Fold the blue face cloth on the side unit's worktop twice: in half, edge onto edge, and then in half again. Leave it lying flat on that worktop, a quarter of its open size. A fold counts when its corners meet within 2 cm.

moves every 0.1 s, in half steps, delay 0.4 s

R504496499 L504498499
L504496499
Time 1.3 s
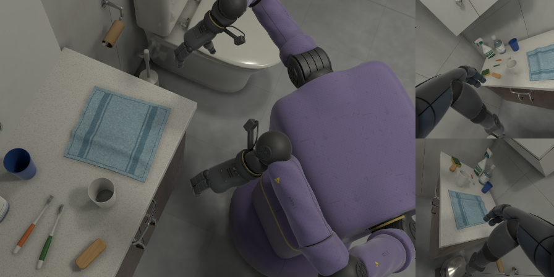C569 R510797427499600500407500463083t517489604i526592607m507592607e557803486 L520764326500600500593500536082t517511604i526408607m507408607e582742272

hold
Re494500499 Le498508502
Re492502499 L504496497e497514505
R502496500e490502499 Le495518505
Re490502497 L504494499e495516507
R504494499e488504498 Le495518507
R504494499e485506496 Le495522509
Re485508496 L504496499e494526511
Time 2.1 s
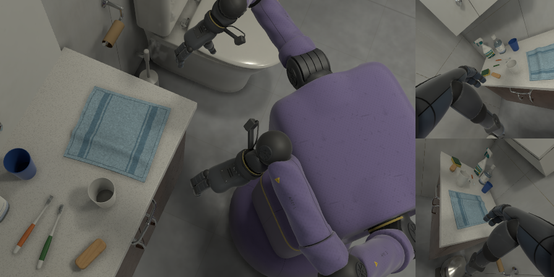C569 R510797427499600500407500463083t517489604i526592607m507592607e556803486 L521764326500600500593500536082t517511604i526408607m507408607e582743272

Re485508496 Le494526511
Re485506494 Le494524511
Re487506494 Le494524511
Re489506494 Le494526511
Re487508494 L504496497e494526513
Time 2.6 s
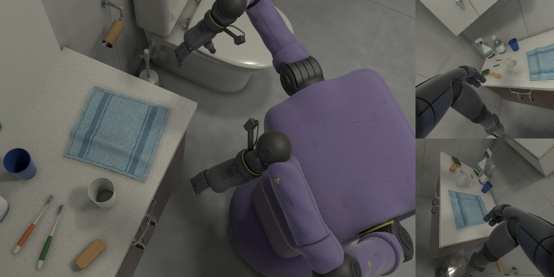C569 R510797427500600500407500463083t517489604i526592607m507592607e553805486 L520764326500600500593500536082t517511604i526408607m507408607e581749274

R502496500e487508492 Le494526515
R502496500e487508492 Le494528515
Re487510492 Le494528517
Re486510490 L504498499e494528517
Re486510490 Le495528519
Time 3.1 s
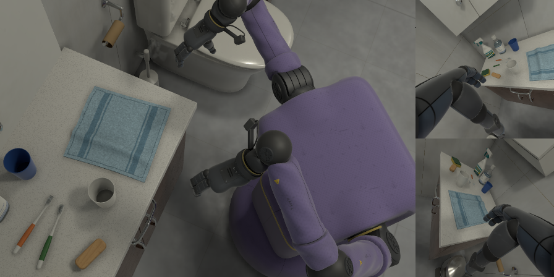C569 R510797427500600500407500463083t517489604i526592607m507592607e549808484 L521764326500600500593500536082t517511604i526408607m507408607e579755277

Re488510490 Le495528519
R502498500e491508491 Le494524517
Re493506493 L504498497e496518513
L504500497e495512507
Le495510505
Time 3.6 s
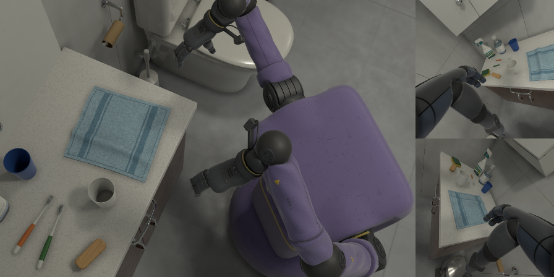C569 R510797427499600500407500463083t517489604i526592607m507592607e546811482 L521764326500600500593500536082t517511604i526408607m507408607e578762282

R502498498
hold
hold
hold
hold
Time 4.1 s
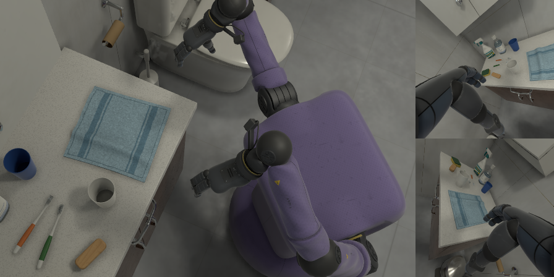C569 R510797427499600500407499463083t517489604i526592607m507592607e545812480 L521764326500600500593500536082t517511604i526408607m507408607e578766285

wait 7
R499498492500498500500
R494498485500494502500
R488498475500492502500
R483500466500488502500e501482496
R476502459501486504500e503478495
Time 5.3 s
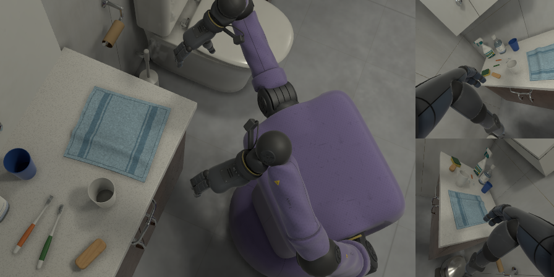C569 R510797427499600500407500463083t517489604i526592607m507592607e545812480 L521764326500600500593500536082t517511604i526408607m507408607e578766285

R471504456499484504500e505476495
R469508454497482505500e505478495
R465508454495482507500e507474493
R461510455495484509500e509470493
R460514459495486509500e511470492
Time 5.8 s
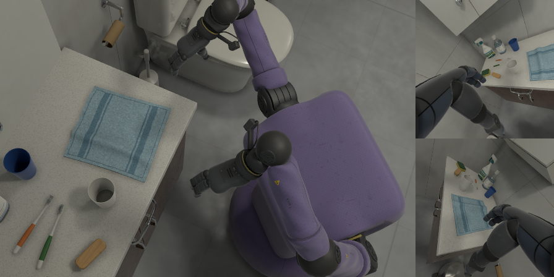C569 R505798420498600500411498455083t517489604i526592607m507592607e545808479 L521764326500600500593500536082t517511604i526408607m507408607e578766285

R459516466495486509500e513470492
R456516472493490509500e515472494
R457516482492492511500e517472493
R460516490494494513500e517474493
R461514497494498513500e517476493
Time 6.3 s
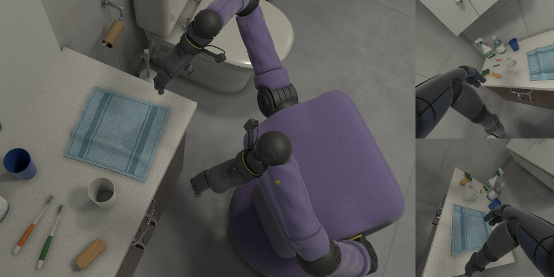C569 R495801409493600497418492443083t517489604i526592607m507592607e547801477 L521764326500600500593500536082t517511604i526408607m507408607e578766285

R462512503494500513500e515480494
R467508509494500513500e513482494
R473506510495502511500e511484494
R479504511497502510500e509486495
R487502508499502508500e505490495
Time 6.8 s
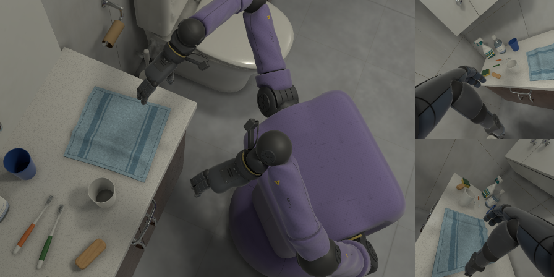C569 R482806403483598490425481437083t517489604i526592607m507592607e552794476 L521764326500600500593500536082t517511604i526408607m507408607e578766285

R493500505e501494496
R498498502e497496496
hold
hold
hold
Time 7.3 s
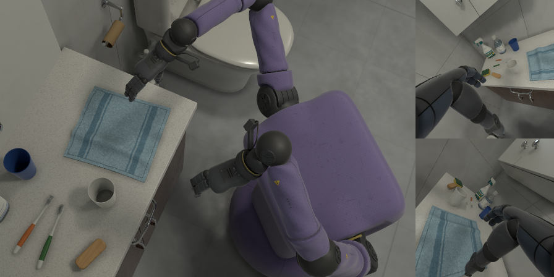C569 R474808406474596487426471439083t517489604i526592607m507592607e556790475 L520764326500600500593500536082t517511604i526408607m507408607e578766285

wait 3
R506494497
hold
R506496499
hold
hold
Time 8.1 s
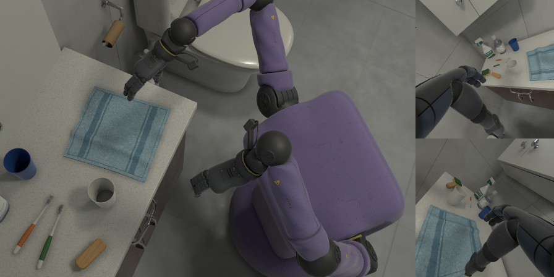C569 R473808406473595487426471439083t517489604i526592607m507592607e556790475 L520764326500600500593500536082t517511604i526408607m507408607e578766285

R484500488504496501500t500506501i500493500m500493500 L493522505507498505500t500494501i500507500m500507500
R467504479508490501500t500511501i500488500m500488500 L482546513514494512500t500489501i500512500m500512500
R458508474512488498500t500512501i500488500m500488500 L473558512516492514500t500488501i500512500m500512500
R460508475512488500500t500513500i500488500m500488500 L474558516516492512500t500487500i500512500m500512500
R460508475512488500500t500512500i500488500m500488500 L474558518516492512500t500488500i500512500m500512500
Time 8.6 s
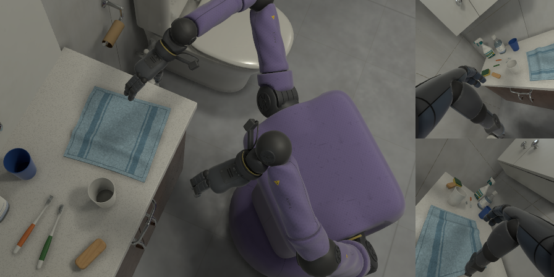C569 R474808406473595487427471438083t517489604i526592607m507592607e557790475 L520765327500600500593500537082t517511604i526408607m507408607e578766285

R458510474512488500500t500512500i500488500m500488500 L473560520516492512500t500488500i500512500m500512500e478528473
R456514472512488500500t500506500i500497500m500498500 L468560519516492512500t500494500i500503500m500502500
R456516472510488501500t501516498i500490498m500495499 L467562521516494512500t501484498i500510498m500505499
R453518470510488501500t500502500i500497500m500498500 L465564523516494514500t500498500i500503500m500502500
R451522471510488501500t501513498i500487498m500493499 L463566524516492512500t501487498i500513498m500507499
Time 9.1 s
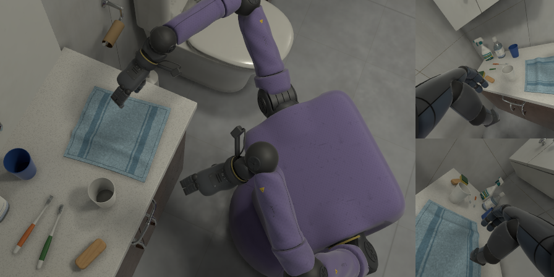C569 R463811400475597494433478429052t517506606i526574607m507574607e545785467 L513779331489599513590504543052t517494606i526426607m507426607e572772275

R451524471510488501500t500495500i500500501m500500501 L459566524516492512500t499505500i500500501m500500501
R451526471510490501500i500502500m500502500 L458568528514494512500i500498500m500498500e469536507
R449528469510492501500t499493501 L456570529514494510500t499507501e469536510
R449530467508492501500 L454570529514494510500e466542515
R447534465506492501500e442532446 L450572531512494510500e465546521
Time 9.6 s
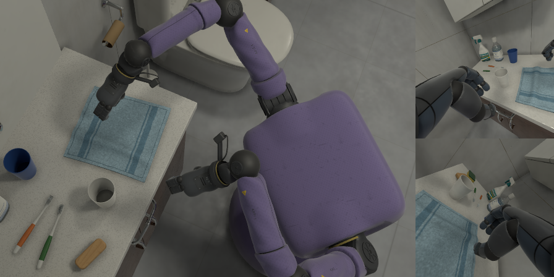C569 R448817392476597502443487419026t517521605i526563606m507563606e532783456 L502799338476593527586507551025t518479605i526437606m507437606e565781271

R447536467506494501500e440544448 L448574532509496509500e464548527
R451538471504496499500e446544449 L444574534509496509500e462548534
R458536474504496499500e452544450 L445572536509496507500
R464536477e460548459 L446564534507496507500
R469536480502498502500e466538458 L450556531507496505500
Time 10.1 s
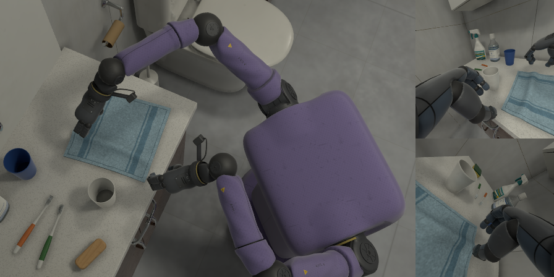C569 R433827383476597507450494414036t517514606i526566606m507566606e518787442 L488818347466587536582509556036t516486606i526434606m507434606e556791275

R473532482e470534460 L458546528505498503500
R480524485e476528463 L465536523503500504500e481556533
R489516492 L479522511e484548518
R497504496
L504494499
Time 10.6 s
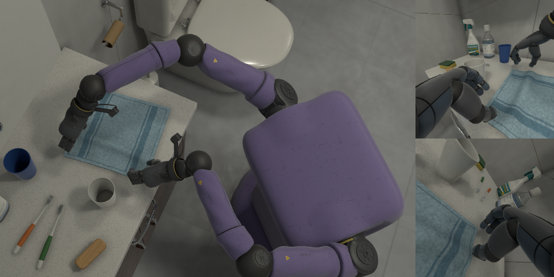C569 R422837377476597509452497412036t517514606i526566606m507566606e507798431 L472836357460582541580509560036t516486606i526434606m507434606e548803285

hold
hold
hold
L504496497
L506494497
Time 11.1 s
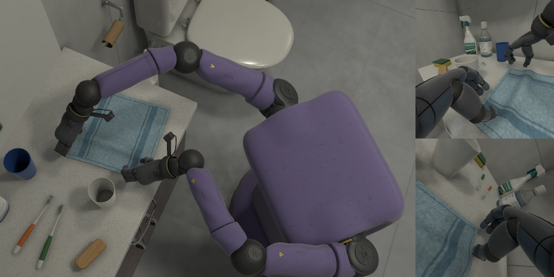C569 R419841375476597509452496412036t517514606i526566606m507566606e504801427 L469840359459581542580510559036t516486606i526434606m507434606e546810290

hold
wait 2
R506504497 L504506499
R505522493502498500500 L505524503500498500500
R505536493 L505538505
R505536493 L505538503
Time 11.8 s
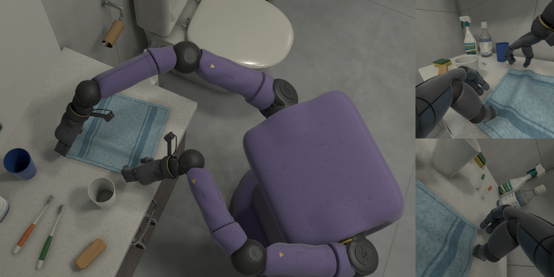C569 R419841375476597509452496412036t517514606i526566606m507566606e504801427 L469840359459581542580510559036t516486606i526434606m507434606e546810289

R506526497 L504526501
R508512497 L504514501
R506512499 L502508500
R504510499t502500500 L500508500
Ri500500501 L500508500500500498500m500501500
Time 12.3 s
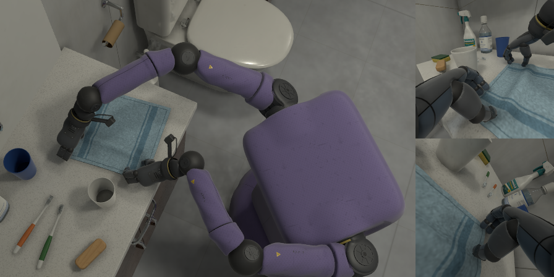C569 R419848374476597510453497412036t516514606i526566606m507566606e503803428 L469848360459581541579510560036t516486606i526434606m507434606e545814290

Lt499501500
Rt503501500 Lm500501501
L502506500
Lt498501500
Rt503501500
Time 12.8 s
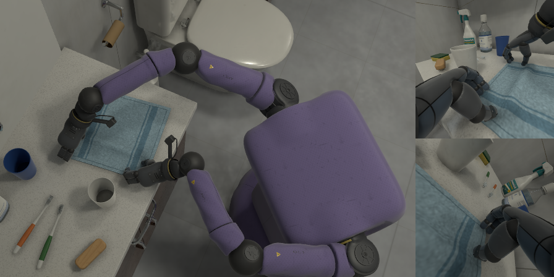C569 R420848374475596509453496412036t515514605i526566606m507566606e503803428 L469849360459581542579510560035t518485606i526434606m507434606e545815290

Rt504501500
R504508501 Lt497502500
Ri500501501 L502506502498498502500
R504508501500498500500t501505500i500496500m500496500 L502504502498496502500t498496500i500505500m500505500
R504506501498498500500 L502504502496496503500t499495500
R504506501498500500500i500495500m500495500 L502504500497496505500i500505500m500505500
R504508501498500500500t501504500i500495500m500495500 L502504500497496505500t499496500i500505500m500505500
R504506501498498502500t501504500i500496500m500496500 L502504500497496505500t498496500i500505500m500505500
R502506500498498502500i500496500m500496500 L502504500495494505500i500505500m500505500
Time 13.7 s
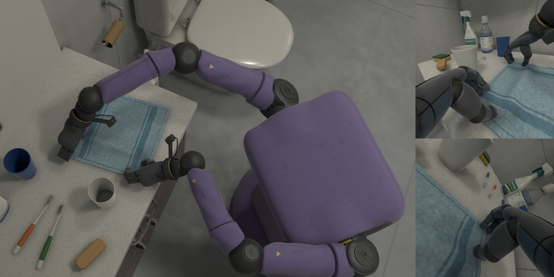C569 R420848374475596509453496412035t516515605i526565606m507565606e503804428 L469849360457581540578511561034t518485605i526435607m507435607e545815291

R502508500496498503500t501504500i500496500m500496500 L504504499495494507500t498496500i500505500m500505500
Rt501504500i500496500m500496500 L504506499495494507500t498496500i500505500m500505500
R502508502496498501500t502502500i500496500m500496500 L502506500495494507500t498496500i500505500m500505500
R502508502496498501500t502499500i500496500m500496500 Lt498496500i500506500m500506500
R502508502496500501500t502499500i500496500m500496500 L502504500t497496500i500506500m500506500
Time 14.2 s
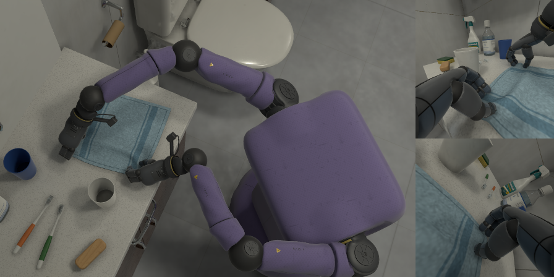C569 R420848374473596506454493412025t515518605i526559606m507559606e504804430 L469849360452580536575516564021t519479606i526442607m507442607e545815293

Ri500496500m500496500 L502504500t497496500i500506500m500501500
Ri500496500m500496500 Lt498495500i500507499
R502506502i500496500m500496500 Lt498494500i500507499m500499499
Ri500496500m500496500 Lt498494500
Ri500496500m500496500 Lt499494499i500507499
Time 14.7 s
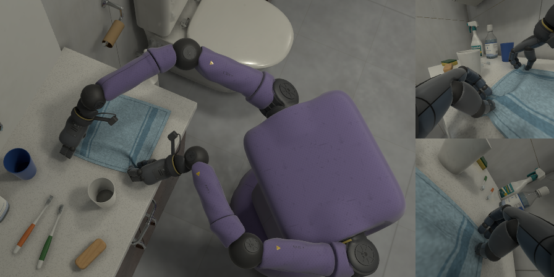C569 R420848374472596503455489411018t515519605i526553606m507553606e504805432 L469849360447578532572522566010t519474606i526448607m507448607e545815294

Ri500496500m500496500 L504506501t499493499
Ri500496500m500496500 Lt499493499
R502508502i500496500m500496500 Li500503499
Ri500495500m500495500 Lt499495499i500502499
Rt503515498i500494497m500497499 Lt499494498i500506498m500504499
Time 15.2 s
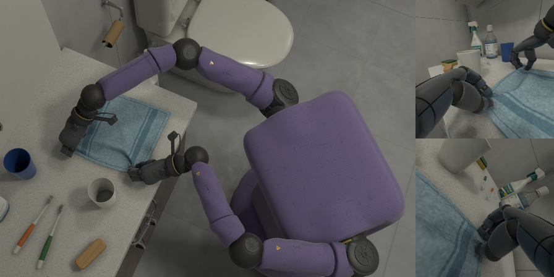C569 R420848374472596502455489412012t515519605i526547606m507547606e504805432 L469849360447578532572522566003t518468606i526449607m507449607e545815294

Rt504528492i500486491m500493496 L502506500t501482492i500515494m500510497
Rt506537485i500480485m500489493 Lt503472484i500523488m500514494
Ri500480486 Lt503470481i500524486m500514493
Rt506533485 Lt502474483
Rt506533485i500479486m500488494 Lt503476484
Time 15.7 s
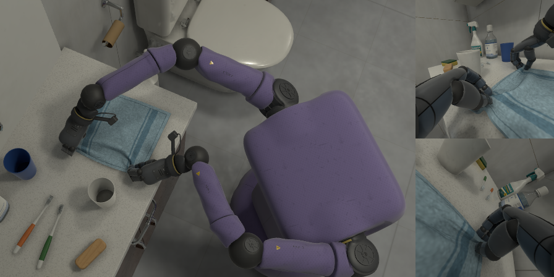C569 R420848374472596502455488412003t515522605i526541606m507541606e504805432 L469849360447578532572522566000t518463606i526449607m507449607e545815294

hold
Rt506534485i500478485m500487493 L502494500500500500500
L504488501500500498500
Ri500478485m500487493 L504482501e498510500
Rt506534484 L504474499e498510498
L502476498e500506498
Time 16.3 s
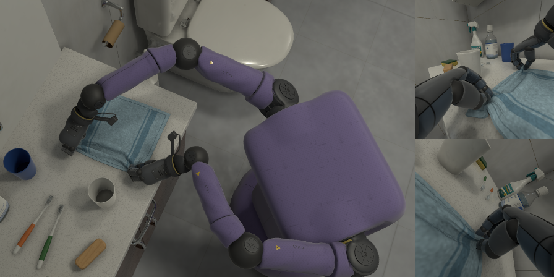C569 R420848374472596502455488412000t515525605i526541606m507541606e504805432 L469849360447578532572522566000t518457603i526452606m507452606e545815294

Rt506535484 L502484498
L502494500
hold
hold
hold
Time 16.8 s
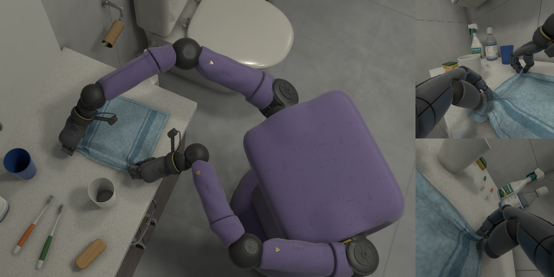C569 R420848374472596502455488412000t515525605i526541606m507541607e504805432 L469844360447579532572522566000t518457603i526452606m507452606e545815294

R503488504500498498500 L504498499504506499500
R503470508498496498500 L506496501510512501500
R506454513492494497500i500477484m500486492 L509482507516518502500
R513446520489490495500 L514468516520522501500
R516456526489490495500 L515466520522524501500
R516470524489490494500 L515472522523526503500
R516480526487490494500 L516480524523528503500e500514470
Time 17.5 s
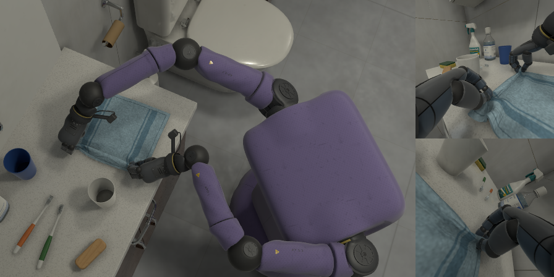C569 R419846375473596501456488411000t515526605i526541607m507541607e504805432 L469844361449578536575520563000t518457603i526452606m507452606e545816292

R516484528487490494500 L516488524523528503500e502508471
R516490530489490494500 L516494526523526503500e503506477
R518494528489490494500 L518498526522526501500e501520480
R518502526489492494500 L516506524524526501500e499534480
R516508526489492494500 L514510524525526503500e498532486
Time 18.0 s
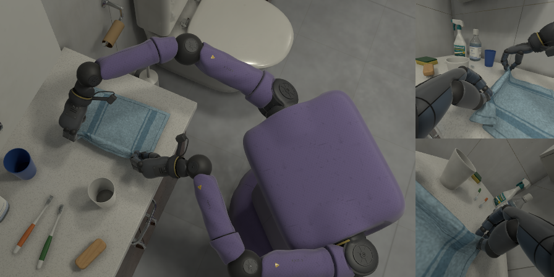C569 R423836381478597488463480409000t515526605i526541607m507541607e506806438 L473837367459567562587510547000t518457603i526453606m507453606e545818283

R518516528489490494500 L516516528523526503500e499524492
R519522532489490494500 L518518530520526501500e498530498
R518530530489492495500 L516518530516522502500i500520488e497536505
R516532526493494497500 L514516526512514500500e497532510
R512520514 L510508517508508501500e499518508
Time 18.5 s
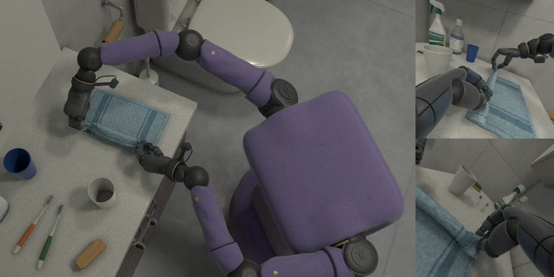C569 R426836388485596476470472409000t515526605i526541607m507541607e507810443 L477837375476551583596503526000t518457603i526453606m507453606e545823278

Le500506502
R504498499500500500500
L504498497
R504498499
L504498499
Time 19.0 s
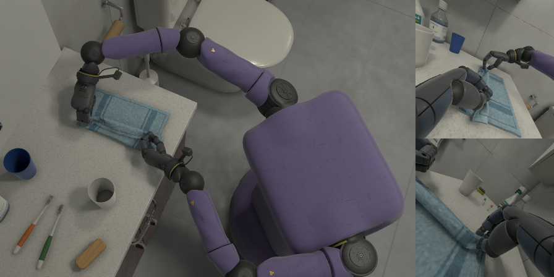C569 R430843395491594468474467409000t515526605i526542607m507542607e508816449 L480842382490539591599501510000t518457603i526453606m507453606e545829279

R505496507 L505498509
R507496519 L507500519
R508496525498500500500 L510500525
R507496523 L509500523498498500500
R507496521 L509498523
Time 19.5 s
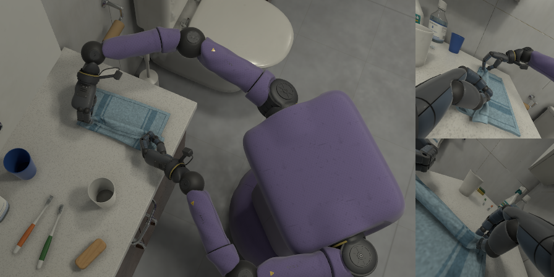C569 R430843395491594468475467409000t515526605i526542607m507542607e508816449 L480841382490539592600502510000t518457603i526453606m507453606e544830278

R509494519 L509498521
R506494513 L506498513
R505496503 L505498503
hold
hold
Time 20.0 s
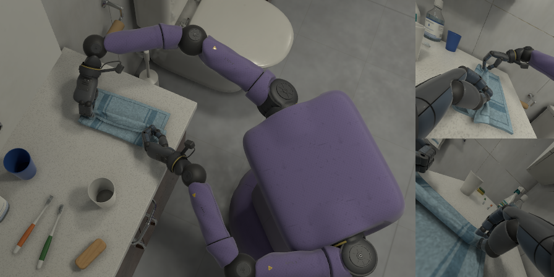C569 R431843401491594467475466410000t515526605i526542607m507542607e510816451 L482842389490539591599502511000t518457603i526453606m507453606e544831284

R504496501 L508496511
R507494505t506534484i500478484m500486492 L509496519500502500500t503477485i500519488m500510495
R505496505506500499500t504525491i500488491m500495496 L508496515t501487492i500511493m500503497
R504498499512500496500t502504499i500508498m500512500 Lt499511501i500494499m500491500
R501498492518500495500t501489500i500521499m500522500 L502494498t499526503i500482501m500485501
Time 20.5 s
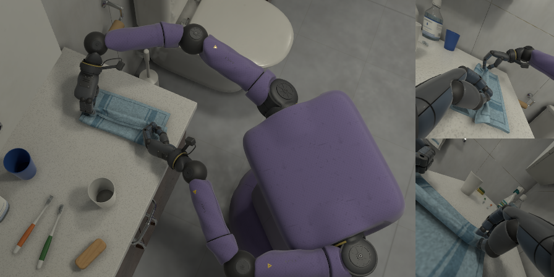C569 R431843403491594467475466410000t515526605i526542607m507542607e510817452 L482842390490539591599502511000t518457603i526453606m507453606e544831285

R500498488521500495500t502485500i500522499m500518499 L499492496t500526503i500483501m500486501
R500500488521500493500i500517499m500516499 Lt500520502m500488501
R500500488521502493500t500494501i500507500m500507500 L499498496
R500500488521500495500t500499500i500502500m500502500 L499504496
R501498492520500495500 L500508498502500500500
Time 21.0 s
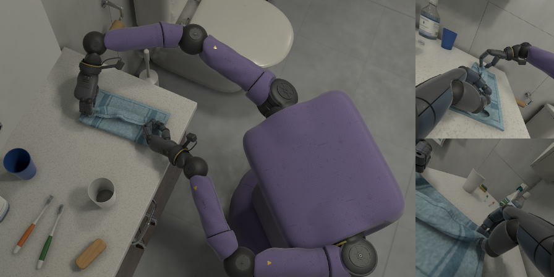C569 R431843404493596474474473407010t516526605i526552607m507552607e509815450 L483842393490539591600502510004t517466604i526446606m507446606e543831287

R507498507512500496500 L505506503504500501500
R514498524 L512502510506500501500
R517498536 L514500516508500501500
R517496536 L514500516508500501500
R517498534 L514500514508500501500e502518512
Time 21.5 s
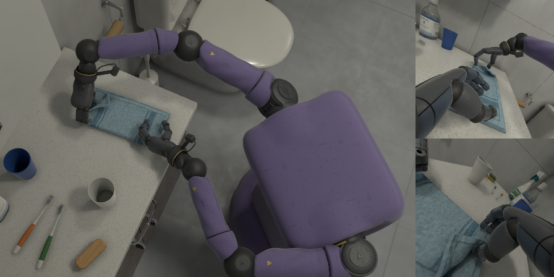C569 R430844401499600494473493404037t517514605i526567606m507567606e506810442 L482843393490539592600502510035t517485606i526434606m507434606e543832287

R517498534 L514500514508500501500
R517496536 L514500516508500501500
R517496536 L512500516510500501500
R518496538 L512498516510500501500
R518496538 L513498518508500501500
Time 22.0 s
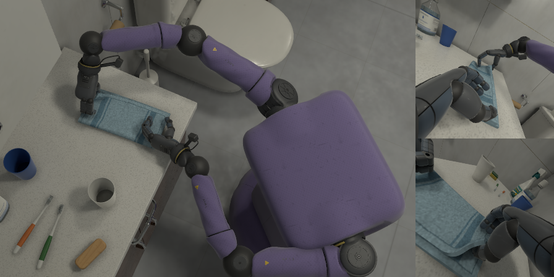C569 R433845409499600495473495404036t517515605i526566606m507566606e509810448 L484844396490533594599502510036t517486606i526434606m507434606e544838289

R517492536 L515494520506500501500e501510518
R517488532 L513490518504500499500e498496514
R513472520 L510472513502500500500e495472511
R507460509 L507460507e495462507
R504468501 L504468501e496474503
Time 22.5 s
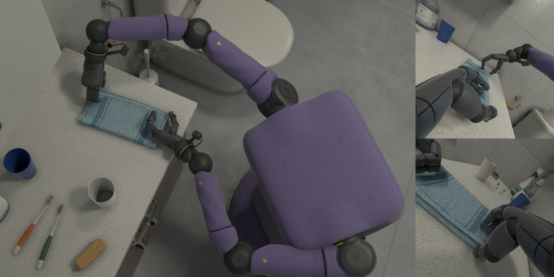C569 R437845419499600495473495404036t517515605i526566606m507566606e513811454 L487844401490525596599501510036t517486606i526434606m507434606e545845293

L502488500e498492502
Le500500502
hold
hold
hold
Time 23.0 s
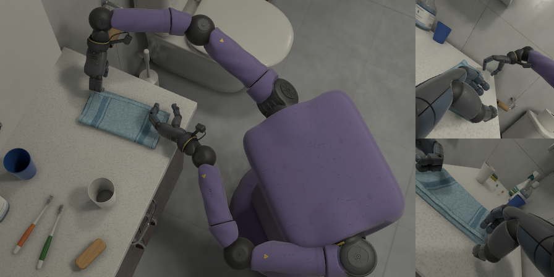C569 R439839425499600495473495404036t517515605i526566606m507566606e514810456 L489838405490523597600501510036t517486606i526434606m507434606e544840295

R503488492502516500500t500497500i500503500m500503500 L509492478492502503500t500503499i500497500m500497500
R500482486502530498500 L516486459482506505500e495450454
R499478482502536498500i500502500m500502500 L521480449477508505500e498428444
R498482484501536496500 L521482449475508506500t500501500e502426447
R498484484501536496500 L523482446475508506500e509424448
R498484484502536498500 L523482446475510506500
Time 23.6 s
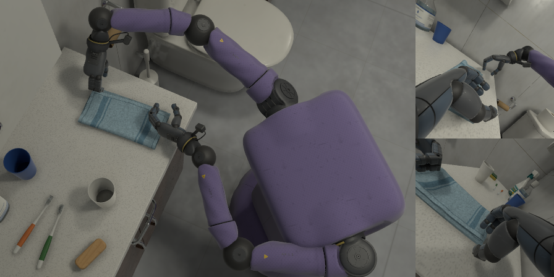C569 R439839425499600495471495404036t517515605i526566606m507566606e515809456 L489838404490523597600501510036t517486606i526434606m507434606e544838294

R498484484502536498500 L524482444473510506500
R498488486501536496500 L524484444473508506500e522434458
R498492486503536495500 L522484444473508506500e523448460
R498492486504536497500 L523486446473510506500
R498492486502536498500 L525488446473510506500
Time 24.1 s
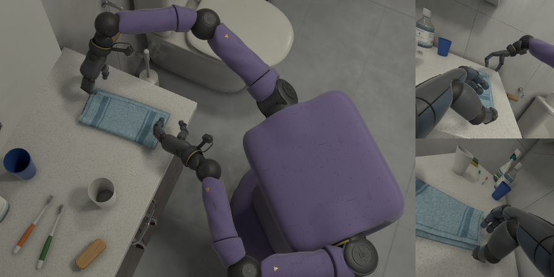C569 R437835421501600497441498419041t517512605i526569606m507569606e519806459 L494835390495544590600508502041t517488605i526431606m507431606e545819279

R500494486502536498500 L525488446473510506500
R500498486502536498500 L525490446473508506500
R498498486501536496500 L523490446475508506500
R498498488501536496500 L525490446473510506500e531466473
R498500488504536497500 L525490446473510506500e531468475
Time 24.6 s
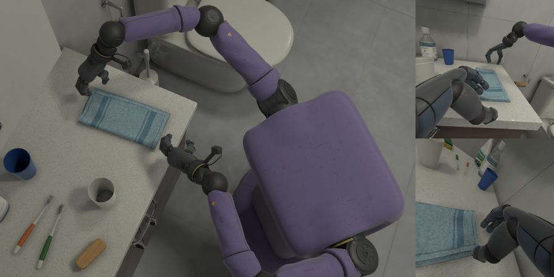C569 R436832417504600498416502446041t517512605i526569606m507569606e521802459 L500832374499567575599513490041t517488605i526431606m507431606e552802268

R498500488504536497500 L525490446473508506500e531474473
R498502488501536496500 L523494446472508504500e526484472
R498504486501536496500 L523494446473508506500e525488474
R498504488502536498500 L525492446473510506500e525488476
R500506488502536498500 L523494446473510506500
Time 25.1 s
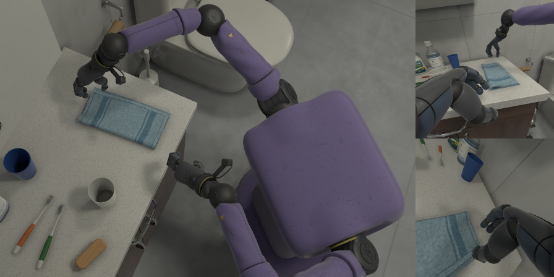C569 R435833414507600499403506477041t517512605i526569606m507569606e521797456 L506830359500583556596515478041t517488605i526431606m507431606e561791260

R501506490502536498500 L523494448475508506500
R499510490503536495500 L523496450475508506500
R499508490503532495500 L522496454477508505500
R501504492502520498500 L514496472486504502500
R502500498
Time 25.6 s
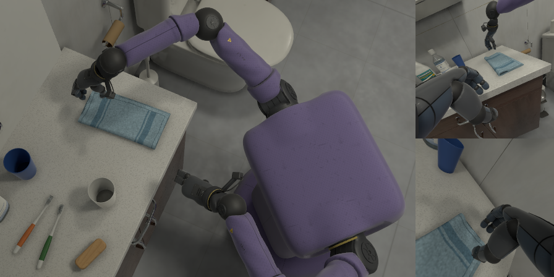C569 R433835411509600497401510510041t517512605i526569606m507569606e519792449 L511829344499594533594513467041t517488605i526431606m507431606e569786254

L502498500
hold
hold
hold
R502506498
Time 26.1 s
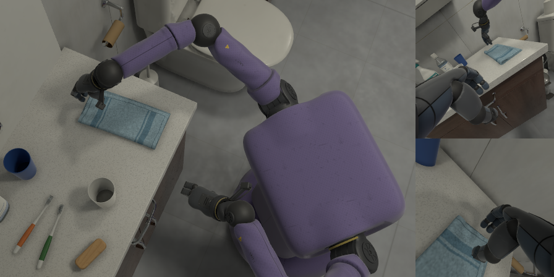C569 R433837409512599497406512532041t517512605i526569606m507569606e516789443 L515829334497598518591510461041t517488605i526431606m507431606e574785249

R501526496500502502500
R499542496
R499542496498502500500
R500536498
R502526500
R504518499
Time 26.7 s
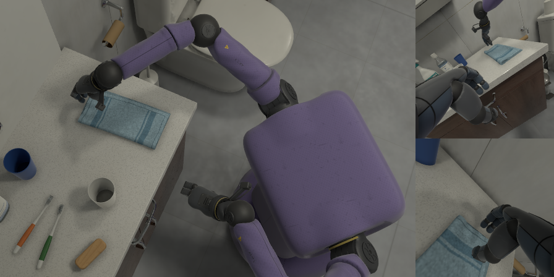C569 R432840409511599496406512533041t517512605i526569606m507569606e516790443 L515829334497598518591510461041t517488605i526431606m507431606e574785250

hold
Ri500501501m500501501
R504508499
Ri500502501m500502501
R506506499i500502501m500502501
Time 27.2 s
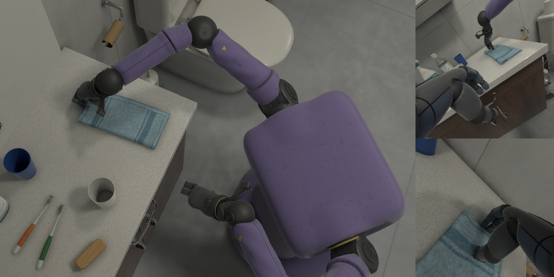C569 R431848408510599495406511533041t517512605i526568606m507568606e514793443 L515829334497598518591510461041t517488605i526431606m507431606e574785250

Ri500503501m500503501
Rt500500501
hold
Ri500503501m500503501
hold
R504506499
hold
Rt500505500i500496501m500496501
R504504499i500495500m500495500
R504504499502500498500t500505499i500495500m500495500
Rt500506500i500495500m500495500
R506504499i500495500m500495500
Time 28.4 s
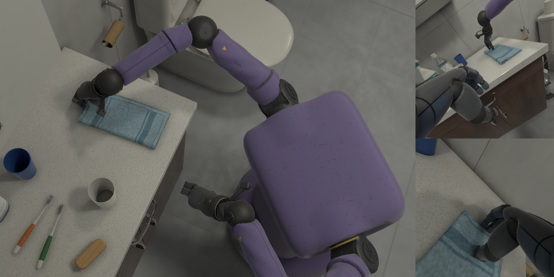C569 R432848408510599496406511534041t517512606i526569606m507569606e514793443 L515829334497598518591510461041t517488605i526431606m507431606e574785250

R506504499500500500500t500504500i500495500m500495500
Rt500506499i500495500m500495500
Rt500507499i500496500m500496500
R504504501i500496500m500496500
R504504501500500502500i500496500m500496500
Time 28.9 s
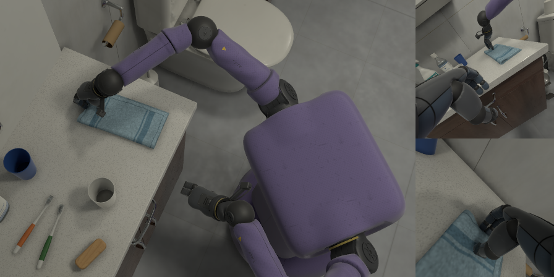C569 R431848408510599496406511534027t517518606i526560606m507560606e514792443 L515829334497598518591510461041t517488605i526431606m507431606e574785250

Rt500505500i500496501m500496501
R502506500502500500500i500496501m500496501
Rt500501500i500495500m500495500
Ri500494500m500494500
R504506501i500494499m500494499
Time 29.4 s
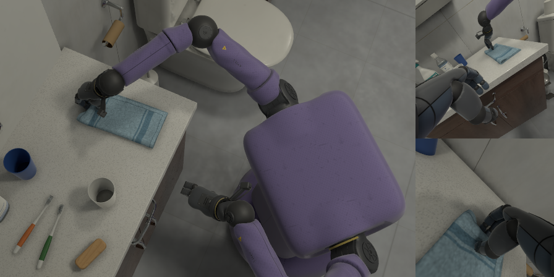C569 R432848408509600496406509534016t517522606i526554606m507554606e515792443 L515829334497598518591510461041t517488605i526431606m507431606e574785250

Ri500494499m500494499
Ri500494499m500494499
Ri500494500m500494500
Ri500494499m500494499
Rt502518496i500491495m500495497
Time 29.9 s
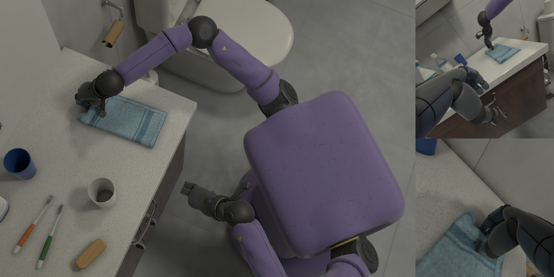C569 R431848408509600496406510534011t516521606i526548607m507548607e515792443 L515829334497598518591510461041t517488605i526431606m507431606e574785250

Rt503531489i500484489m500490494
Rt505540482i500478484m500487492
Rt505538483i500479486
R502504502
hold
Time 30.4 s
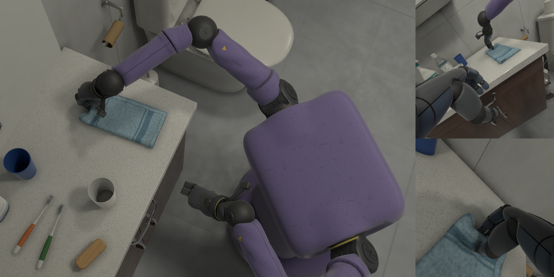C569 R432848408509600496406510534007t516521606i526543607m507543607e515792443 L515829334497598518591510461041t517488605i526431606m507431606e574785250

R504490499500500502500i500478485m500487493
R506474501503500504500t505537483
R510456501503500506500
R518440495503500510500
R529434490504500514500i500477485m500486493
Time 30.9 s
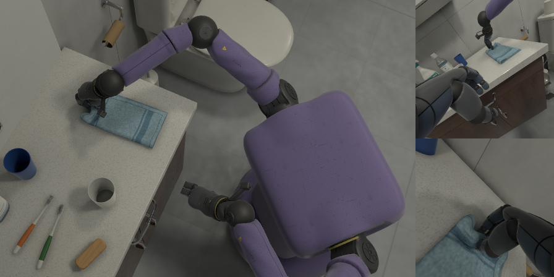C569 R432848408509600496406510534003t516524606i526543606m507543606e515792443 L515829334497598518591510461041t517488605i526431606m507431606e574785250

R542434484506500515500
R560444479509500519500
R575458473510500525500t505537482i500476484m500485492
R583480472510500527500
R581504472510500527500
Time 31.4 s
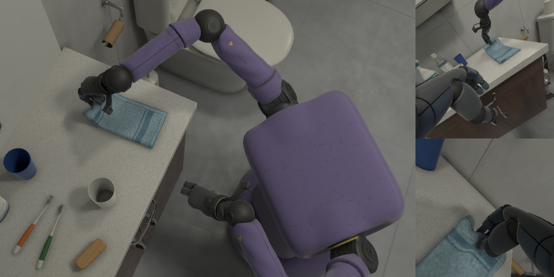C569 R436835407501600499406501534002t516525606i526543607m507543607e519787445 L515829334497598518591510461041t517488605i526431606m507431606e574785250

R575526473509500523500
R567536476507500519500t506537482e502498500
R556540480504500514500e486514502
R546536483503500508500e480518501
R533526489503500504500
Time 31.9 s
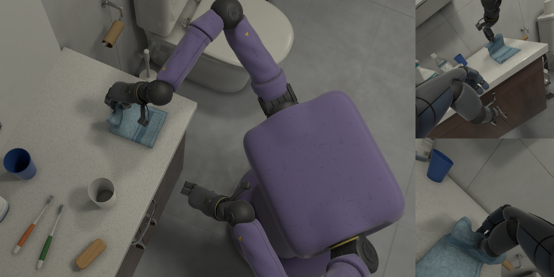C569 R455830401477597508409476533002t516525606i526543607m507543607e531779451 L515829334497598518591510461041t517488605i526431606m507431606e574785250

R518510495
hold
hold
hold
hold
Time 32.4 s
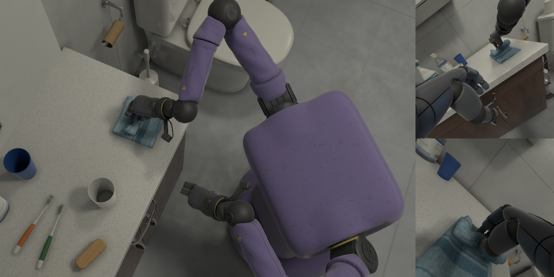C569 R466839397468594512412466532002t516526606i526543608m507543608e530781451 L515829334497598518591510461041t517488605i526431606m507431606e574785250

R512496496
R523494493500500502500
R527494490
R525494490t505536483
R517498493499500496500t504526490i500486490m500494495
R510500497497500494500t502505498i500507497m500510498
R510502497497500490500t501490500i500518499m500519500
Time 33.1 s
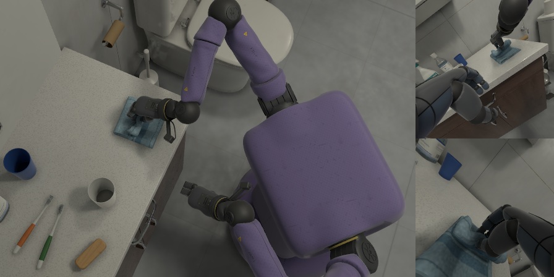C569 R468839396468594512412466532002t516526606i526543608m507543608e530780451 L515829334497598518591510461041t517488605i526431606m507431606e574785250

R514504496496500488500t501487500i500521499m500521499
R519504493494500489500t500486500i500517499m500517499
R521504493494500489500t500494500i500507499m500507499
R521504493496500488500i500501500m500501500
R519502493496500488500
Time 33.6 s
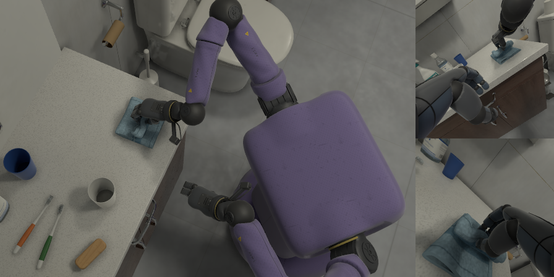C569 R472840395471595511411469532007t516527605i526549607m507549607e531780451 L515829334497598518591510461041t517488605i526431606m507431606e574785250

R527500490496500486500t500501500
R535496489493500483500
R540494486493500483500
R540490486494500485500
R529474490
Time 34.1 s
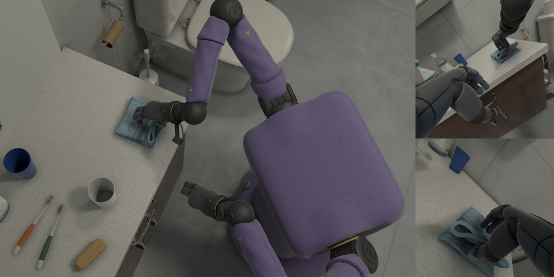C569 R477842393482598506408481533037t517514605i526567606m507567606e531780452 L515829334497598518591510461041t517488605i526431606m507431606e574785250

R516460496
R506468497
hold
R502496500
hold
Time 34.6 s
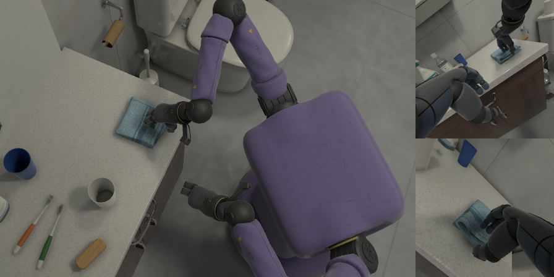C569 R487840389495600501406495534036t517514605i526566606m507566606e534779452 L515829334497598518591510461041t517488605i526431606m507431606e574785250

hold
hold
R502498502
R500498502
hold
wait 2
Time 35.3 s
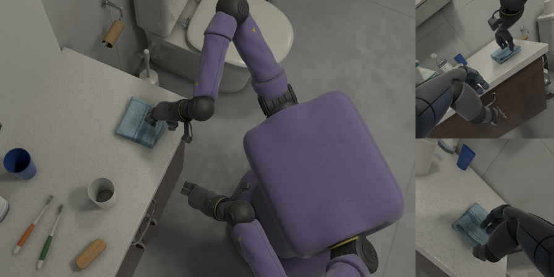C569 R487836389495600501406495534036t517515605i526566606m507566606e535778452 L515829334497598518591510461041t517488605i526431606m507431606e574785250

R501500504504500512500t500496500i500504500m500504500
R497506510509500521500
R496514513509500523500i500503500m500503500
R494524511507500519500
R495528507504500512500
R499528504
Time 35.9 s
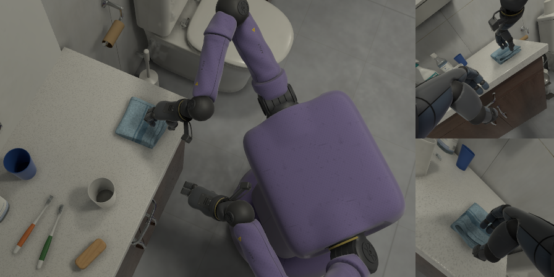C569 R487836390492600502406492534038t517514605i526567606m507567606e535778453 L515829334497598518591510461041t517488605i526431606m507431606e574785250

R502524502
R502520500
hold
R502500500t500506500i500495500m500495500
R500496502
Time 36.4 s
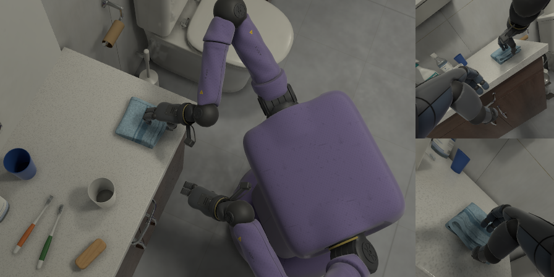C569 R484843392479597508408477533044t517511605i526570606m507570606e533778451 L515829334497598518591510461041t517488605i526431606m507431606e574785249

R498496502i500495500m500495500
R496496501t500504500i500495500m500495500
R496496501t500503500i500495500m500495500
R498496502t500503500i500495500m500495500
R498496502t500504500i500495500m500495500
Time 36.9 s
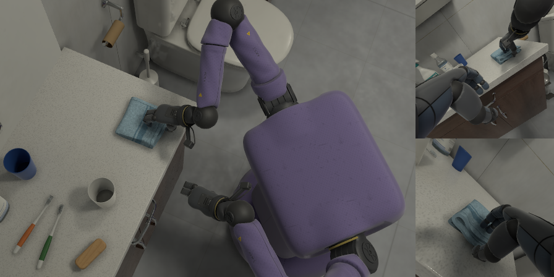C569 R484846392479597508408477533037t517514605i526567606m507567606e532779450 L515829334497598518591510461041t517488605i526431606m507431606e574785250

R496494501i500495500m500495500
R496496501t500504500i500495500m500495500
R498496502t500504500i500495500m500495500
R498496502t500504500i500495500m500495500
R496496503t500504500i500495500m500495500
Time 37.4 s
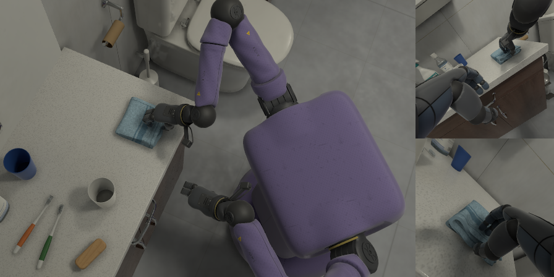C569 R483846393479597508408477533026t517519605i526560606m507560606e532779451 L515829334497598518591510461041t517488605i526431606m507431606e574785250

R496496501t500505500i500495500m500495500
R496496501t500505500i500495500m500495500
R498496502t500506500i500494500m500494500
R500496502t500507499i500494499m500494499
Rt500503499i500493499m500493499
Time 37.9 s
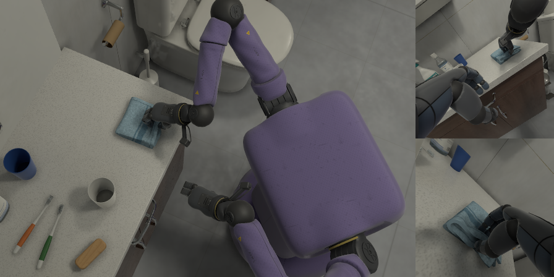C569 R481845393479597508408477533013t517524606i526553607m507553607e532780451 L515829334497598518591510461041t517488605i526431606m507431606e574785250

Ri500493499m500493499
Ri500493499m500498499
Rt500514497i500494497m500496498
Rt502527491i500486491m500492495
Rt504538484i500479486m500488493
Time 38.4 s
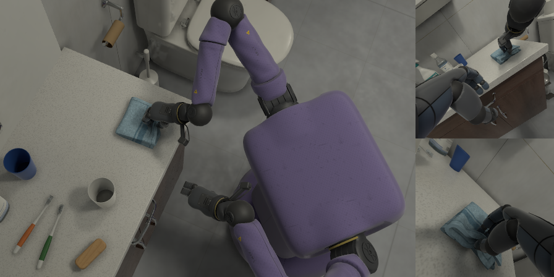C569 R480845394479597508408477533008t517525607i526548607m507548607e532780452 L515829334497598518591510461041t517488605i526431606m507431606e574785250

Rt504538481i500478485m500487493
Ri500479486
R502496500t504537481
R500486500
R498474500
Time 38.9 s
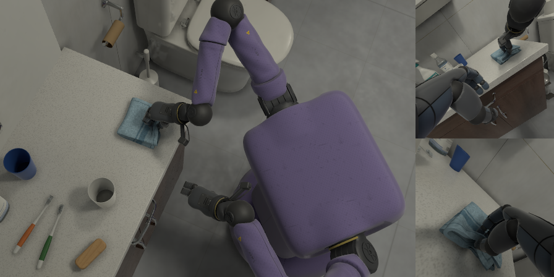C569 R480845394479597508408477533002t518526606i526544606m507544606e532780452 L515829334497598518591510461041t517488605i526431606m507431606e574785250

R498468500i500478485
R498468500
R500480500
hold
R502496500
hold
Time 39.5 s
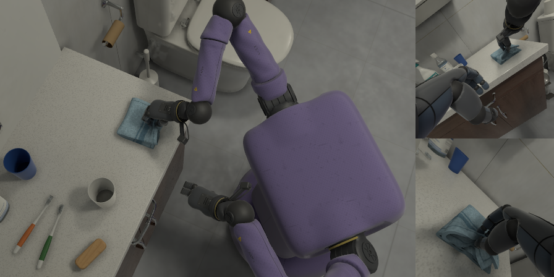C569 R480841394479597508408478533002t518527606i526544606m507544606e533779452 L515829334497598518591510461041t517488605i526431606m507431606e574785250

R500494502
R487480506499500496500
R473466510497500492500
R460462514496500488500
R450464517496500484500
R438472521493500481500
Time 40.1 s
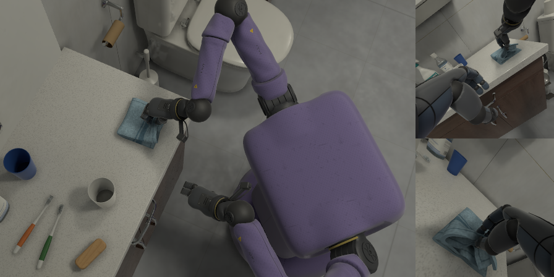C569 R479838394479598508408478533002t518527606i526544606m507544606e534779453 L515829334497598518591510461041t517488605i526431606m507431606e574785250

R429480526491500477500t503537481
R421488530490500475500i500478486
R419496530490500475500
R423512529493500477500t504538481m500488494
R429526528493500479500
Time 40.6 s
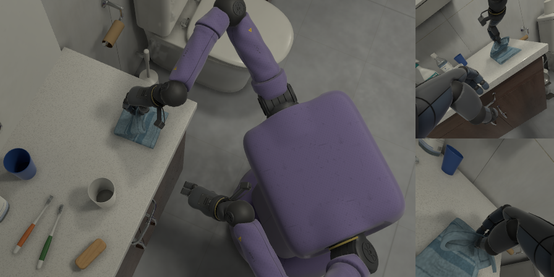C569 R465830399494600503406493534002t518526606i526543606m507543606e533781454 L515829334497598518591510461041t517488605i526431606m507431606e574785250

R435532526493500483500
R443532522494500485500m500488494
R450528519496500488500
R458526516497500490500
R466520513497500492500
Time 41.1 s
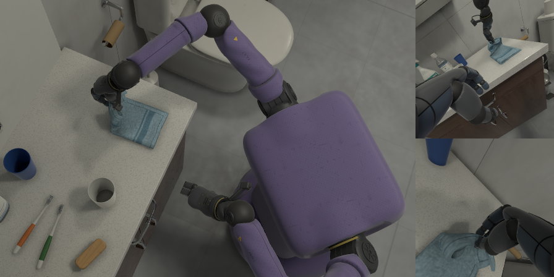C569 R445834406517598495407518533001t518526607i526543606m507543606e523786448 L515829334497598518591510461041t517488605i526431606m507431606e574785250

R473518512t503539482
R487508506500500502500t502528489i500490492m500497497
R496500501503500508500t499505498i500510500m500513501
R500498500504500512500t499488499i500523501m500523501
R500500502504500514500t499484499i500524501m500521501
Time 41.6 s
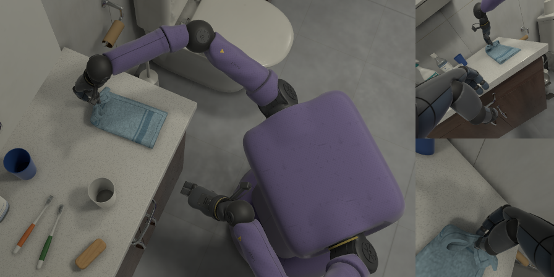C569 R432841411527596491410529532001t518525607i526542606m507542606e513793440 L515829334497598518591510461041t517488605i526431606m507431606e574785250

R498502502506500515500t499483499i500518499m500518499
R498500500506500515500t500492499i500508499m500508499
R498500500504500514500t500498500i500502500m500502500
R496500503504500512500
R489500506503500510500
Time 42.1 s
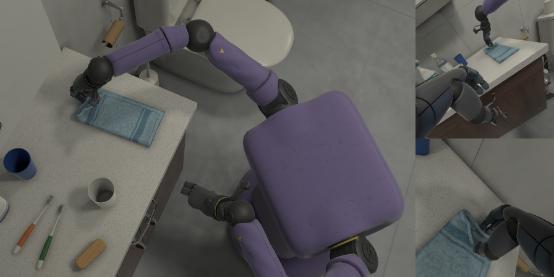C569 R430843412519598493408520533034t517515606i526565607m507565607e513794441 L515829334497598518591510461041t517488605i526431606m507431606e574785250

R479500507503500510500
R471498510503500508500
R471496510503500508500
R479486509503500506500
R487474506503500504500
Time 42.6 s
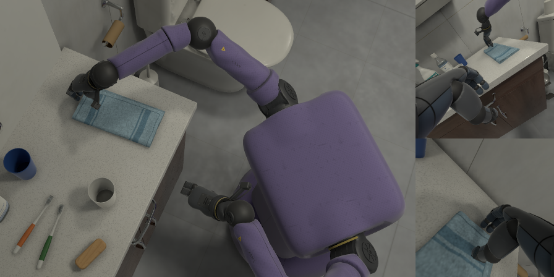C569 R427844413508600497406508534043t517511606i526569607m507569607e514793443 L515829334497598518591510461041t517488605i526431606m507431606e574785249

R494460501
R500456500
R502468500
hold
hold
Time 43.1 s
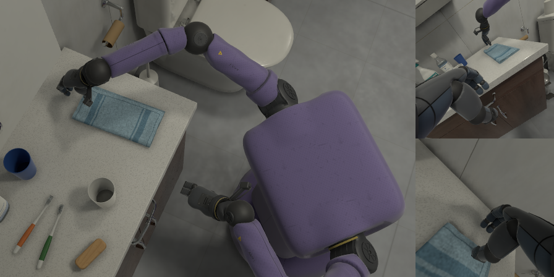C569 R420841415503600500406503534043t517511606i526569607m507569607e512794439 L515829334497598518591510461041t517488605i526431606m507431606e574785250

hold
hold
hold
hold
hold
hold
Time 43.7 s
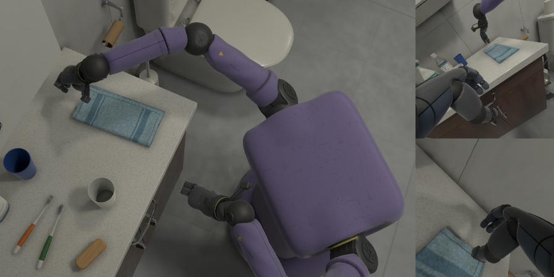C569 R420836415503600500406503534043t517511606i526569607m507569607e512793438 L515829334497598518591510461041t517488605i526431606m507431606e574785250

R531494491501500504500t500504500i500498500m500499500
R559490486501500506500t501512498i500492498m500496499
R572488482501500506500t500505499i500496499m500498499
R574492481501500506500t501512498i500491498m500495499
R578494479501500506500t499496501i500501501m500501501
R584494478503500506500
R590496477503500506500
R596498476503500506500i500501500m500501500e533494532
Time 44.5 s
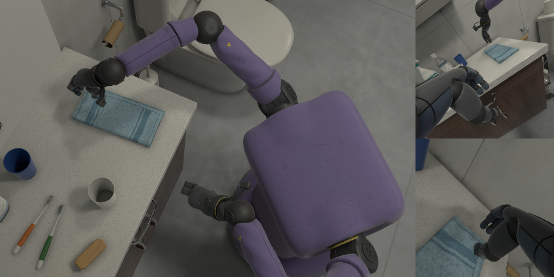C569 R429835413500600500406500534031t517519605i526565606m507565606e518789445 L515829334497598518591510461041t517488605i526431606m507431606e574785250

R595502474503500506500
R589508475501500506500
R582512478501500504500
R576516481503500504500
R570518482
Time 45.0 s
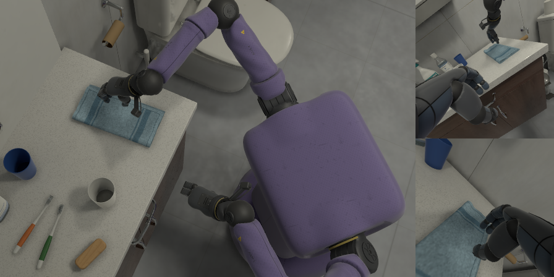C569 R454835407493600503406492534035t516515606i526566607m507566607e529785455 L515829334497598518591510461041t517488605i526431606m507431606e574785249

R564518485500500502500
R559516486501500504500
R551516489
R531508491
hold
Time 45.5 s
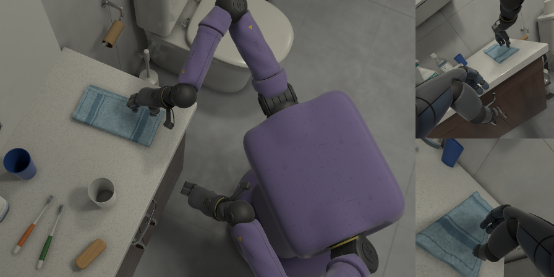C569 R474840402488599504407488534036t516515606i526566606m507566606e535784460 L515829334497598518591510461041t517488605i526431606m507431606e574785250

hold
hold
hold
R502498498t500496500i500503500m500503500
R497510494500498498500
R493520493499496496500
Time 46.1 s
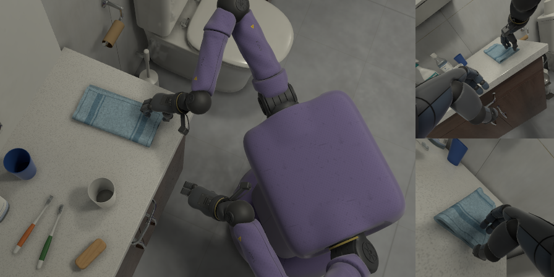C569 R482843400487599504407486534036t516515606i526566606m507566606e536783460 L515829334497598518591510461041t517488605i526431606m507431606e574785250

R493522493
R495514497
R500506498
R502502500
Rt501500500
hold
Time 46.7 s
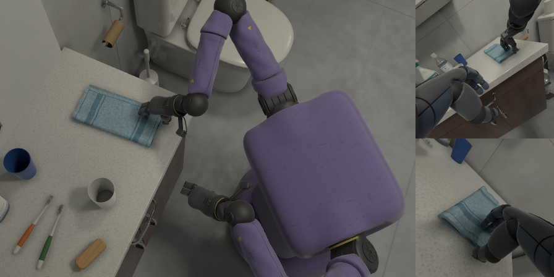C569 R481847398489599504406488532042t516511606i526569606m507569606e534784458 L515829334497598518591510461041t517488605i526431606m507431606e574785250

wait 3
R502498500499500494500
R500500500496500486500t501505500i500495500m500495500
R498498500494500485500
R498496502494500485500t500505500i500495500m500495500
R496498503496500484500t500504500i500495500m500495500
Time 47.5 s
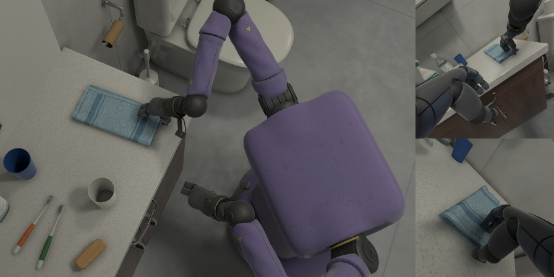C569 R480848398489599504406488532042t516511605i526569606m507569606e533784458 L515829334497598518591510461041t517488605i526431606m507431606e574785250

R494498503496500484500t500504500i500495500m500495500
R496498503496500488500t500504500i500495500m500495500
R498500502497500492500t500504500i500495500m500495500
R498500502t500504500i500495500m500495500
R496500503499500496500t500504500i500495500m500495500
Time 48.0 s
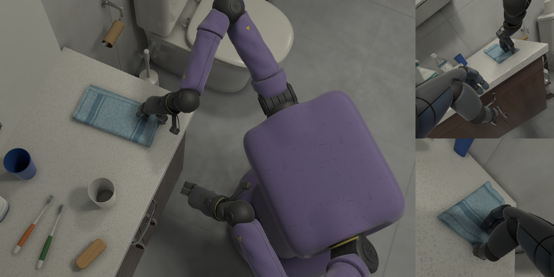C569 R479847398501600500405501533032t517517606i526564606m507564606e533785459 L515829334497598518591510461041t517488605i526431606m507431606e574785250

R496502503499500496500t499504500i500495500m500495500
R498502502t499504500i500495500m500495500
R498500502t500504500i500496500m500496500
R498502502t500505500i500496500m500496500
R498502500500500502500t500505500i500496500m500496500
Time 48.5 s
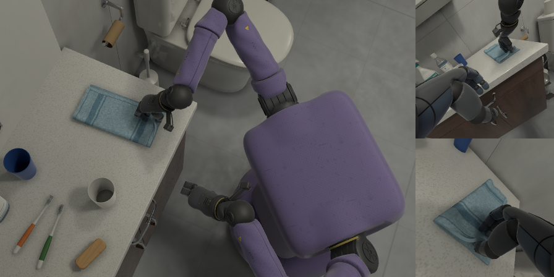C569 R478847399507600498406508533020t517521606i526557606m507557606e533786460 L515829334497598518591510461041t517488605i526431606m507431606e574785250

R500500500t500505500i500496501m500496501
R502500500503498504500t500506500i500496501m500496501
R502502500503500504500t500506499i500495500m500495500
R504502499t500508499i500494499m500494499
R504502501500500502500t500503499i500493499m500493499
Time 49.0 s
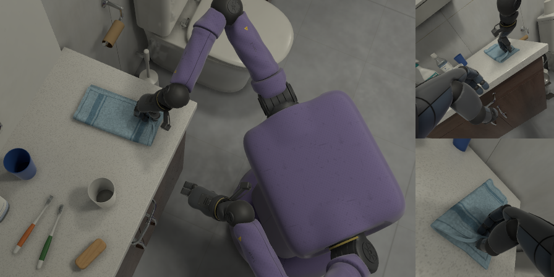C569 R476847400508600497406508533007t517528606i526550606m507550606e532787460 L515829334497598518591510461041t517488605i526431606m507431606e574785250

Rt501510497i500495497m500496498
Rt502524491i500486492m500492496
Rt504536483i500480487m500488493
Rt505538480i500477485m500486493
hold
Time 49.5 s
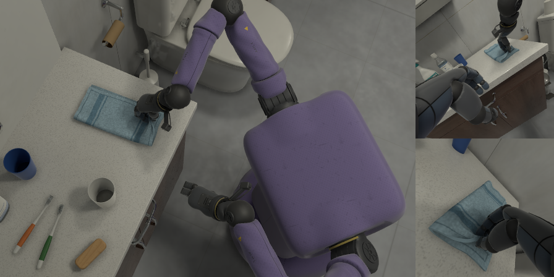C569 R476847400505600498406505532002t517528607i526546608m507546608e532787459 L515829334497598518591510461041t517488605i526431606m507431606e574785250

R504500499
R504492501
R504482501
R502474500
R504470499
R508472497
R512476496
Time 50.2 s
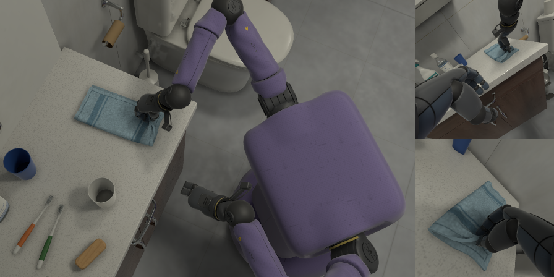C569 R476847400505600498406505532000t517531606i526544607m507544607e533786460 L515829334497598518591510461041t517488605i526431606m507431606e574785250

R510486497
hold
hold
hold
R503486495
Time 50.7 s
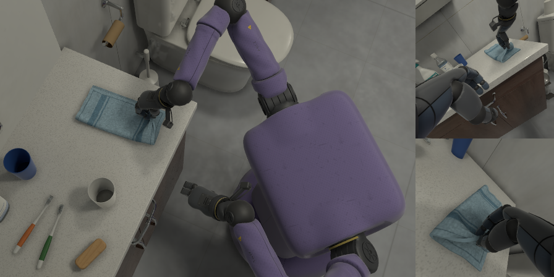C569 R477841399505600498406505532000t517531606i526544607m507544607e535785460 L515829334497598518591510461041t517488605i526431606m507431606e574785250

R503478492
R505472489
R505474489
R503484493
hold
R502496500
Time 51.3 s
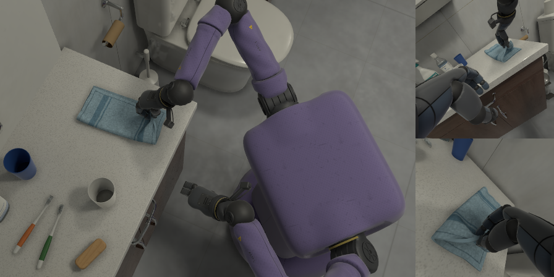C569 R477839399505600498406505532000t517531606i526544607m507544607e535783459 L515829334497598518591510461041t517488605i526431606m507431606e574785250

hold
R504498499
R507510505503500510500
R509522509507500519500
R511528508507500523500
R513530506508500525500
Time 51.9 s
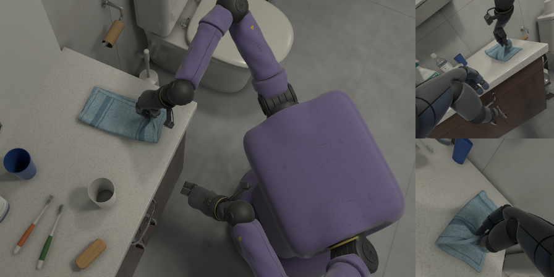C569 R478835397505600498406505532000t517531606i526544607m507544607e535782457 L515829334497598518591510461041t517488605i526431606m507431606e574785250

R511528505507500523500
R508522503507500519500i500478485m500487493
R508512499503500508500t503524488i500488491m500495496
R508502499499500496500t500500498i500508498m500512499
R508496497497500490500t500482500i500520500m500519500
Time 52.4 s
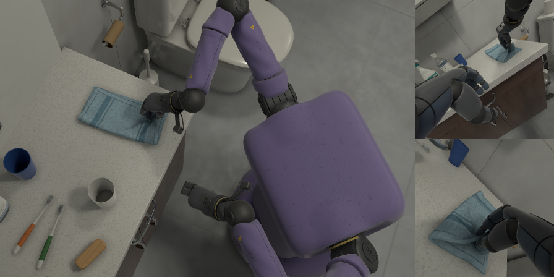C569 R479842399487599504406486532000t517531606i526544607m507544607e536782459 L515829334497598518591510461041t517488605i526431606m507431606e574785250

R510496497496500488500t500477500i500524500m500523500
R510496497496500488500t500480500m500517500
R510496497496500488500t500491500i500507500m500507500
R510496497496500486500t500498500
R510496497496500488500
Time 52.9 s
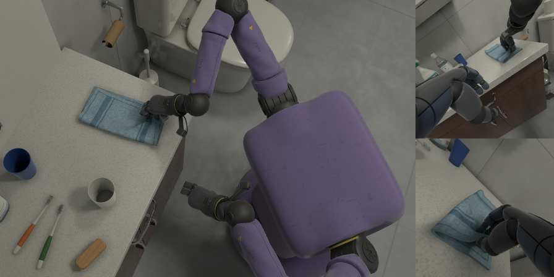C569 R480845399486599505407485532019t517524606i526558607m507558607e535782458 L515829334497598518591510461041t517488605i526431606m507431606e574785250

R520496495497500492500
R533496491
R541496488500500498500
R538494486500500498500
R527482490
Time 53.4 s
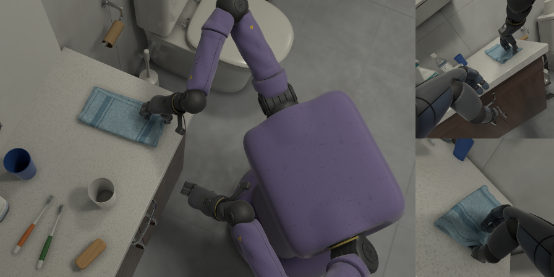C569 R483845398496600502405496532043t517511606i526569607m507569607e536783459 L515829334497598518591510461041t517488605i526431606m507431606e574785250

R514466496
R498454500
R484454504500500498500
R463466509
R443478514497500496500
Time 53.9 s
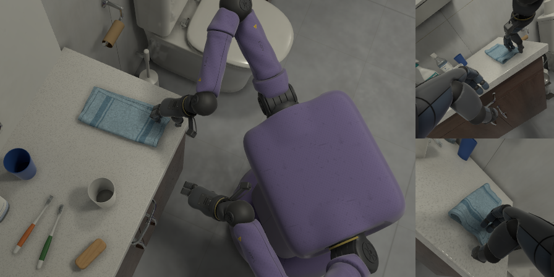C569 R491843395498600501405498532043t517511606i526569607m507569607e538781458 L515829334497598518591510461041t517488605i526431606m507431606e574785250

R430488518497500496500
R424492519499500496500
R420492520499500496500
R416494520499500496500
R410496521497500496500
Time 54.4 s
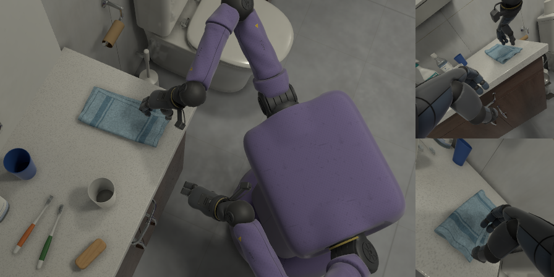C569 R481834398501600500405501532043t517511606i526569607m507569607e539780459 L515829334497598518591510461041t517488605i526431606m507431606e574785250

R408498521497500496500
R414504522497500496500
R420508522499500496500
R426510519499500496500
R432512516497500496500
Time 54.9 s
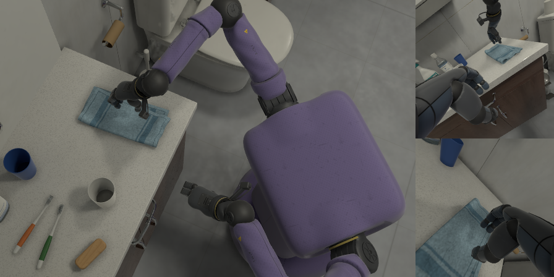C569 R458833403506600498406506532043t517511606i526569607m507569607e531783455 L515829334497598518591510461041t517488605i526431606m507431606e574785250

R438514515497500496500
R446514516
R469506509
R492500503
hold
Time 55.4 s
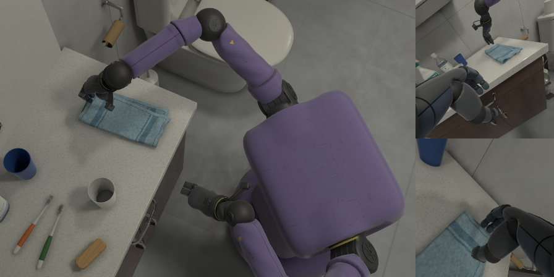C569 R439836408511599497406511532043t517511606i526569607m507569607e520787446 L515829334497598518591510461041t517488605i526431606m507431606e574785250

hold
R529490490500502502500t500501500i500499500m500499500
R554482482503502506500t500509499i500494499m500497499
R570478480503500508500t500504500i500496500m500496500
R575484477503500508500t501511499i500492499m500496500
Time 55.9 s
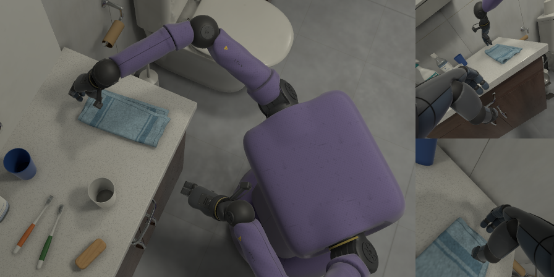C569 R431839410511599496406512532043t517511606i526569607m507569607e515790442 L515829334497598518591510461041t517488605i526431606m507431606e574785250

R581488474503500508500t500499500i500500501m500500501
R587488473503500508500i500501500m500501500
R593492474503500508500e532490526
R595496474501500508500
R593502474501500506500
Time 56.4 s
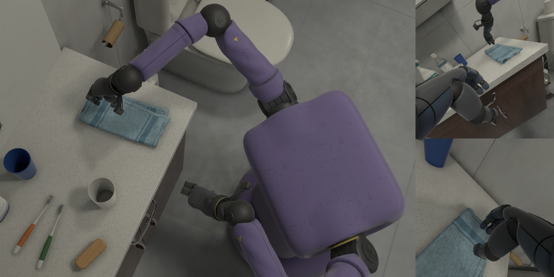C569 R446836405506600498406506533029t517519605i526564606m507564606e523785448 L515829334497598518591510461041t517488605i526431606m507431606e574785250

R588506477503500506500
R582510480503500504500
R574514481503500504500
R562520485
R549526487500500502500
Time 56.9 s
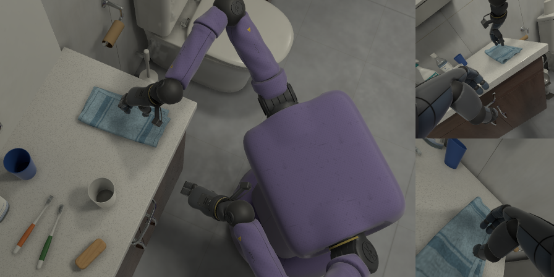C569 R470836399498600500406498533035t517516605i526566606m507566606e533782456 L515829334497598518591510461041t517488605i526431606m507431606e574785250

R529530492
R514530496
R506526499
R504520499
R502510500
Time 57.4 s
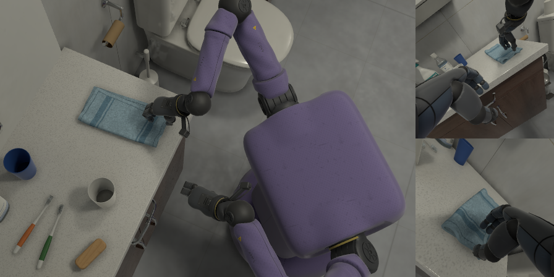C569 R486842395494600502406494533035t517515605i526566606m507566606e537779456 L515829334497598518591510461041t517488605i526431606m507431606e574785250

R502502500t500505500i500495500m500495500
R500498500500500502500
R498498502i500495500m500495500
R496498503499500496500t500503500i500495500m500495500
R494496503497500490500t500503500i500495500m500495500
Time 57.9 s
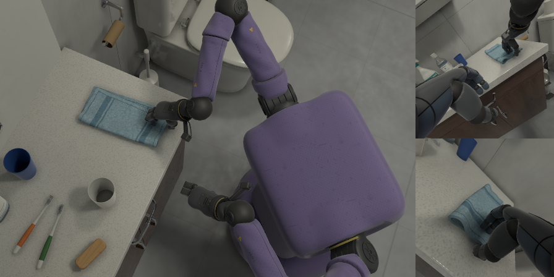C569 R486847395495600502406494533035t517515605i526566606m507566606e535780455 L515829334497598518591510461041t517488605i526431606m507431606e574785250

R494494503496500486500t500503500i500495500m500495500
R494494503494500485500t500503500i500495500m500495500
R494496501494500487500t500504500i500495500m500495500
R494498503497500490500i500495500m500495500
R496498503499500494500t500498500i500495500m500495500
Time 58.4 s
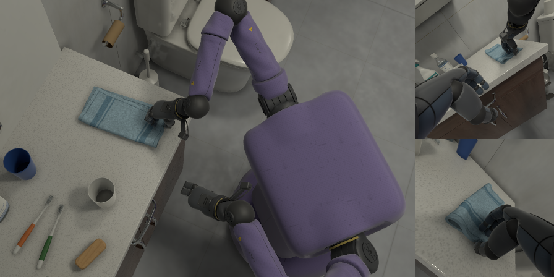C569 R485847395499600501406498533021t517521605i526558606m507558606e534781456 L515829334497598518591510461041t517488605i526431606m507431606e574785250

R498498502i500495500m500495500
R498498500500500502500i500495500m500495500
R496498501501500504500i500495500m500495500
R496498503503500504500i500495500m500495500
R498498502503500504500i500495500m500495500
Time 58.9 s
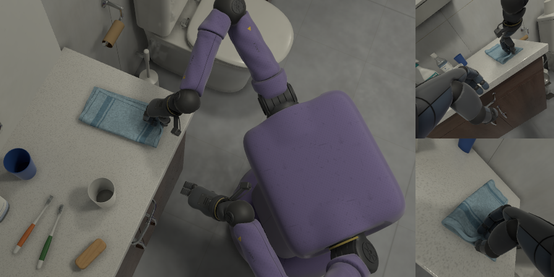C569 R483847396508600497406508533011t517523605i526550607m507550607e534783457 L515829334497598518591510461041t517488605i526431606m507431606e574785250

R498498500i500495500m500495500
R498498500t501515497i500493496m500496498
Rt502528491i500485490m500492495
Rt504536484i500480485m500489493
Ri500480486
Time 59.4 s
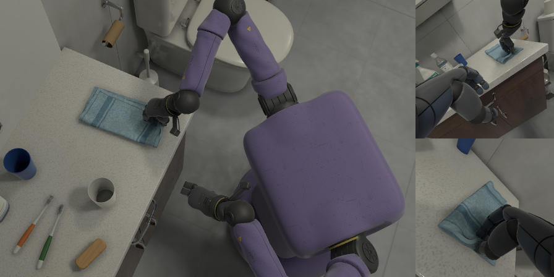C569 R482847396505600499406505533007t517521606i526543607m507543607e534783457 L515829334497598518591510461041t517488605i526431606m507431606e574785250

Rt504534484
R504496499500500502500i500479486m500488494
R508492501501500506500t504534484
R512488500504500512500i500478485m500487493
R517488504504498514500t504535484
R517490506504496512500
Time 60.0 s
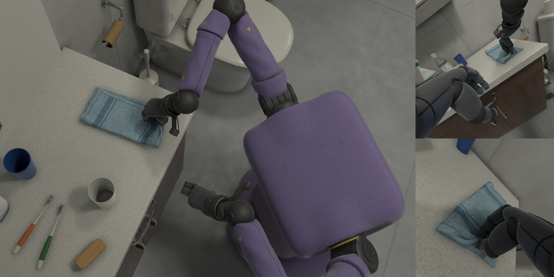C569 R481847396505600499406505533000t517526605i526541606m507541606e533783457 L515829334497598518591510461041t517488605i526431606m507431606e574785250

R512492510501496508500t504535483
R508494513501496506500i500477484m500486492
R506496513501496504500
R506498511502496502500
R503498508
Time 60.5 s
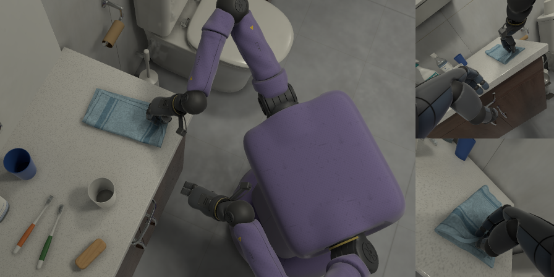C569 R484845397496600501405496532000t517527606i526541607m507541607e536782458 L515829334497598518591510461041t517488605i526431606m507431606e574785250

hold
hold
hold
R504496501501500508500
R505496505504498516500
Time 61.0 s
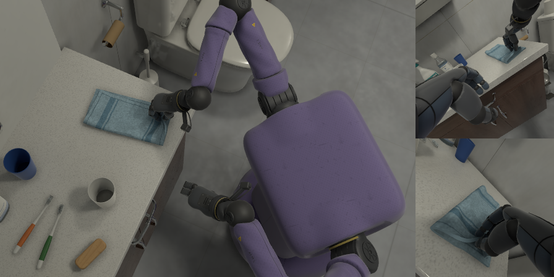C569 R485845400493600502404493529000t517527606i526541607m507541607e538785463 L515829334497598518591510461041t517488605i526431606m507431606e574785250

R507498507505496518500
R507498505504498516500t504534484i500478484m500487492
R505496503501500506500t502524490i500488491m500496496
R504496501499500496500t500502499i500510499m500514500
R506496499499498492500t499486501i500521500m500525501
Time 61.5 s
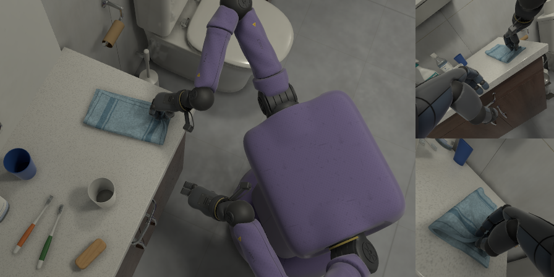C569 R485845401486599504405486527000t517527606i526541607m507541607e539785463 L515829334497598518591510461041t517488605i526431606m507431606e574785250

R508496497497500490500t499481501i500526500m500521500
R508496497496500488500t499483500m500517499
R510496497496500488500t500493499i500508499m500508499
R512496498496500488500
R512496498499500490500
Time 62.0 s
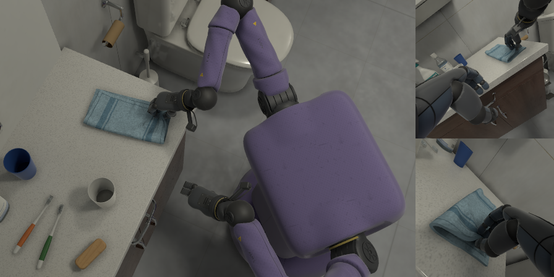C569 R486845402485599504405485526020t517522606i526558607m507558607e540786464 L515829334497598518591510461041t517488605i526431606m507431606e574785250

R521498495
R531498491500500498500
R537496491
R539496492
R533486491
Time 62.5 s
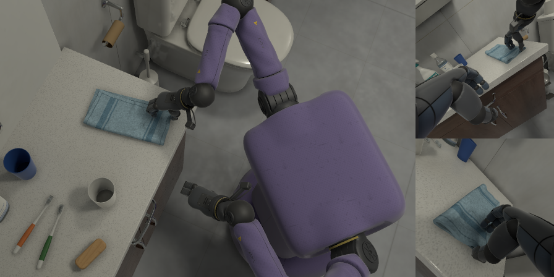C569 R488845401495600501404495527043t517511605i526569606m507569606e540786465 L515829334497598518591510461041t517488605i526431606m507431606e574785250

R525476492
R512464496
R494458501
R466464505500500498500
R444474506499500496500
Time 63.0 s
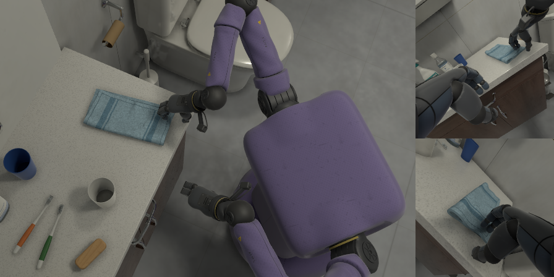C569 R496844399496600501404496527043t517511605i526569606m507569606e542784464 L515829334497598518591510461041t517488605i526431606m507431606e574785250

R430482508499500494500
R425486511499500494500
R419488512497500496500
R413490513497500496500
R407494513499500494500
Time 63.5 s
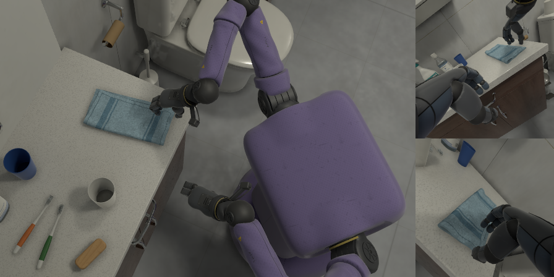C569 R489835399498600500404498527043t517511605i526569606m507569606e543783464 L515829334497598518591510461041t517488605i526431606m507431606e574785250

R403498512499500494500
R405500512497500496500
R409504513497500496500
R417508512499500496500
R421510509499500496500
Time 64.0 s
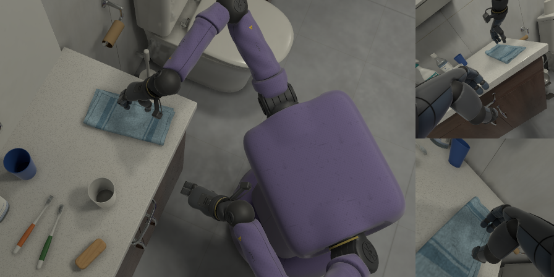C569 R465834403505600499404505527043t517511605i526569606m507569606e535783459 L515829334497598518591510461041t517488605i526431606m507431606e574785250

R426512509497500496500
R435514509
R462508505500500500500
R490500501500500500500
hold
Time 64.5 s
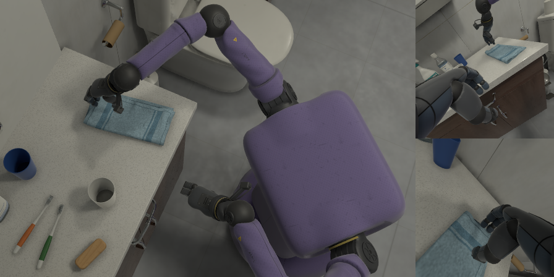C569 R441836405510599497404510526043t517511605i526569606m507569606e523785448 L515829334497598518591510461041t517488605i526431606m507431606e574785250

hold
R504500499
R504516499
R506532501
R506538501502502500500
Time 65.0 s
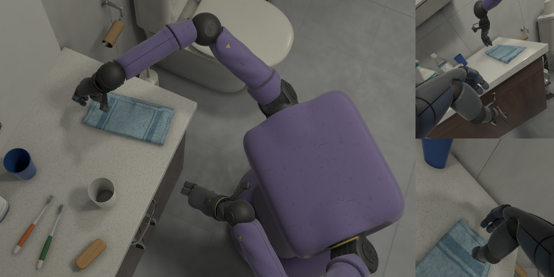C569 R434838406511599496404512526043t517511605i526569606m507569606e517788443 L515829334497598518591510461041t517488605i526431606m507431606e574785250

R506536501
R504528499
R504520501
R504514501
Ri500500501m500500501
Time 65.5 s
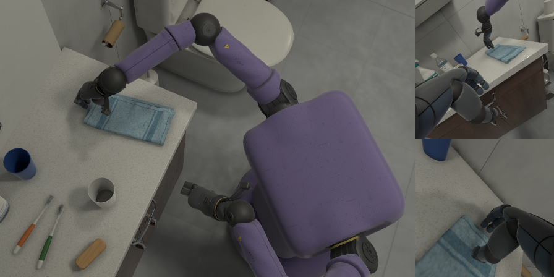C569 R434846407511599497404511527043t517511605i526569606m507569606e517790444 L515829334497598518591510461041t517488605i526431606m507431606e574785250

R504510499499500496500
R504508499
Rt500501501i500501501m500501501
R506508499
Ri500502501m500502501
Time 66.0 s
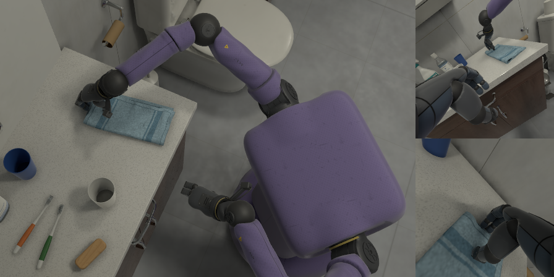C569 R434848407509600497404510527042t517511605i526568606m507568606e516791444 L515829334497598518591510461041t517488605i526431606m507431606e574785250

Rt500501500
Rt500501500
Ri500502501m500502501
hold
R504506499
Rt500506499i500496500m500496500
Rt500505500i500495500m500495500
R506504499t500505500i500495500m500495500
Rt500504500i500495500m500495500
R506504501t500505500i500495500m500495500
R504504501500500500500t500505500i500495500m500495500
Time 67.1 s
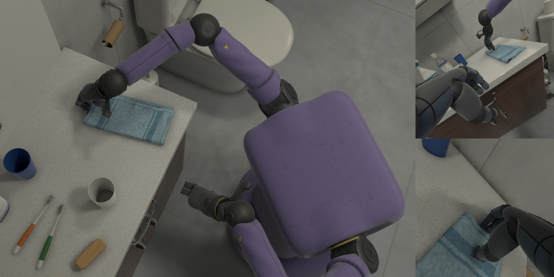C569 R434848407510599497404511527041t517512606i526568607m507568607e516791444 L515829334497598518591510461041t517488605i526431606m507431606e573785250

Rt500505500i500495500m500495500
R504504499t500506499i500495500m500495500
R504504499502500500500t500507499i500495500m500495500
R504504501i500495500m500495500
R504504501i500495500m500495500
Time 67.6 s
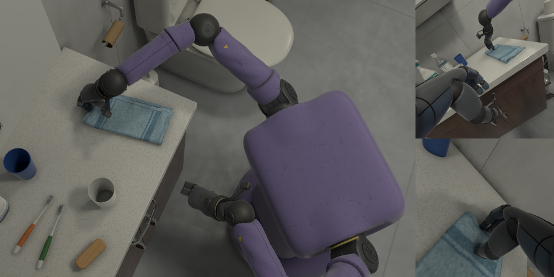C569 R434848407510599497404511527028t517517606i526561607m507561607e516791444 L515829334497598518591510461041t517488605i526431606m507431606e574785250

Rt501500500i500495500m500495500
R502504502500500502500i500495500m500495500
Ri500495500m500495500
Ri500494500m500494500
R504506501i500494500m500494500
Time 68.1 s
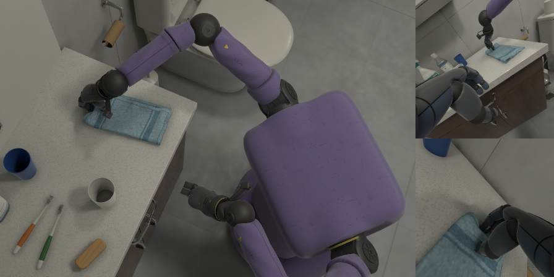C569 R434848407510599497404510527016t516521606i526553607m507553607e516791444 L515829334497598518591510461041t517488605i526431606m507431606e574785250

Ri500494500m500494500
Rt500504500i500498499m500498499
Rt501518496i500490495m500494497
Rt503530490i500483489m500490494
Rt505537484i500478485m500487493
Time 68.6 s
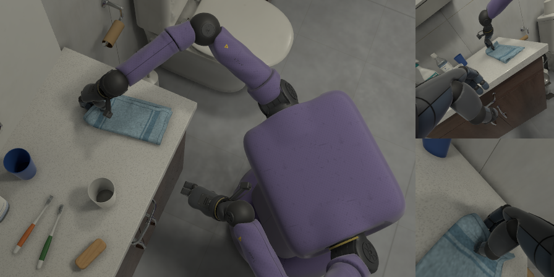C569 R434848407509600497404509527011t516520606i526546607m507546607e516791445 L515829334497598518591510461041t517488605i526431606m507431606e574785250

hold
hold
Rt505535484i500479486m500488494
hold
R502494500t505536484i500478485m500487493
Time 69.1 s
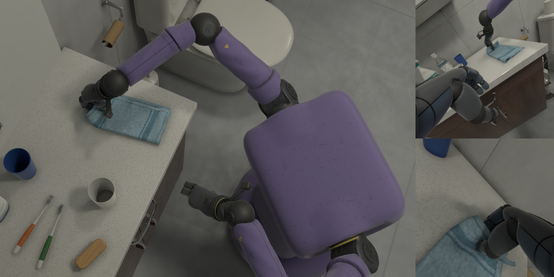C569 R435848407509600497404510527003t516523605i526542606m507542606e516791445 L515829334497598518591510461041t517488605i526431606m507431606e574785250

R504482499502500502500i500478485m500487493
R508466499503500504500m500486493
R514448498503500508500t505536483i500477485
R523436495504500512500t505537483
R537434489504500516500i500477484
R552436484505500518500
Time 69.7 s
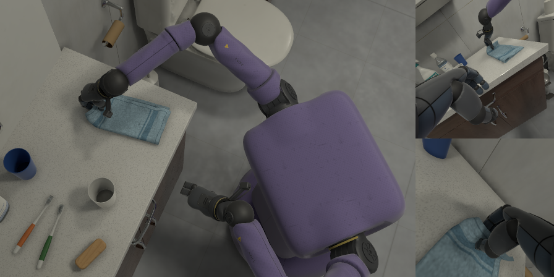C569 R434847407509600498404509527002t517524606i526542606m507542606e517790444 L514829334497598518591510461041t517488605i526431606m507431606e573785250

R572450482507500523500t505538482
R584468478508500527500
R586494478508500527500
R582518480508500525500
R574534481505500521500
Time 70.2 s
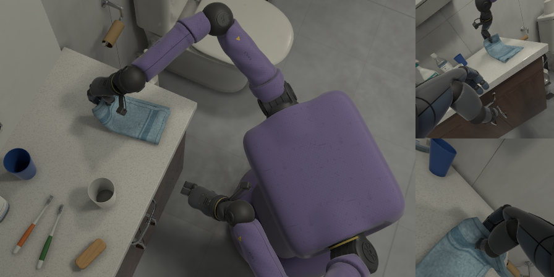C569 R443831404495600502404495527002t517524606i526541607m507541607e525783448 L515829334497598518591510461041t517488605i526431606m507431606e574785250

R564538483504500516500
R553538486503500510500
R543532490503500508500
R527518494
hold
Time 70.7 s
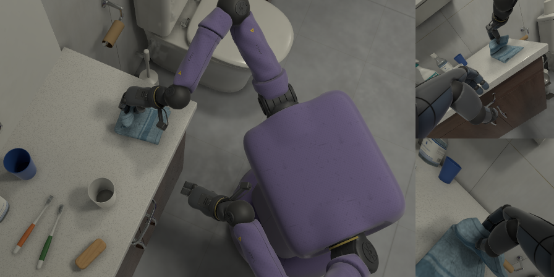C569 R464834400472596508408470526001t517525606i526542607m507542607e536778454 L515829334497598518591510461041t517488605i526431606m507431606e574785250

hold
hold
hold
hold
R500498500
hold
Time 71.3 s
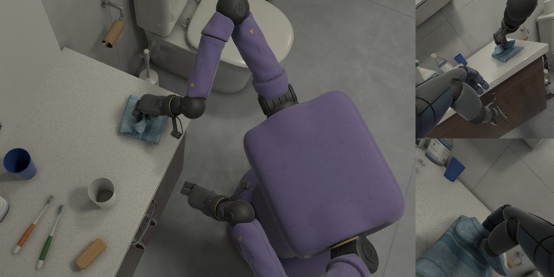C569 R471840398467594510410466525001t517525606i526542608m507542608e535778453 L515829334497598518591510461041t517488605i526431606m507431606e574785250

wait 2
R510496499
R518494499
R522494499498498500500
R522496499t504536484
R514498500498500498500t503526490i500487490m500495495
R508498499499500494500t501506498i500508498m500512500
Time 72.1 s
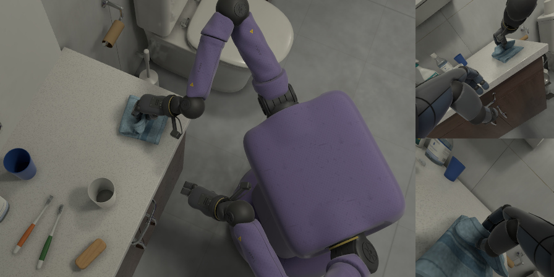C569 R470840398467594510410466525001t517525606i526542608m507542608e535778453 L515829334497598518591510461041t517488605i526431606m507431606e574785250

R510502497499500490500t500490500i500521499m500521500
R516504496496500488500t500486500i500522499m500518499
R520504495496500486500t500486500i500516499m500516499
R520504495496500486500t500494500i500507499m500507499
R520504495496500488500i500502500m500502500
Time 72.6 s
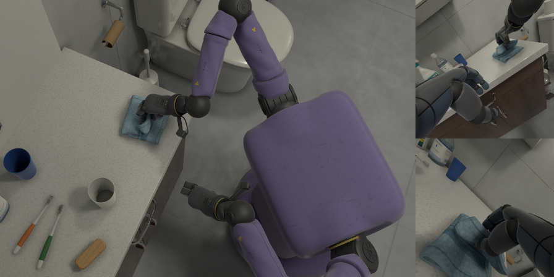C569 R475840398469595508409468525003t516527605i526546607m507546607e537778455 L515829334497598518591510461041t517488605i526431606m507431606e574785250

R520502495496500488500i500499500m500499500
R525498492496500488500
R529496490496500488500
R533496489498500486500
R535496491498500486500
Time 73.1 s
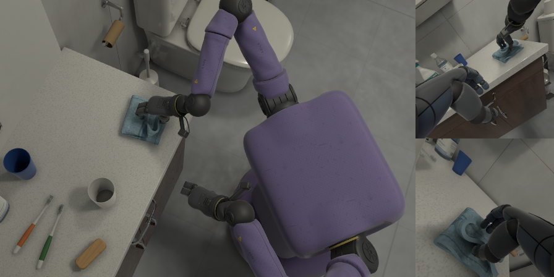C569 R479842396480598505406480526038t517514606i526567606m507567606e538778456 L515829334497598518591510461041t517488605i526431606m507431606e574785250

R533492491496500488500
R529486492497500492500
R520472495
R510462497
R504472499
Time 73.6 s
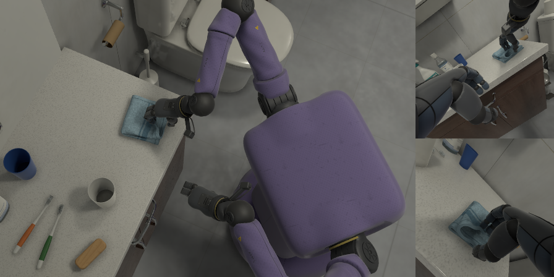C569 R487842394492600502404492526037t517514606i526566606m507566606e539778456 L515829334497598518591510461041t517488605i526431606m507431606e574785250

hold
hold
hold
R512474514508498501500t500488500i500512500m500512500
R523452531518496501500t500477499i500524500m500524500
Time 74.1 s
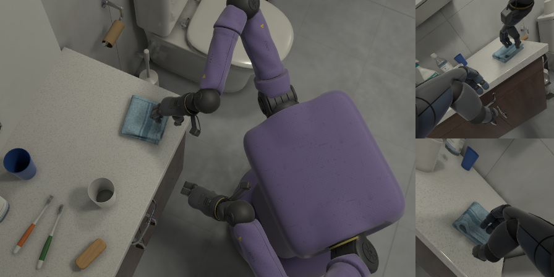C569 R491836393495600501404495526037t517514606i526566606m507566606e542776457 L515829334497598518591510461041t517488605i526431606m507431606e574785250

R531446546525494504500t500477498i500523500m500523500
R536456553527492504500
R536468555525492504500
R534478552523494503500i500502500m500502500
R521488531514498502500
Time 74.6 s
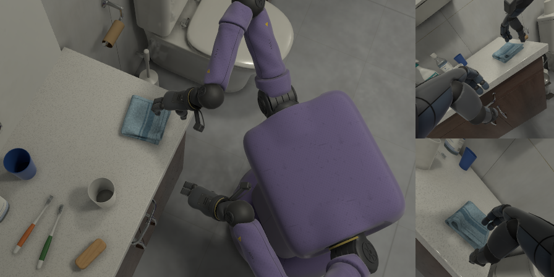C569 R494830398494599510403492524068t516498606i526582607m507582607e546775458 L515829334497598518591510461041t517488605i526431606m507431606e574785250

hold
R502496500
hold
hold
hold
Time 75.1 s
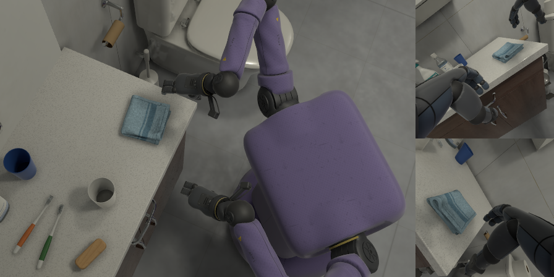C569 R501824410491596527403485518083t516489604i526592607m507592607e556778466 L515829334497598518591510461041t517488605i526431606m507431606e574785249

hold
hold
hold
hold
hold
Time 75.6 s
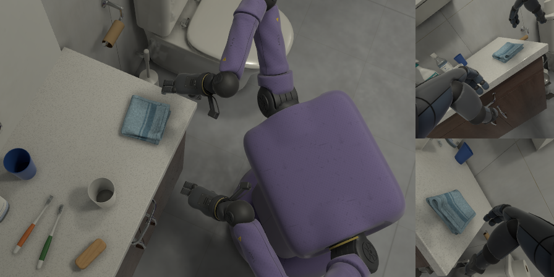C569 R501824410491596527403486518083t516489604i526592607m507592607e556778466 L515829334497598518591510461041t517488605i526431606m507431606e573785250

hold
hold
hold
hold
hold
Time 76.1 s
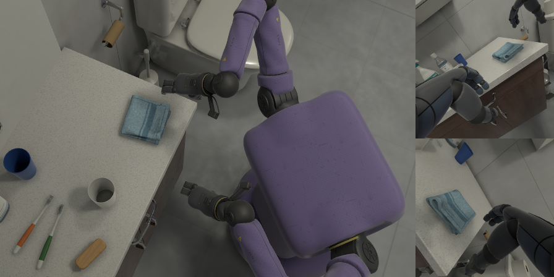C569 R501824410491596527403486518083t516489604i526592607m507592607e556778466 L515829334497598518591510461041t517488605i526431606m507431606e573785250

done
